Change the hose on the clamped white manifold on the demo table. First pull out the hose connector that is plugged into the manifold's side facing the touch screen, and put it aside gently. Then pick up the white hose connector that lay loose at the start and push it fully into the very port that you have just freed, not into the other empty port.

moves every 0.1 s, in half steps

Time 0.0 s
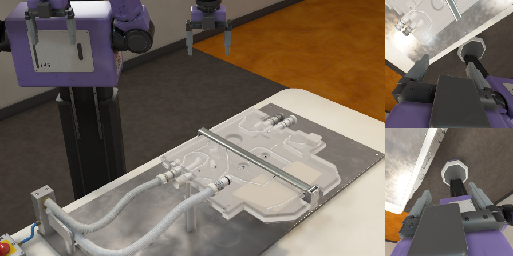C533 R403647587500600500400500504094e328610619 L508660594499600498400499505094e438600639

L500500500500500500462
L497502497
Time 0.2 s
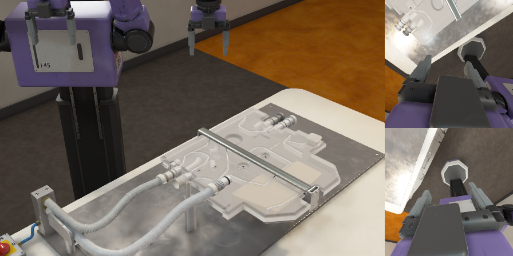C533 R403647587500600500400500504094e328610619 L508660594499600498400499505067e438600639

L495506490500504500500
L488514477500508500500
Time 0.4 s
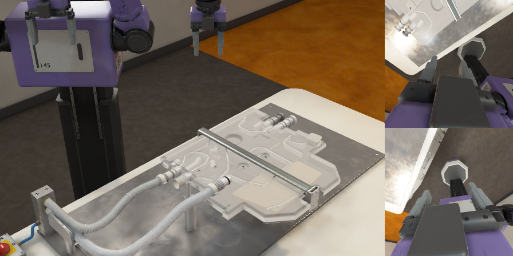C533 R403647587500600500400500504094e328610619 L507661593499600498400499505056e438600639

L484520459500512500500
L473530439500518500500
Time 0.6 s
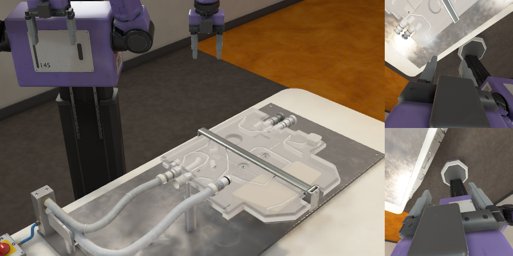C533 R403647587500600500400500504094e328610619 L506662591499600499400499508056e438601638

L463536419500524500500
L456546408500528500500
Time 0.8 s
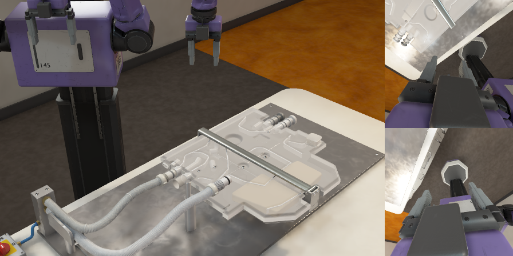C533 R403647587500600500400500504094e328610619 L504665584499600499401499515056e438601636

L453550399500530500500e501516452
L452554396500530500500e501518446
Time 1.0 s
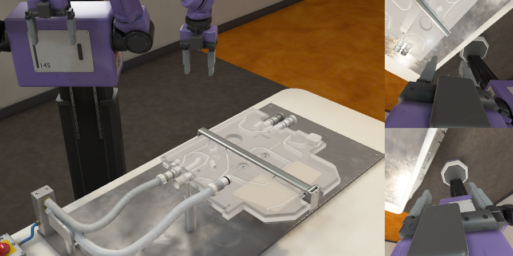C533 R403647587500600500400500504094e328610619 L500669577499600499403499522056e438602633

L452556396498530499500e504522442
L450556396497530501500e505522445
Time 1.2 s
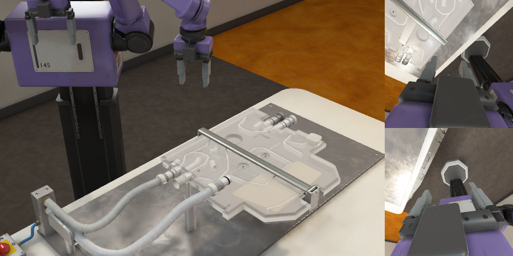C533 R403647587500600500400500504094e328609619 L496673569499600500405499530056e438604629

L449556397497530501500
L451554398499532502500
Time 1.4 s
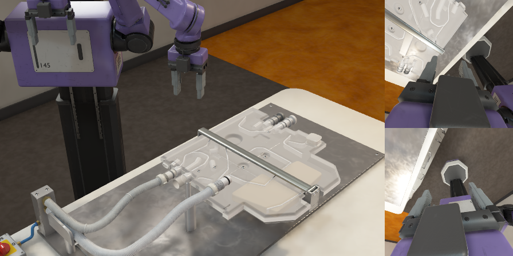C533 R403647587500600500400500504094e328609619 L493677561499600499407499537056e439605625

L452552401500532500500
L455552399498532499500
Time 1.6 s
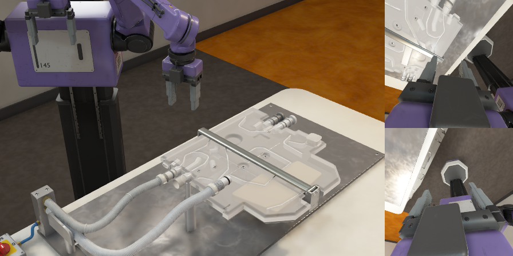C533 R403647587500600500400500504094e328609619 L489681554499600500411499545056e440607620

L453552399498530499500e509538438
L452552396498530499500e510544436
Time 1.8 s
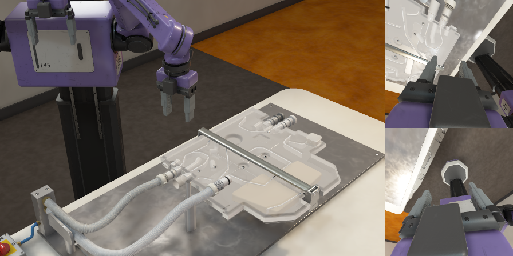C533 R403647587500600500400500504094e328609619 L486685546499600500415499552056e441610616

L450550396498530499500e511550434
L450550394497532501500e515554433
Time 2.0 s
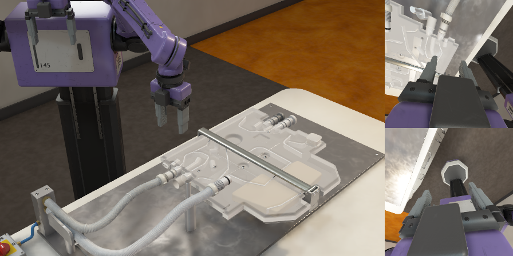C533 R403647587500600500400500504094e328609619 L482689539499600500419499559056e442614611

L450550394497532501500
L456548402497530501500
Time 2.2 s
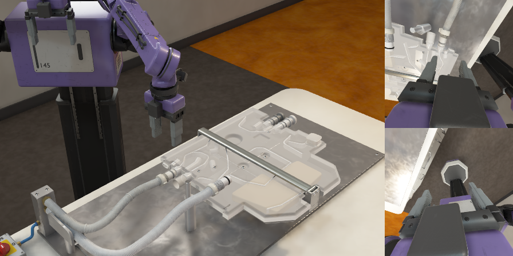C533 R403647587500600500400500504094e328610619 L478693531498600500424499565056e443618605

L461544414498526499500
L469534433498520499500
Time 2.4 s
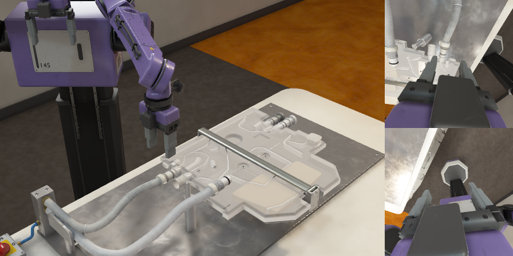C533 R403647586500600500400500504094e328609619 L475696524498600500429499570056e445622601

L477524453500514500500
L486514472
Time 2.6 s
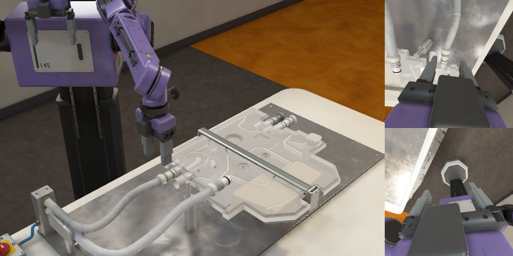C533 R403647586500600500400500504094e328609619 L473698520498600500432499573056e446626598

hold
L497502495498502499500
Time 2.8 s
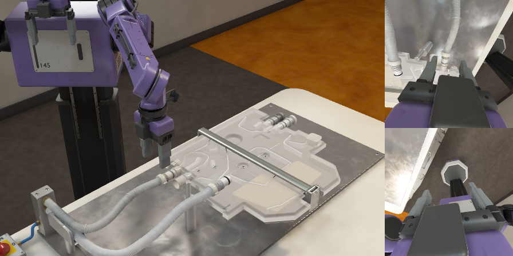C533 R403647587500600500400500504094e328609619 L473699519498600500432499574056e446627597

L501500498
hold
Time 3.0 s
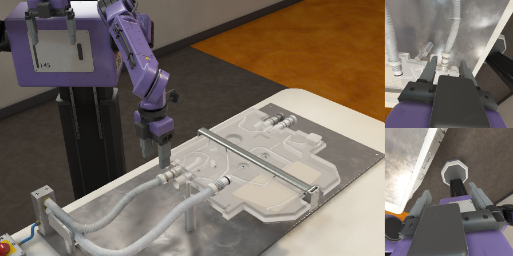C533 R403647587500600500400500504094e328609619 L473699519499600500433499574056e446627597

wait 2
L503506499
L504514499
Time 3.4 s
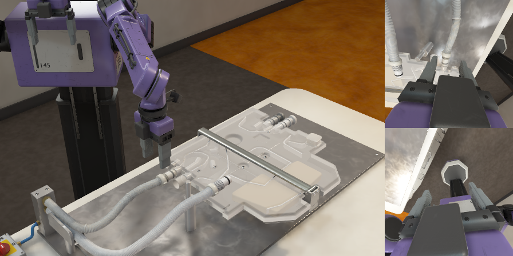C533 R403647587500600500400500504094e328609619 L473699519499600500433499574056e446627597

L507528498
L509538497
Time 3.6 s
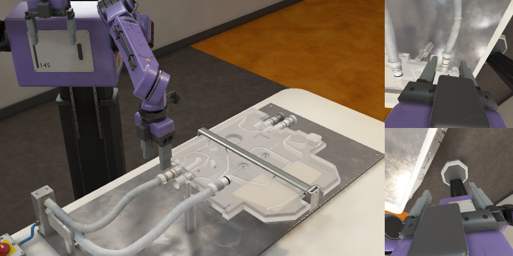C533 R403647587500600500400500504094e328609619 L473700519499600499433500574056e446628596

L510546495
L510550495
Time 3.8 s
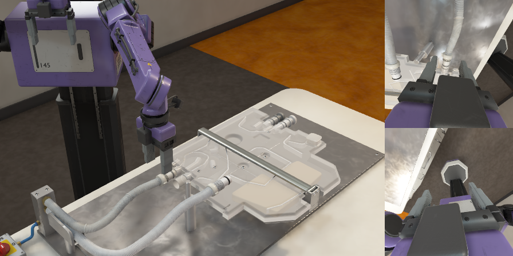C533 R403647587500600500400500504094e328609619 L474704519499600500433499574056e447629595

L508550496
L507550498
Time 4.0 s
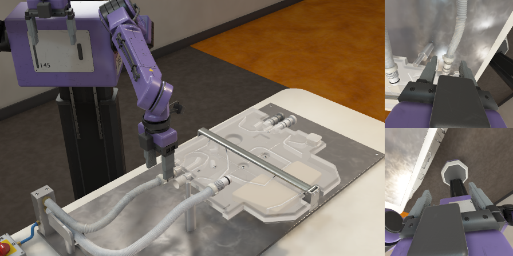C533 R403647587500600500400500504094e328609619 L475708518498600500433499574056e447631594

L504550501
L504548501e495520488
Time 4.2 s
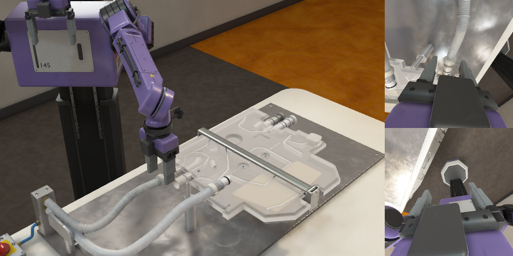C533 R403647587500600500400500504094e328609619 L475711518499600500433499574056e448632593

L502542501e493520489
L500532500
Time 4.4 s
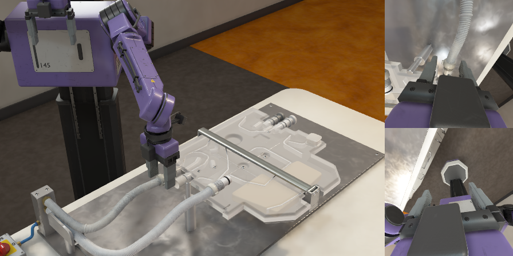C533 R403647587500600500400500504094e328609619 L475715518499600500433499574056e447634593

hold
hold
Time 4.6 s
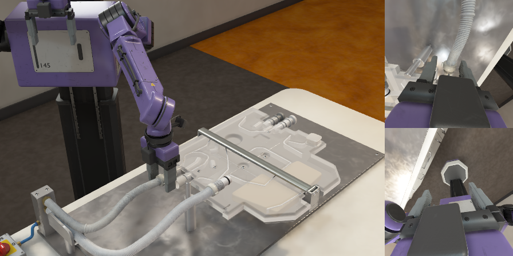C533 R403647586500600500400500504094e328610619 L475717518499600500433499574056e447635592

hold
hold
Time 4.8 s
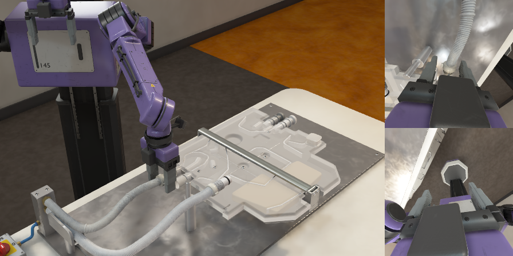C533 R403647587500600500400500504094e328610619 L475717518499600500433499574056e447635592

L499500502500500500460
L497500503500500500460
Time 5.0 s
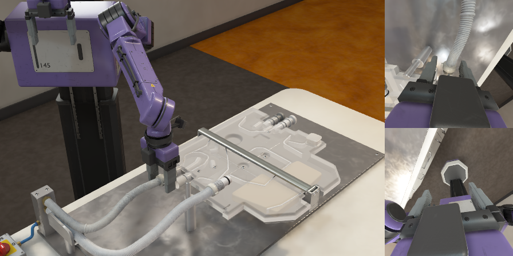C533 R403647587500600500400500504094e328610619 L475717518499600500433499574041e447635592

L497500503500500500460
L499500502500500500470
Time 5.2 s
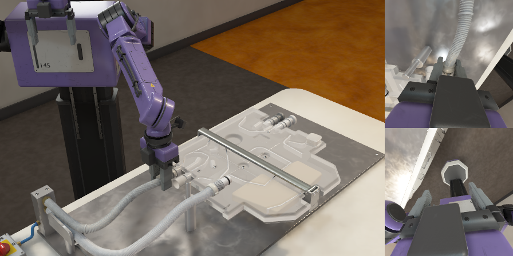C533 R403647586500600500400500504094e328610619 L475717519499600500433499574030e446634592

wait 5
L497500501
L496500499
L493500496
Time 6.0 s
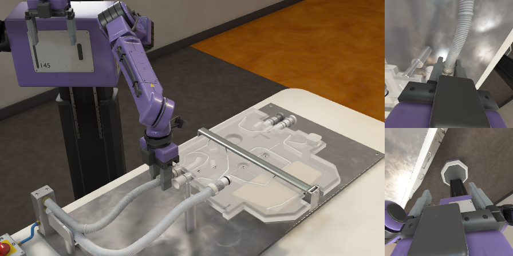C533 R403647587500600500400500504094e328610619 L475717519499600500433499574030e446634592

L488500492
L485500489
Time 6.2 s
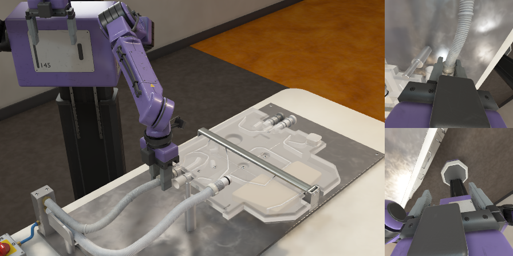C533 R403647587500600500400500504094e328610619 L475717519499600500433499574030e446635592

L480500483
L477500480
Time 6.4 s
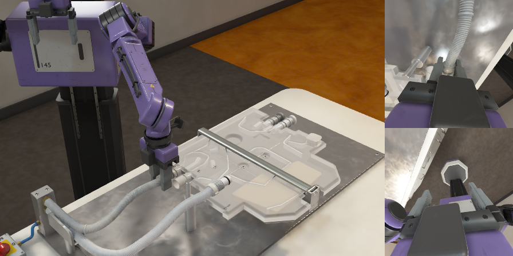C533 R404647587500600500400500504094e328610619 L475718519499600501433499574030e447635592

L472500476
L467500473
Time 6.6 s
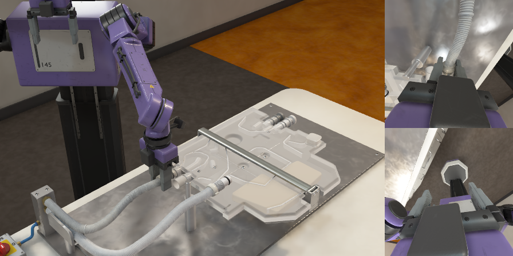C533 R404647588500600500400500504094e328610619 L475718518500600501433499574030e447636591

L463500471
L462500469
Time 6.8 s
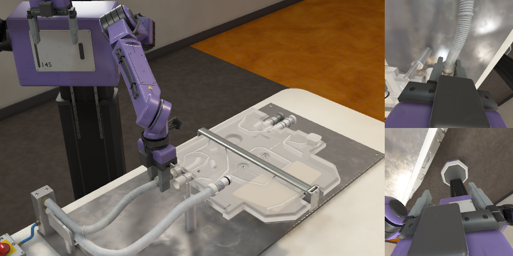C533 R404647587500600500400500504094e328610619 L474718517500600501433499574030e447637591

L462500469
L462500469
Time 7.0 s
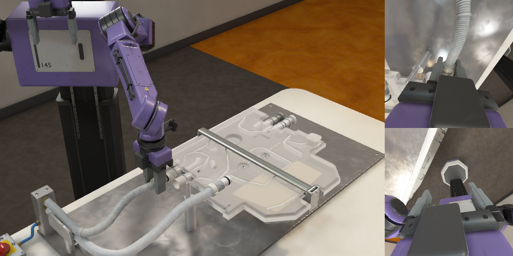C533 R403647587500600500400500505094e328610619 L470718514499600500433499574030e446638591

L473500479
L482498484
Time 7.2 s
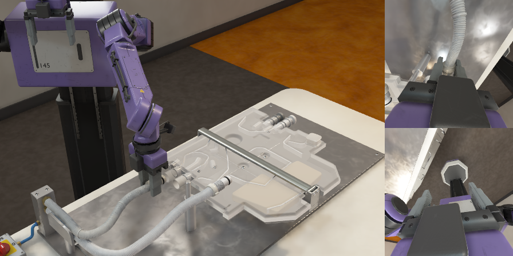C533 R402647586500600500400500505094e327610619 L468718513499600501433499574030e446639590

L488498486
hold
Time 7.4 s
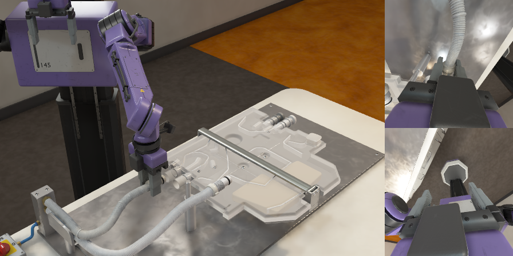C533 R404647587500600500400500504094e328610619 L469717513499600500433499574030e446639590

L490500486
L489500488
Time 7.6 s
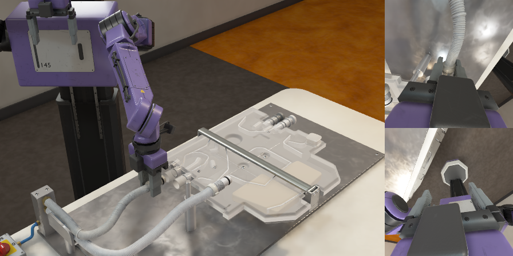C533 R404647587500600500400500504094e328610619 L468717512499600500433499574030e446640589

L487500489
hold
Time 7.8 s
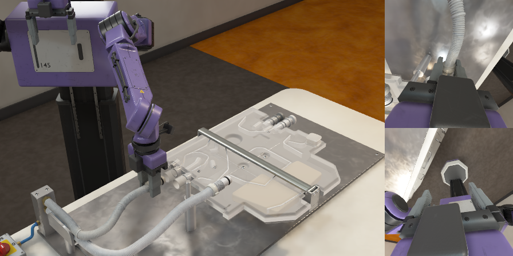C533 R403647587500600500400500504094e328610619 L468717512499600500433499574030e447640589

L490500493
hold
L492500493
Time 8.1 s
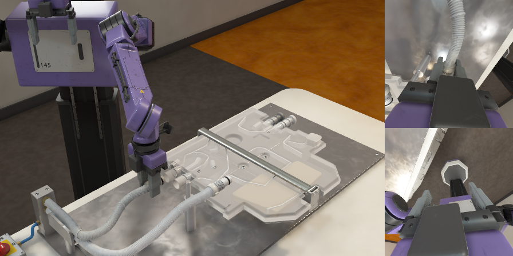C533 R404647587500600500400500504094e328610619 L468717512499600500433499574030e447640589

hold
L490500497497498501500
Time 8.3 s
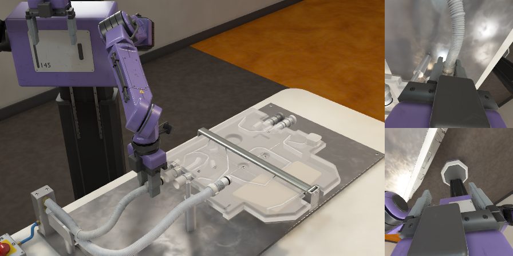C533 R403647587500600500400500504094e328610619 L468717512499600500433499574030e447640589

L487502502497494501500
L482504511497488503500
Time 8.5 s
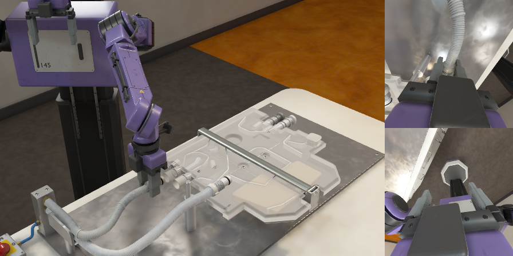C533 R403647587500600500400500504094e328610619 L468717512499600500432499573030e446640590

L475506519495482503500
L471508526494476504500
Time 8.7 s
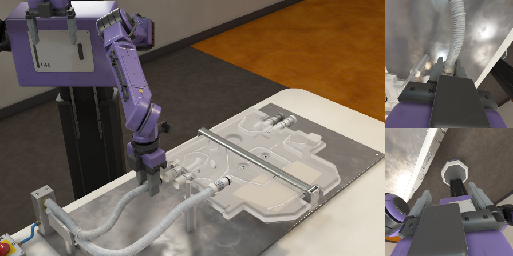C533 R403647587500600500400500504094e328610619 L467718514498600499429499571030e445638591

L468510534492472506500
L466512540492468506500
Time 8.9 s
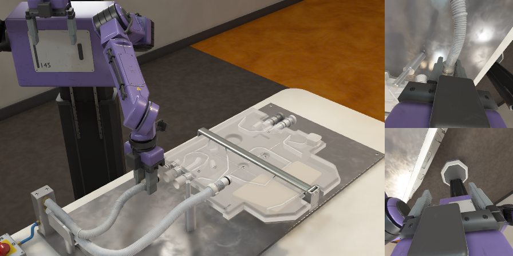C533 R403647587500600500400500504094e328610619 L465719516497600497424500566030e442635592

L466514541492468506500e471456533
L466516540494466506500e481458532
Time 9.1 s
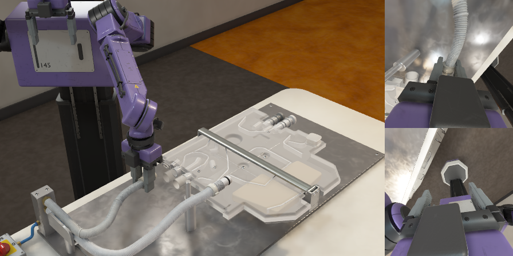C533 R403647587500600500400500504094e328610619 L463720520496600495419500559030e439632595

L467522536492468506500e493462527
L466530529492470506500e499468523
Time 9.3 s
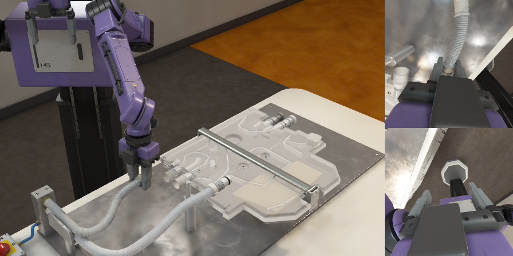C533 R403647587500600500400500504094e328610619 L460721523495600493414500552030e438629597

L465538522488472505500e502474520
L463546517488474505500e504480514
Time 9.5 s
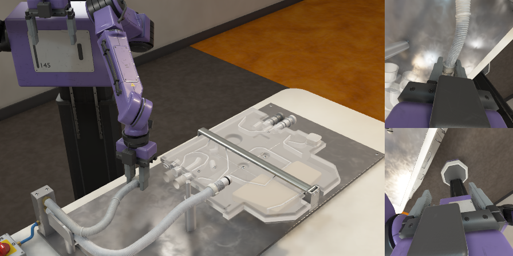C533 R403647587500600500400500504094e328610619 L458724525495599490411500545030e438627599

R498500499 L462552515486474506500e506486508
L463554511486474506500e501494504
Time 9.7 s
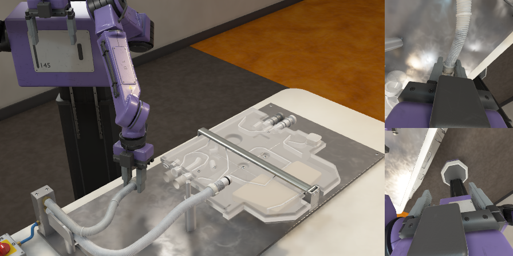C533 R403647587500600500400500504094e328610619 L455727526494599486408500539030e438626599

L463556509486476506500
L468552509486478504500
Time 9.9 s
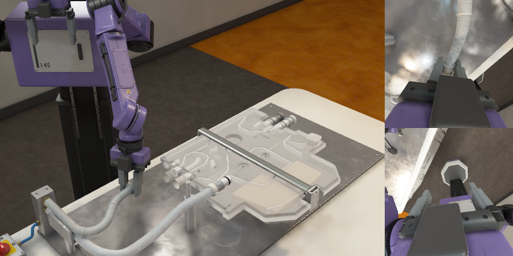C533 R403647587500600500400500504094e328610619 L453732527494598482405500532030e438625600

L470548507488480505500
L479538506491484503500
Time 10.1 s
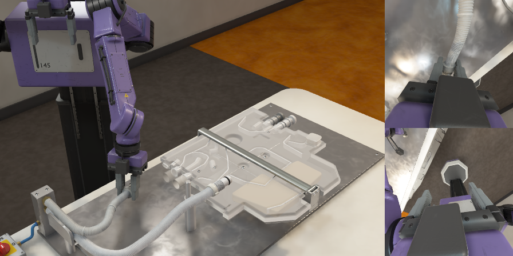C533 R403647587500600500400500504094e328610619 L450736527494597479404500527030e438626599

L484528505493488502500
L491520503
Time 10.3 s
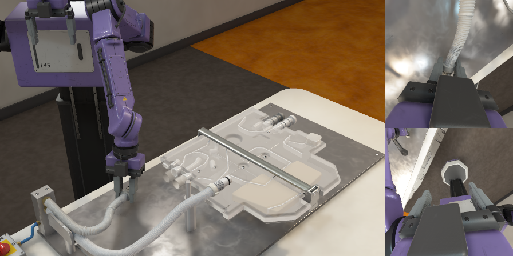C533 R403647587500600500400500504094e328610619 L449738528494597476403500523030e437626599

L493516502
L495516503
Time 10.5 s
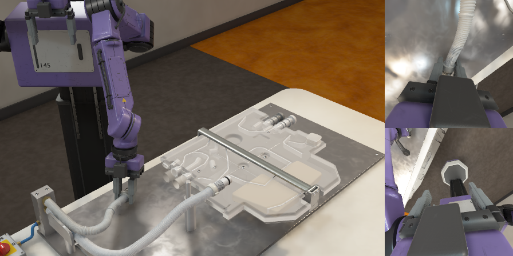C533 R403647587500600500400500504094e328610619 L448740528494597475402500522030e437627599

L496518501
L497518501
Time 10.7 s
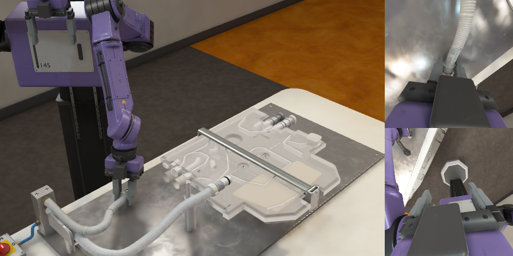C533 R403647587500600500400500504094e328610619 L448741528494597475402500522030e437627599

L497518501
hold
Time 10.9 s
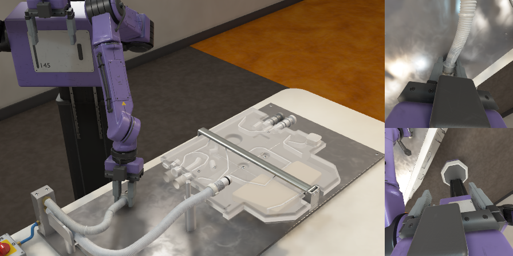C533 R403647587500600500400500504094e328610619 L448742528494597475402500522030e437628598

hold
hold
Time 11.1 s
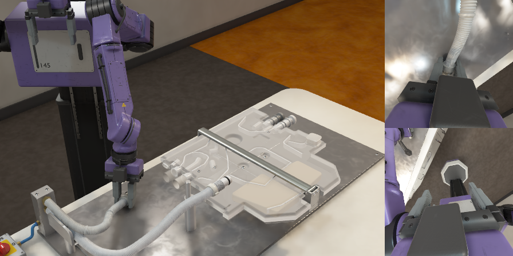C533 R403647587500600500400500504094e328610619 L448743528494597475402500522030e437628598

hold
L500500500500500500509
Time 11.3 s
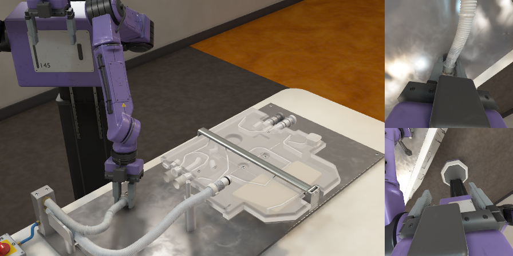C533 R403647587500600500400500504094e328610619 L448743528494597475402500522030e437628598

hold
L500502500500500500509
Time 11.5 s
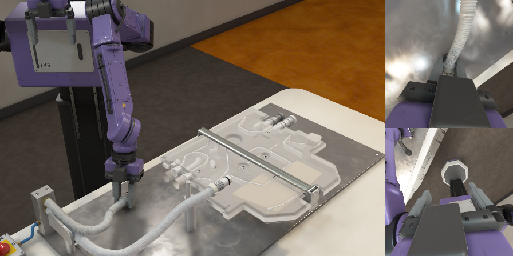C533 R403647587500600500400500504094e328610619 L448743528494597475402500522030e437628598

hold
L500502500
L500502500500500500509
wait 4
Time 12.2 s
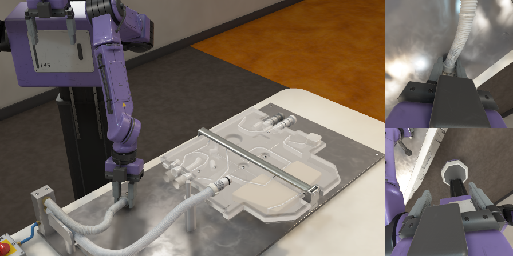C533 R403647587500600500400500504094e328610619 L448743528494597475402500522031e438628598

L500502500500502500518
hold
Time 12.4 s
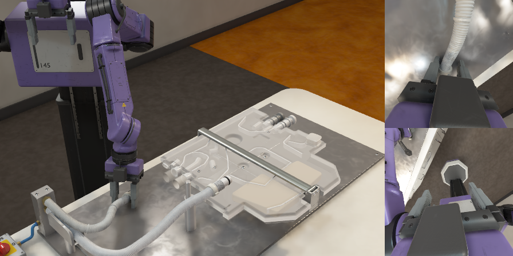C533 R403647587500600500400500504094e328610619 L448743528494597475402500522049e438628598

hold
L500500500500500500500
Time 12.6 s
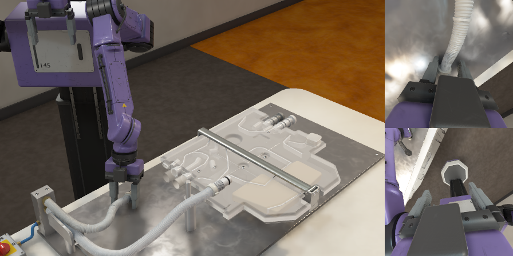C533 R403647587500600500400500504094e328610619 L448743528494597475403500522049e438628598

hold
hold
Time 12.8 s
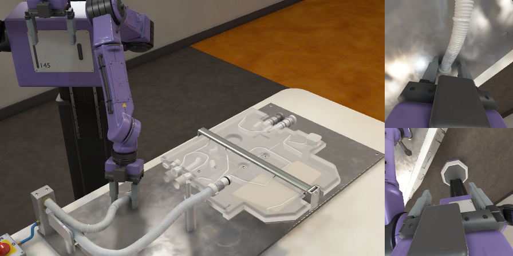C533 R403647587500600500400500504094e328610619 L448743528494597475402500522049e438628598

hold
L500500500500500500540
hold
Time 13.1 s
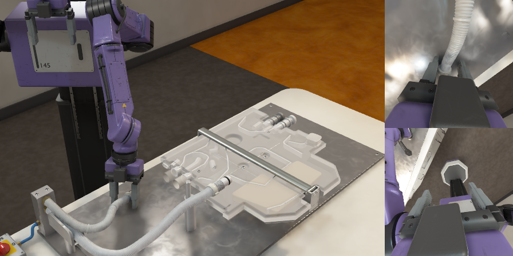C533 R403647587500600500400500504094e328610619 L448743528494597475402500522049e438628598

hold
hold
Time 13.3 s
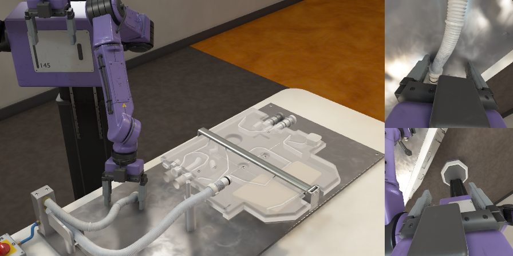C533 R403647587500600500400500504094e328610619 L448743528494597475402500522089e438628598

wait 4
L501498498502500501500
L504498495504500499500
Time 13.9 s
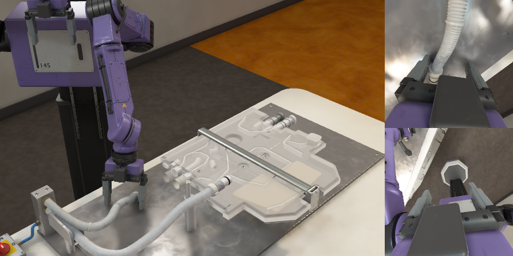C533 R403647587500600500400500504094e328610619 L448743528494597475402500522089e438629598

L507498490507502498500
L513498485509504497500
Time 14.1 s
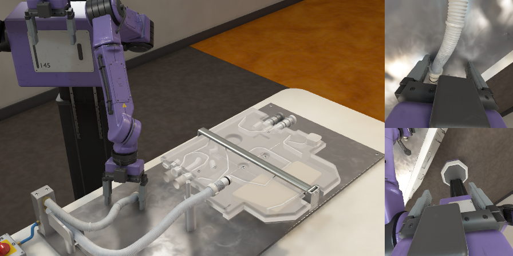C533 R403647587500600500400500504094e328610619 L449743528494597477403499522089e437629597

L516500482511504497500
L519500479514506496500
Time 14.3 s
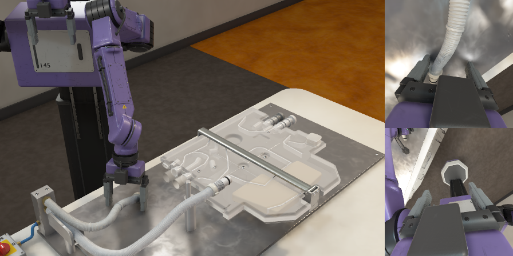C533 R403647587500600500400500504094e328610619 L450743526495598479403500524089e437631596

L522498478516506497500
L522498478516506495500
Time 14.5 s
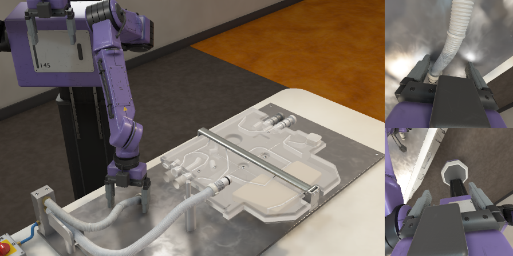C533 R403647587500600500400500504094e328610619 L451743525495598483403499525089e438633595

L522496478516504495500
L522498478516504495500
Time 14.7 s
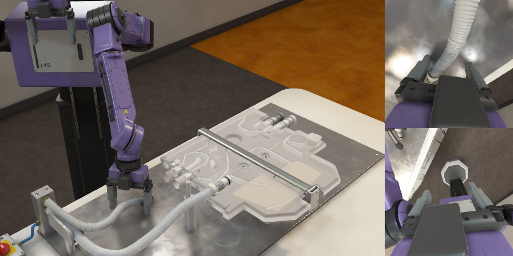C533 R403647587500600500400500504094e328610619 L453743523496599488404500526089e438635593

L522496478516504495500
L524496476516506497500
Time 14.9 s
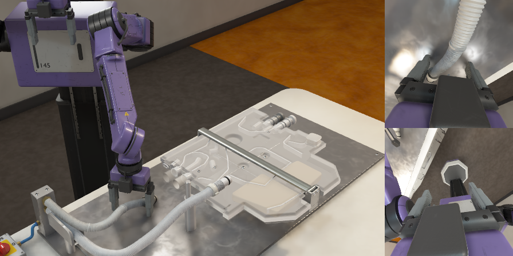C533 R403647587500600500400500504094e328610619 L454743521497600492404500527089e439638591

L524496478514506496500
L524498478514506496500
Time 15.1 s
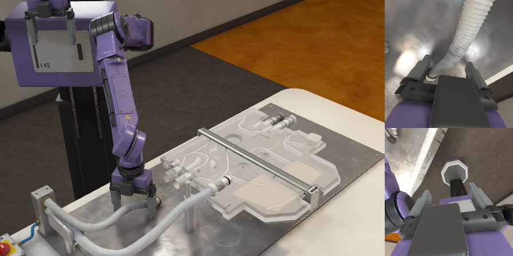C533 R403647587500600500400500504094e328610619 L456742520498600496404499529089e441641590

L522498478514506496500
L519498479514504496500
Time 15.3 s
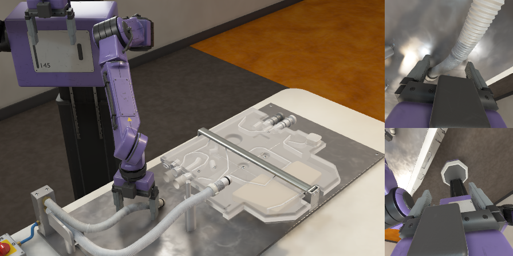C533 R403647587500600500400500504094e328610619 L458742518499600500405499530089e443644588

L516498484512504495500
L514498490
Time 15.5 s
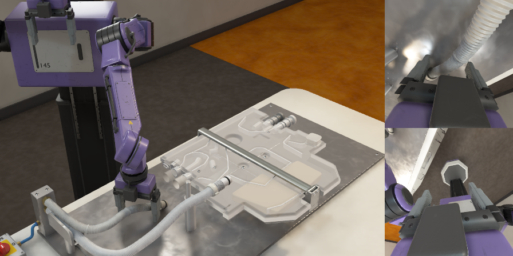C533 R403647587500600500400500504094e328610619 L459742516500600504405499531089e445647587

hold
hold
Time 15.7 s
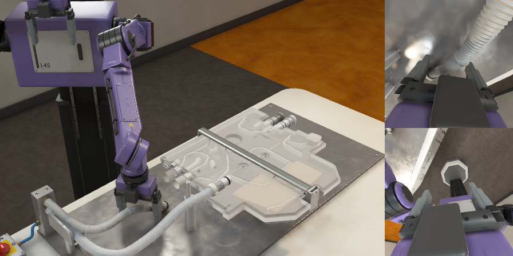C533 R403647587500600500400500504094e328610619 L460742516501600505405499532089e445649586

hold
hold
hold
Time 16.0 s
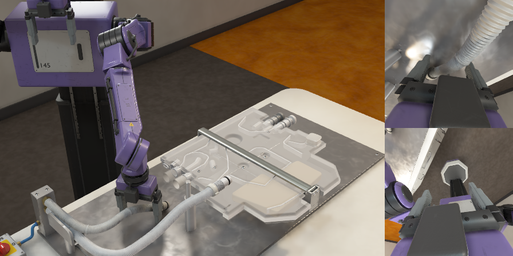C533 R403647587500600500400500504094e328610619 L460742516501600505405499532089e445649586

hold
L499494497
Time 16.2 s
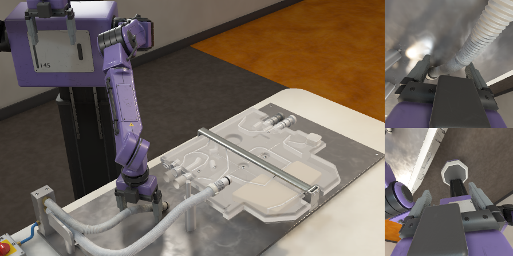C533 R403647587500600500400500504094e328610619 L460742516501600505405499532089e445649586

L499486497
L497472497500502500500
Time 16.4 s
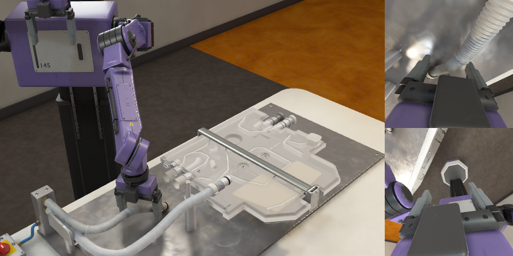C533 R403647587500600500400500504094e328610619 L460741515501600505405499532089e445649586

L497456497
L497438497500504500500
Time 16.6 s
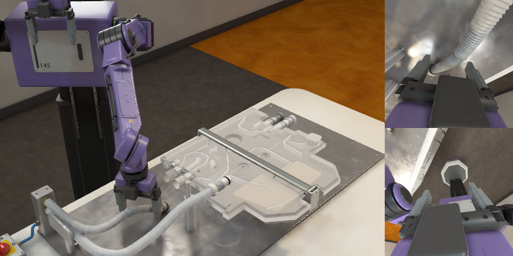C533 R403647587500600500400500504094e328610619 L460738515501600505405499533089e445648587

L499420497500504500500
L503408497500508500500e497460516
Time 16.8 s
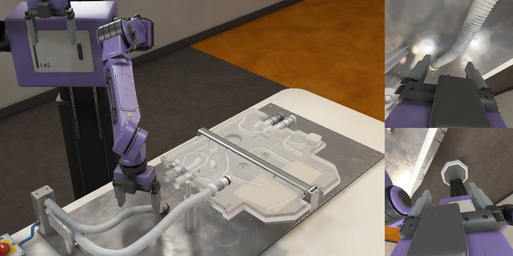C533 R403647587500600500400500504094e328610619 L460732515501600505406499534089e445645588

L508402496499510497500
L515400492497516497500
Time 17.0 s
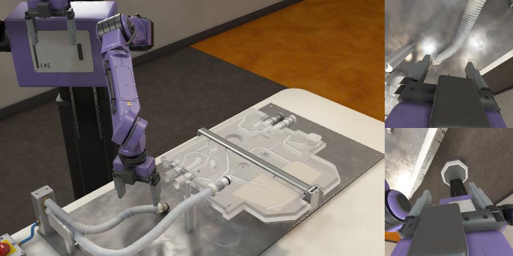C533 R403647587500600500400500504094e328610619 L461724515502600505407500536089e445642589

L521402488496518494500
L528402486494522494500
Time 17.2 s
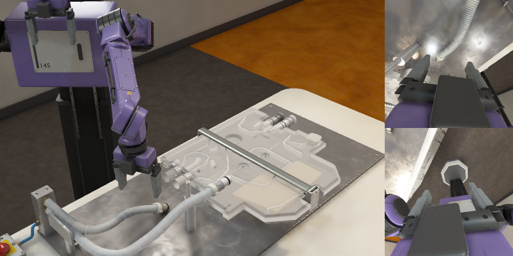C533 R403647587500600500400500504094e328610619 L462717514503600503409502541089e445638590

L533404483494522494500
L542412482494524494500
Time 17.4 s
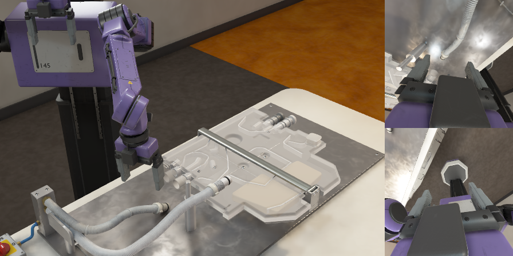C533 R403647587500600500400500504094e328610619 L465710512505600501411504546089e446636592

L548420480494524494500
L560434477490524491500
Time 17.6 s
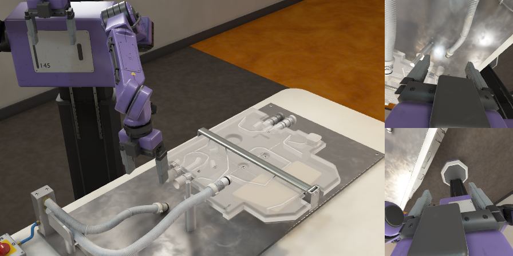C533 R403647587500600500400500504094e328610619 L468703511507600499415506552089e448634592

L571448477489522490500
L581464476487522487500
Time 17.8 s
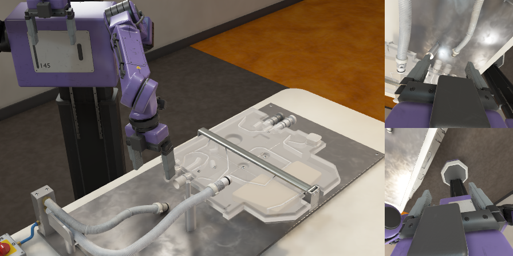C533 R403647587500600500400500504094e328610619 L473700509509599495418510557089e450633593

L588476474487520489500
L595486472487520487500
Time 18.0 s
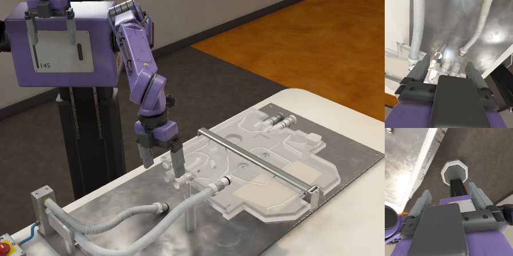C533 R403647587500600500400500504094e328610619 L480698507512599492422514561089e453633593

L600490469487520489500
L602492470487522487500
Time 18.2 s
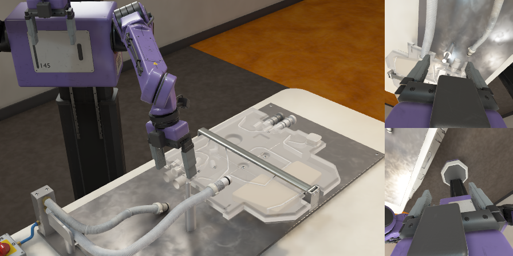C533 R403647587500600500400500504094e328610619 L488697505514598488425518564089e456634592

L600490471487520487500
L588490476489518490500
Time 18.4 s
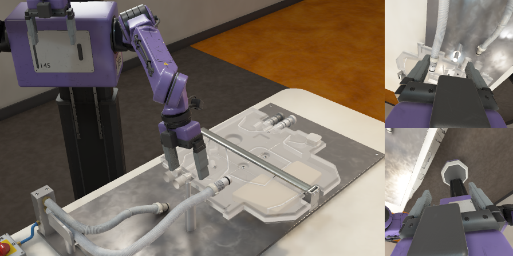C533 R403647587500600500400500504094e328610619 L495696503516597484430523567089e460636591

L576488480490516491500
L555492486492512493500
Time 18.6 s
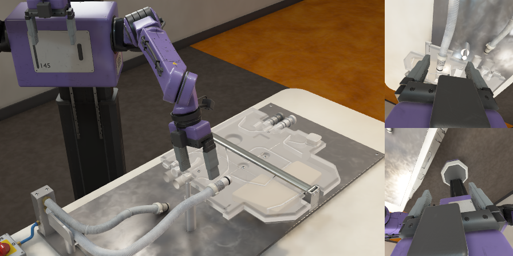C533 R403647587500600500400500504094e328610619 L501696501517597481433526570089e464638591

L539494489
hold
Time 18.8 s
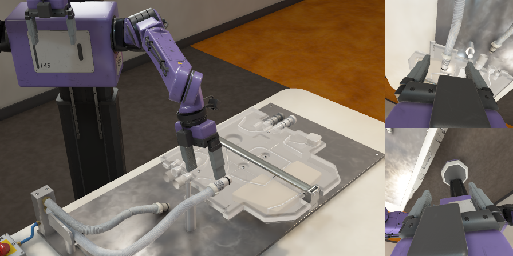C533 R403647587500600500400500504094e328610619 L504695501518596479435528571089e466639591

hold
hold
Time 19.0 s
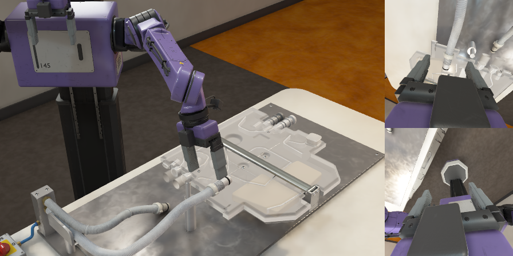C533 R403647587500600500400500504094e328610619 L505695500518596479435528571089e466639591

hold
hold
L502504501500502500460
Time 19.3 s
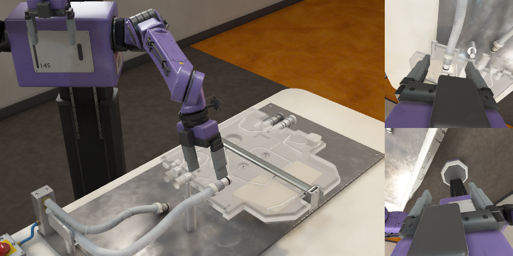C533 R403647587500600500400500504094e328610619 L505695500518596479435528571086e466639591

L503508499500502500460
L505518497500502500472
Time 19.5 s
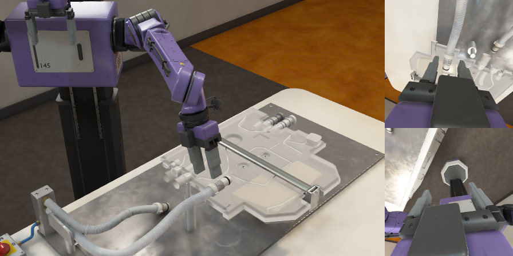C533 R403647587500600500400500504094e328610619 L505696500518596478436528571043e466639591

L506526496501500498500
L508530494
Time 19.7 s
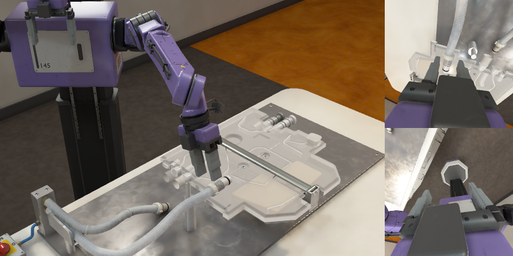C533 R403647587500600500400500504094e328610619 L505698500518596479436528571043e467640591

L510532495
L510532495
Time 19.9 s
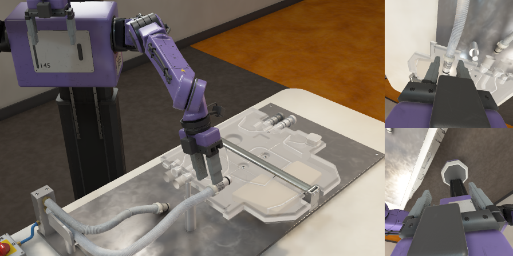C533 R403647587500600500400500504094e328610619 L506700499519596479436528571043e467642590

L510534495
L508532494501502498500
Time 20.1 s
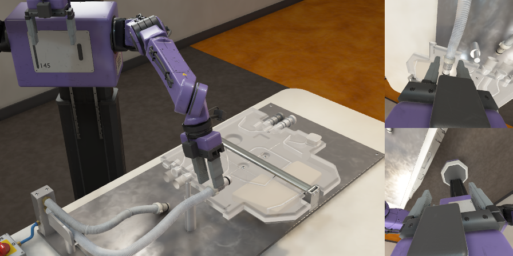C533 R403647587500600500400500504094e328610619 L507703499519596479436528571043e468643589

L506532496
L506526496
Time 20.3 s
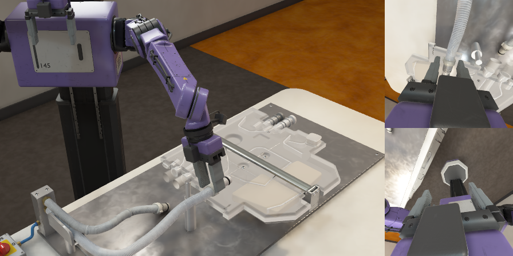C533 R403647587500600500400500504094e328610619 L508705499519596479436529572043e468645589

L503520497
L503514499
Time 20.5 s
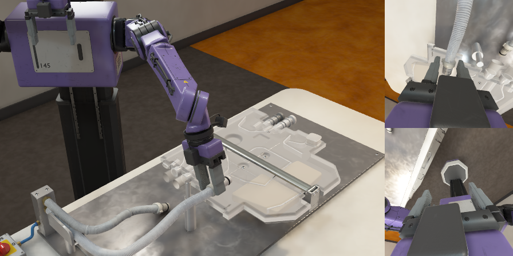C533 R403647587500600500400500504094e328610619 L508707498520596479437529572043e468646588

hold
hold
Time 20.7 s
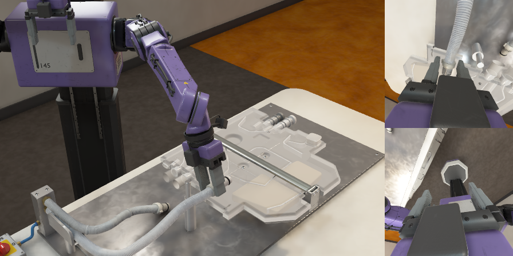C533 R403647587500600500400500504094e328610619 L508708498520596479437529572043e468647588

hold
hold
L500498500500500500460
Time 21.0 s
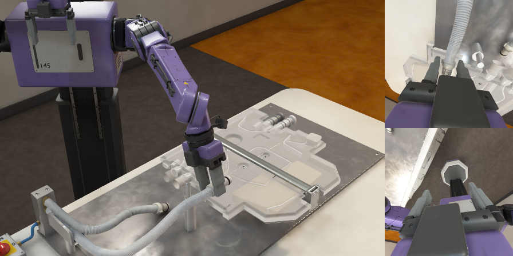C533 R403647587500600500400500504094e328610619 L508708498520596479437529572043e468647588

L500498500500500500460
L500498500500500500470
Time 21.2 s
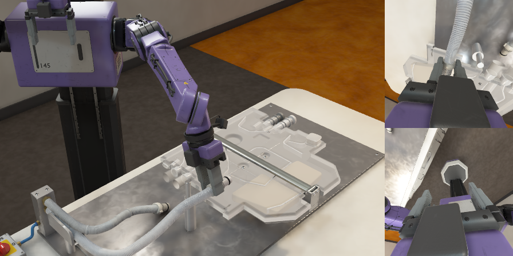C533 R403647587500600500400500504094e328610619 L508708498520596479437529572030e468647588

hold
L499500502
hold
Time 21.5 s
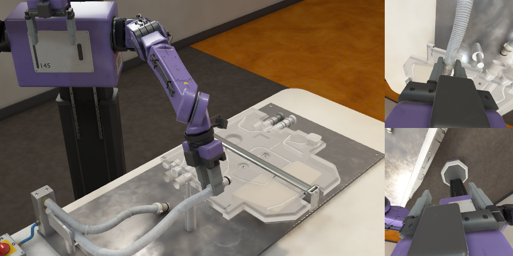C533 R403647587500600500400500504094e328610619 L508708498520596479437529572030e468647588

hold
hold
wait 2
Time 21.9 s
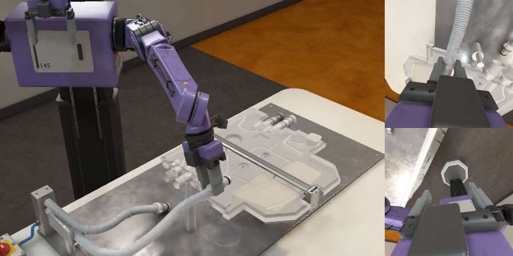C533 R403647587500600500400500504094e328610619 L508708499520596479437529572030e468647588

hold
L498494499
L496486501
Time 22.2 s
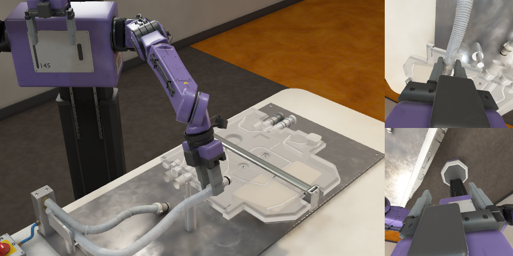C533 R403647587500600500400500504094e328610619 L508707498520596479437529572030e468647588

L491476503502500501500
L486466506503500503500
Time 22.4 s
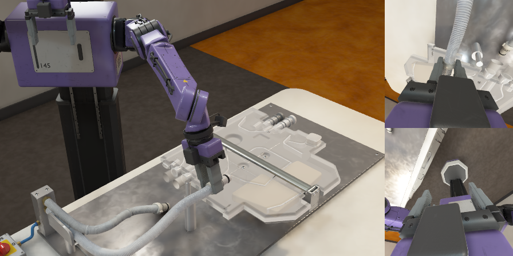C533 R403647587500600500400500504094e328610619 L507706499519596479437528572030e468646588

L478464510e485480501
L469468511504500506500
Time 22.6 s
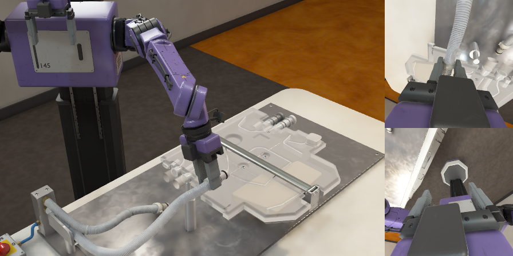C533 R403647587500600500400500504094e328610619 L506703499518596480436527572030e468645589

L459478516506500506500
L450486518508500509500
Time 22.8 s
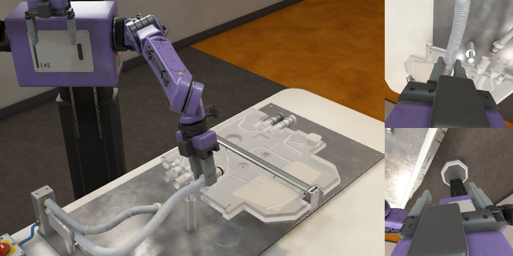C533 R403647587500600500400500504094e328610619 L503701500517597482436525572030e466643589

L443494520508500509500
L439496520508498509500
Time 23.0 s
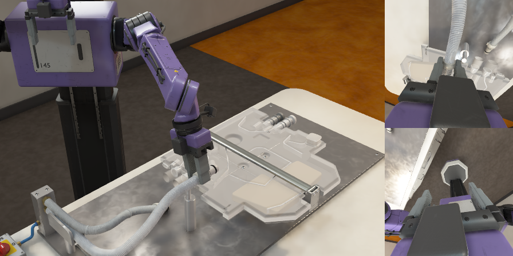C533 R403647587500600500400500504094e328610619 L499701502515597483435522573030e464641590

L437500520508500509500
L437500520510500509500
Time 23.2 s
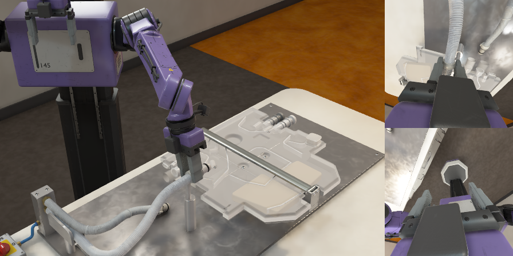C533 R403647587500600500400500504094e328610619 L494701503513598485434520573030e462638590

L437502520510500509500
L437500520510500509500
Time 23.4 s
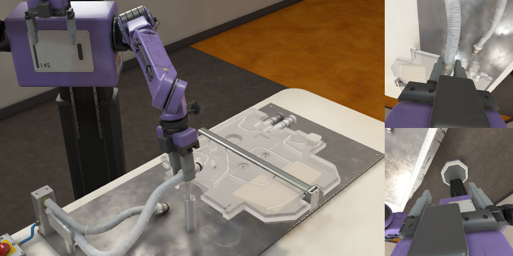C533 R403647587500600500400500504094e328610619 L489701505511599488434516573030e460637591

L441500519508500509500
L446500516508500509500
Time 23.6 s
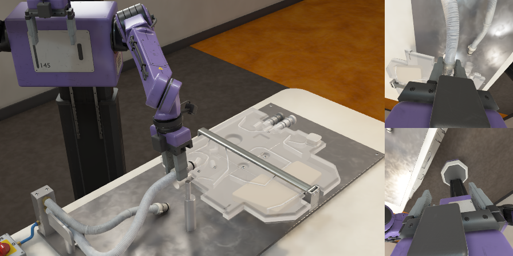C533 R403647587500600500400500504094e328610619 L485701506509599490433513573030e458636592

L458500514
L470500509504500506500
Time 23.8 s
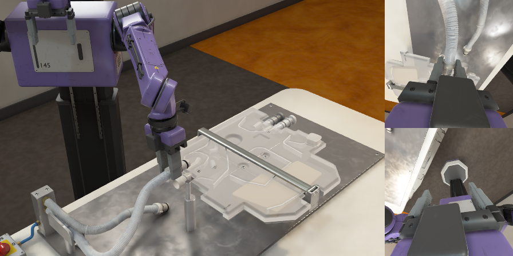C533 R403647587500600500400500504094e328610619 L482701507507599491433511573030e457634592

L482502505
hold
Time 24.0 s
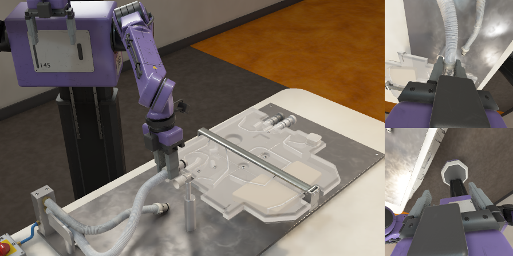C533 R403647587500600500400500504094e328610619 L480701508506599492432510573030e456634592

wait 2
L497500501
hold
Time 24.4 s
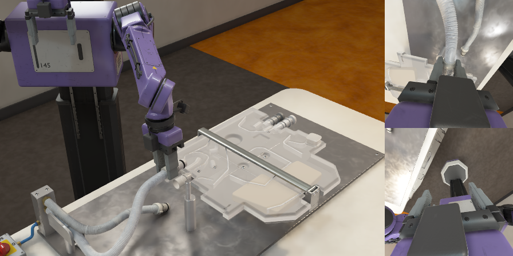C533 R403647587500600500400500504094e328610619 L480701508506600492432510573030e456634592

hold
hold
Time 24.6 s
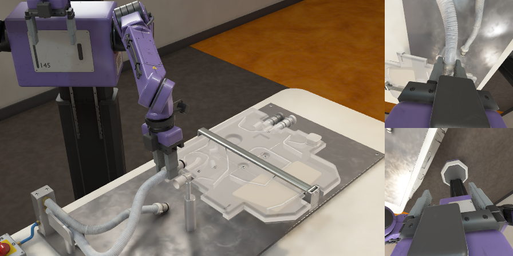C533 R403647587500600500400500504094e328610619 L480701508506600492432510573030e456634592

L494500500
L489502501501502503500
L479508500503502503500
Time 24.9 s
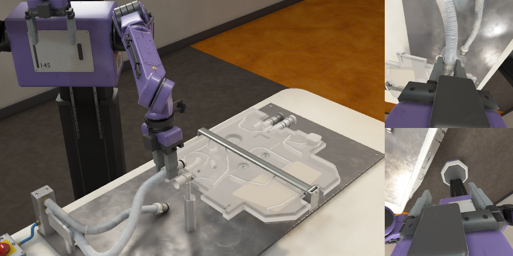C533 R403647587500600500400500504094e328610619 L480701508506600492432510573030e456634592

L470514501
L462518500505502504500
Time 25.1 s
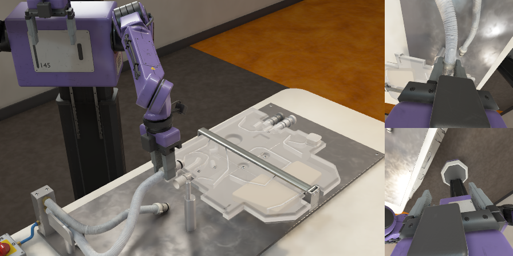C533 R403647587500600500400500504094e328610619 L478702508505600493432508573030e456634592

L458522501504502506500
L455522502506502506500
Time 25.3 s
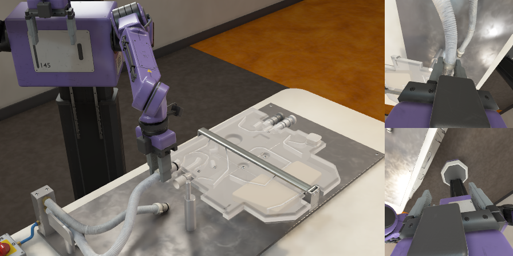C533 R403647587500600500400500504094e328610619 L475703508504600494432507573030e455635592

L457522503506502506500
L460524502506502506500
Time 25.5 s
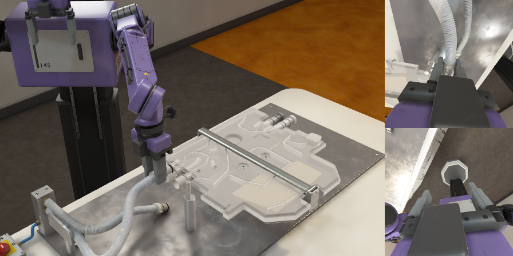C533 R403647587500600500400500504094e328610619 L472705508502600496432505574030e454636591

L464528501506502506500
L468532502
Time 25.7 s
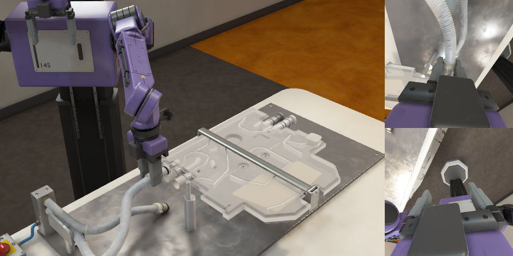C533 R403647587500600500400500504094e328610619 L469707508501600497432503574030e453637591

L474538502
L480540504503500503500
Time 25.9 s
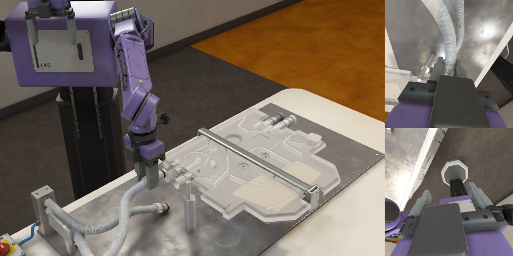C533 R403647587500600500400500504094e328610619 L467709509500600498432501574030e453638590

L486542504
L490536505
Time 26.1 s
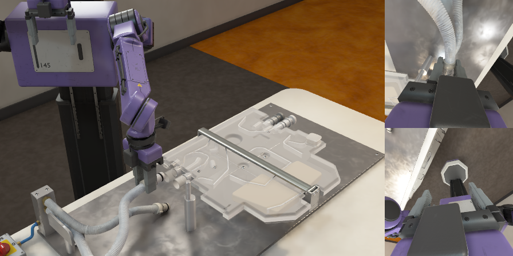C533 R403647587500600500400500504094e328610619 L466712509499600499432500573030e452639590

L492528504502502501500
hold
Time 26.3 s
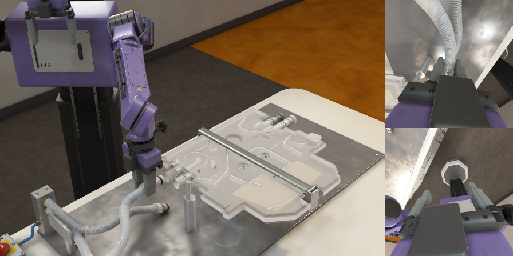C533 R403647587500600500400500504094e328610619 L465715509499600499432500573030e452639590

hold
L498502499
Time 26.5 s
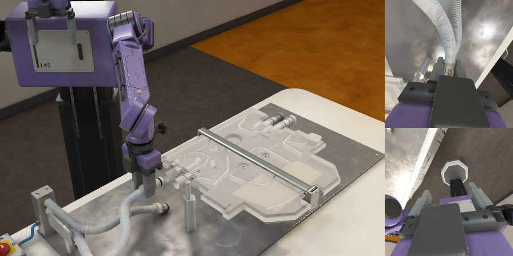C533 R403647587500600500400500504094e328610619 L465716509499600500432500573030e452639589

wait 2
L502498501
L503496503
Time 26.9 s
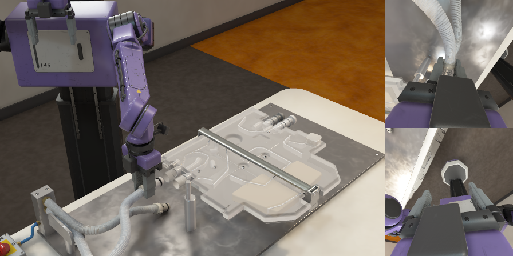C533 R403647587500600500400500504094e328610619 L465716509499600500432500573030e452640589

L506496506
L510494507
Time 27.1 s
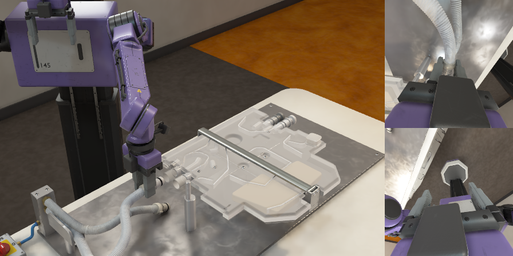C533 R403647587500600500400500504094e328610619 L465716510499600500432500573030e452639590

L511496510
L513498513
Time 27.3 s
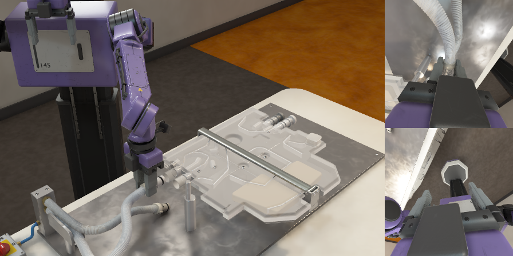C533 R403647587500600500400500504094e328610619 L466715511499600499432500573030e452638590

L513498513
L513498511
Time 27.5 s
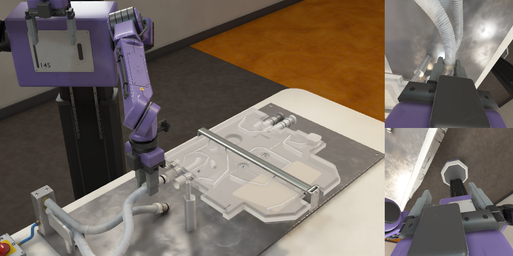C533 R403647587500600500400500504094e328610619 L467716512499600500432500573030e452637591

L511498510e499492504
L508498507e497494503
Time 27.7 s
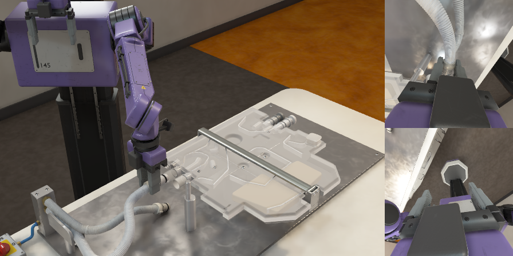C533 R403647587500600500400500504094e328610619 L468715512499600499432500573030e453636591

L504498506e496496501
L501498503
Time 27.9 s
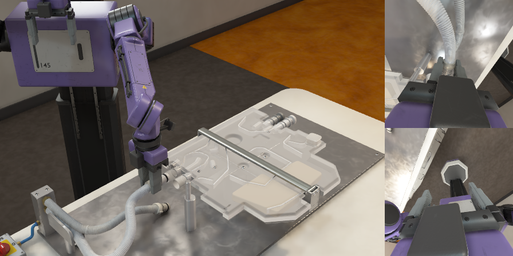C533 R403647587500600500400500504094e328609619 L469715513499600500432500573030e452636591

hold
hold
L501500503
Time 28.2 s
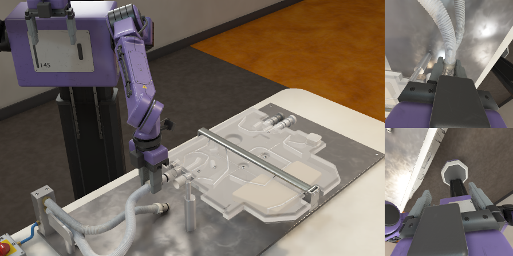C533 R403647587500600500400500504094e328609619 L469715513499600499432500573030e452635591

L503500503
L506500506
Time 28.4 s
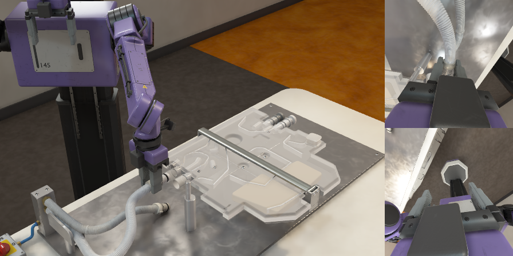C533 R403647587500600500400500504094e328609619 L469715513499600499432500573030e452635591

L508498509
L509498511
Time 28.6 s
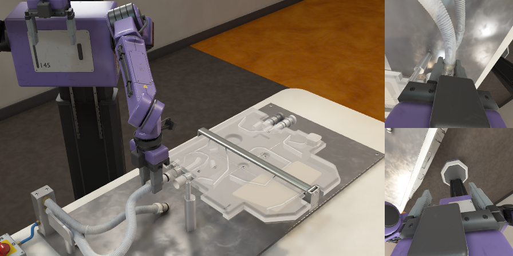C533 R403647587500600500400500504094e328609619 L469715513499600499432500573030e452635592

L513498513
L514498515
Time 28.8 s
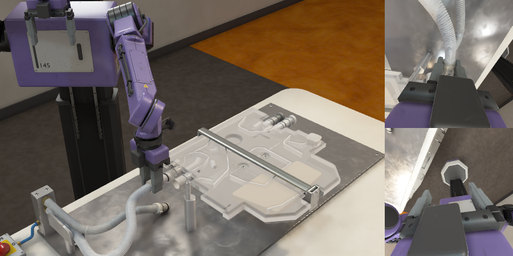C533 R403647586500600500400500504094e328609619 L469715513498600499432500573030e452634592

L518500516
L519500519503502499500
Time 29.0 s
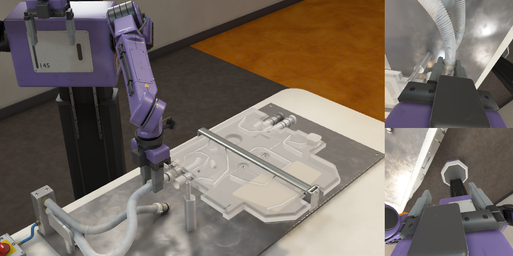C533 R403647586500600500400500504094e328609619 L470715514498600499432500573030e452633592

L519500519
L519500519
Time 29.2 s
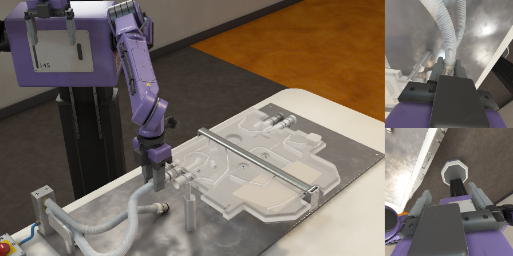C533 R403647586500600500400500504094e328609619 L471715515498600498432500574030e453633593

L522500522
L524500523
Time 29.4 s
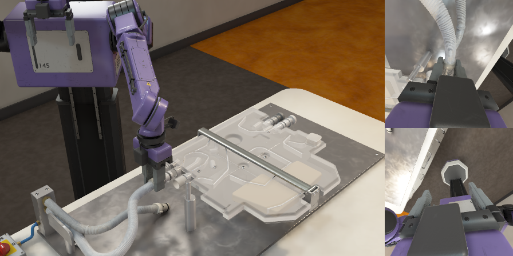C533 R402647586501600501400501504094e328609619 L471715515497600498432500574030e453632593

L524500523
hold
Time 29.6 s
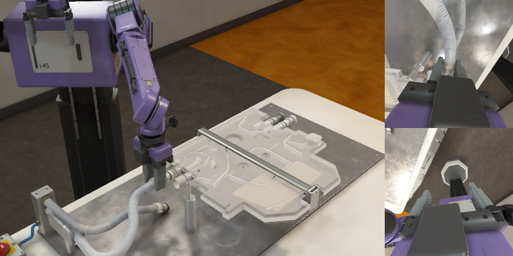C533 R402647586501600501400501504094e328609619 L471715515497600497433500574030e453631593

hold
hold
L521502519
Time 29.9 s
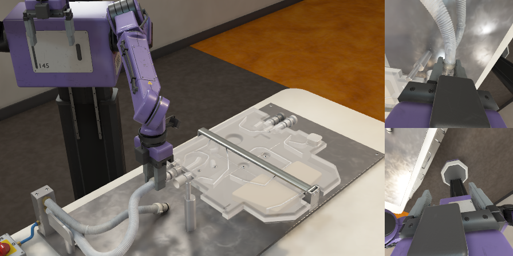C533 R402647586501600501400501504094e328609619 L471715515497600498432500574030e453631594

L522502522
L524502523506502496500
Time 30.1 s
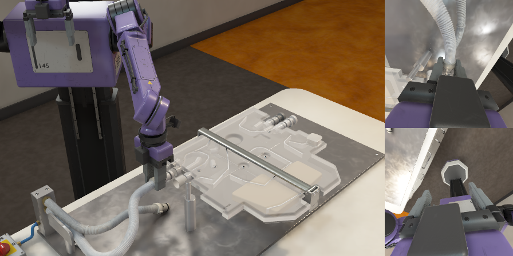C533 R402647586501600501400501504094e328609619 L471715515497600497432500574030e453631594

L526504525
L526504525508500494500
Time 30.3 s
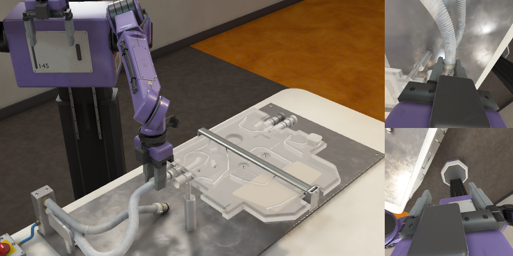C533 R402647586501600501400501504094e328609619 L471715515497600497433500574030e453631594

L527504526
L529504526508500494500
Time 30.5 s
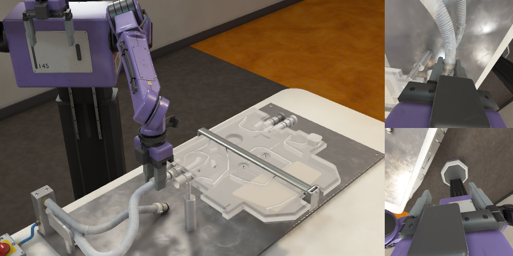C533 R402647585501600501400501504094e328609619 L471715515497600498432500574030e453631594

L529504528
hold
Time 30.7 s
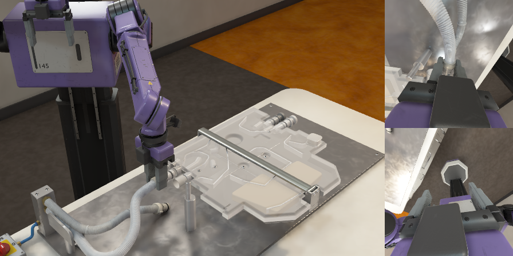C533 R402647586501600501400501504094e328609619 L473715516498600499432500574030e453631594

hold
hold
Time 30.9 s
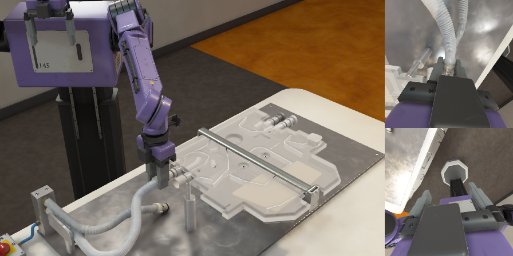C533 R403647586501600500400501504094e328609619 L473715517498600499432500574030e453631594

L518502516
hold
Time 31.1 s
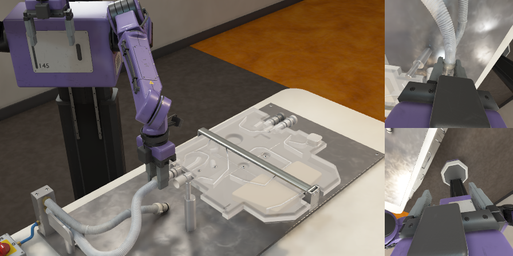C533 R402647586501600501400501504094e328609619 L473715517498600499432500574030e453631594

hold
L519502519
R506498506 L519502519506502496500
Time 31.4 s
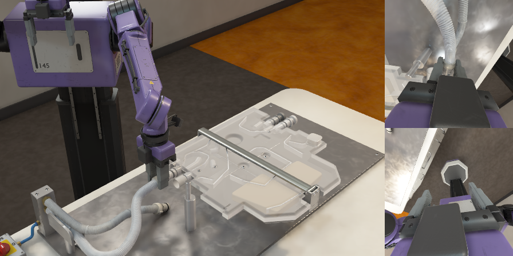C533 R402647586501600500400501504094e328609619 L473715517498600499432500574030e453631594

L521502519
hold
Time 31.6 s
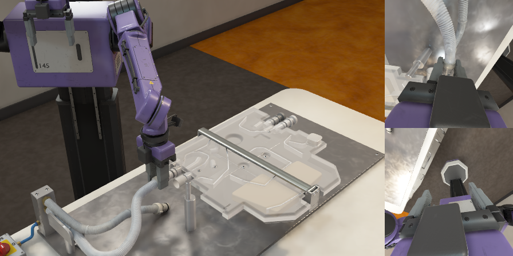C533 R402647586501600501400501504094e328609619 L473715517499600499432500574030e453631594

hold
L519500519
L516500516
L513500513
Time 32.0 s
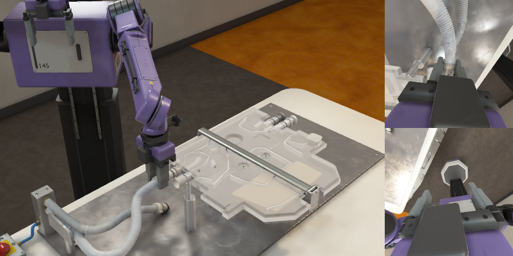C533 R402647586501600501400501504094e328609619 L473715517499600499433500574030e453631594

L510500509
L508500507503500499500
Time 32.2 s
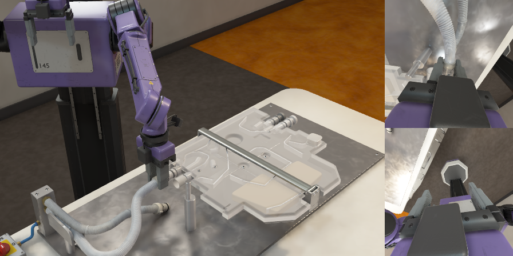C533 R402647586501600500400501504094e328609619 L473715517499600499433500574030e453631594

L505500504
L502498501
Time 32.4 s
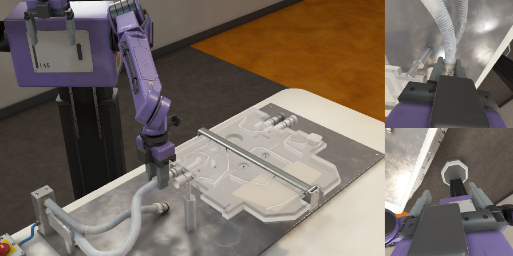C533 R403647586500600500400500504094e328609619 L473715517499600499432500574030e453631594

L500500500502500501500
L499500497
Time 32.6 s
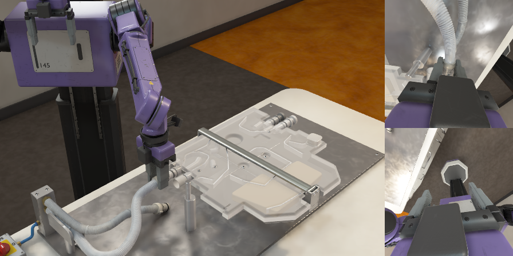C533 R403647587500600500400500504094e328609619 L473715517499600500432500574030e453632593

L495500496
hold
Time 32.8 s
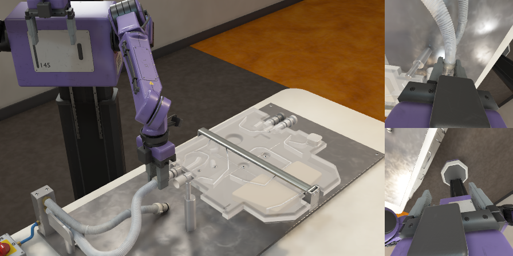C533 R403647587500600500400500504094e328609619 L473715517499600500432499573030e453632593

hold
hold
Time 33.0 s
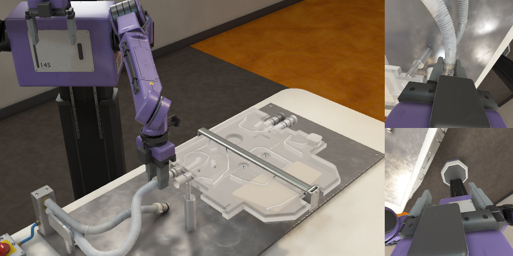C533 R403647587500600500400500504094e328609619 L473715517499600500432499573030e453632593

hold
L495500496499502502540
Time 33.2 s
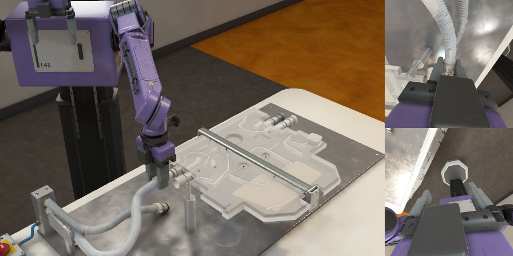C533 R403647587500600500400500504094e328609619 L473715517499600500432499573030e453632593

L497500497499502502540
L500500500500502500533
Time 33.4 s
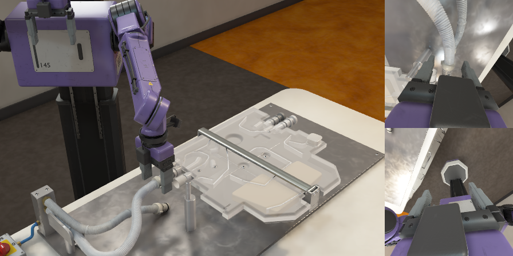C533 R403647587500600500400500505094e327609619 L472715516498600500433499574069e453632593

R500500500 L505500504
hold
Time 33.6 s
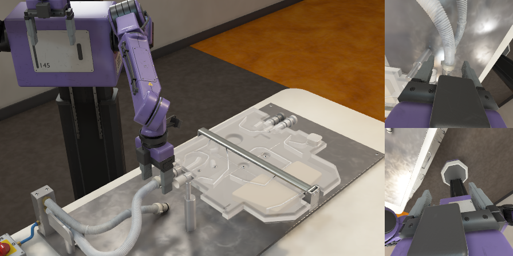C533 R403647586500600500400500505094e327609619 L473715516499600500433499574070e453632593

hold
L502492501
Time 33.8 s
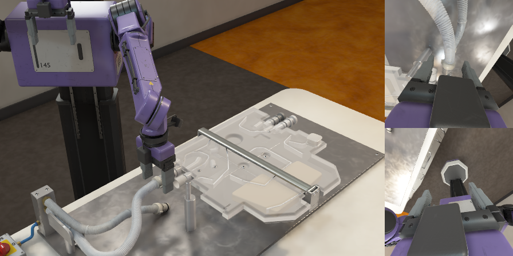C533 R403647587500600500400500504094e328609619 L473715517499600500433499574071e453632593

L500482500
L500464500
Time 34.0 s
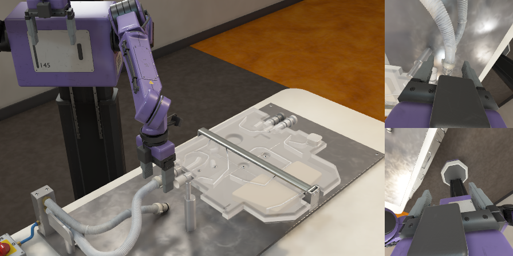C533 R403647587500600500400500504094e328609619 L473714517499600500433499574071e453632593

L500446500
L499432502
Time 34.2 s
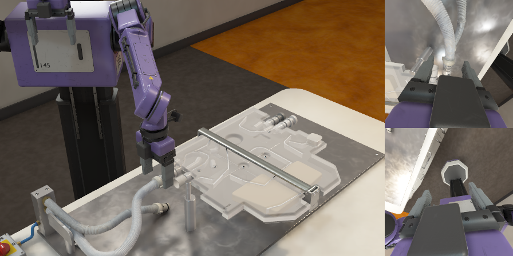C533 R403647587500600500400500504094e328609619 L473710517499600500433499574071e454631594

L497426503
L496426507
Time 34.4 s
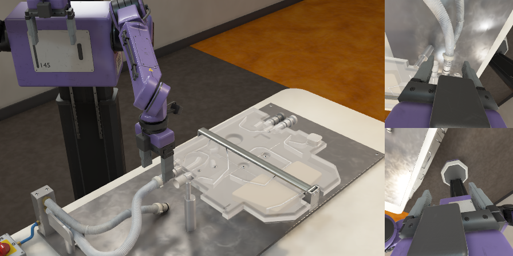C533 R403647587500600500400500504094e328609619 L473704517499600500433499574071e454629595

L494426511e493472521
L491426514e491470522
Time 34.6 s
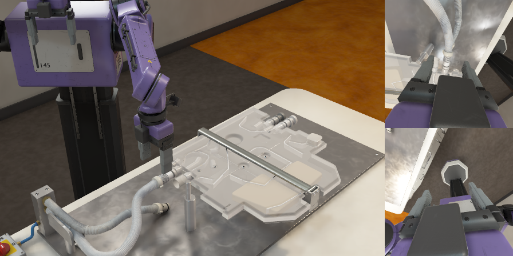C533 R403647587500600500400500504094e328609619 L472699518499600500433499574071e454627597

L491424516e490470524
L488426517e492470525
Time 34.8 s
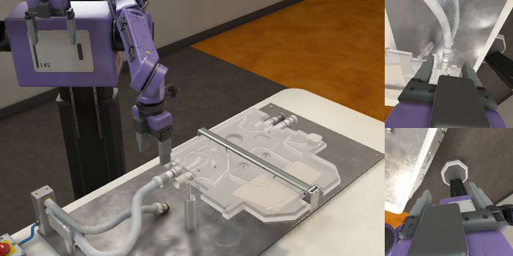C533 R403647587500600500400500504094e328609619 L472693519499600500433499574071e453624599

L488432517
L491444516
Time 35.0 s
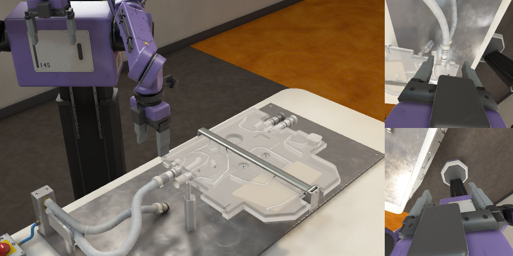C533 R403647587500600500400500504094e328609619 L471688520499600500433499574071e452622600

L492458512
hold
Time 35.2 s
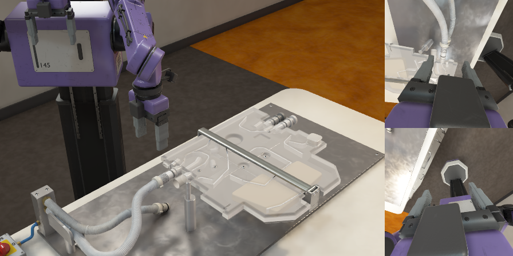C533 R403647587500600500400500504094e328609619 L470685521499600500433499574071e452620602

hold
L499496502
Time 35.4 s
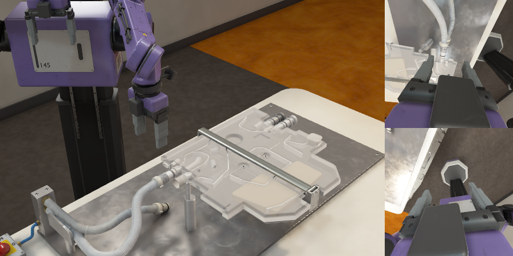C533 R403647587500600500400500504094e328609619 L470684521499600500433499574071e452620602

hold
hold
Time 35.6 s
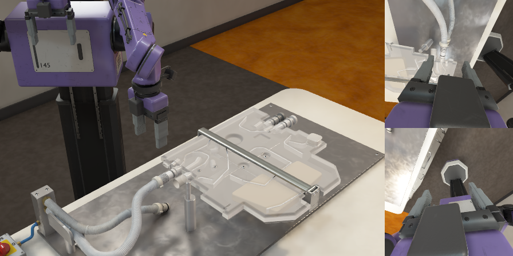C533 R403647587500600500400500504094e328609619 L470684521499600500433499574071e452620602

hold
hold
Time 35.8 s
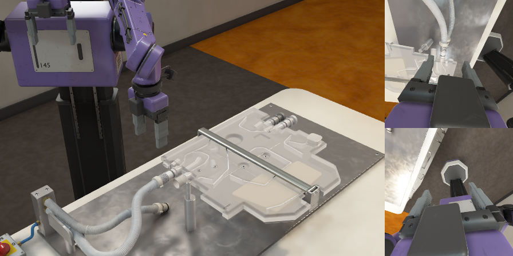C533 R403647587500600500400500504094e328609619 L470684521499600500433499574071e452620603

hold
hold
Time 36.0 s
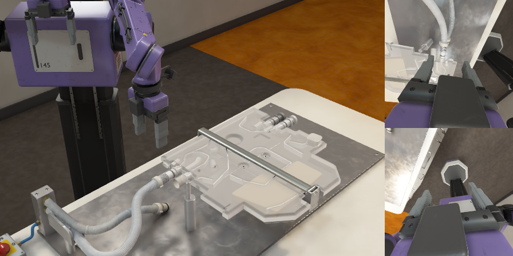C533 R403647587500600500400500504094e328609619 L470684521499600500433499574071e452620603

done
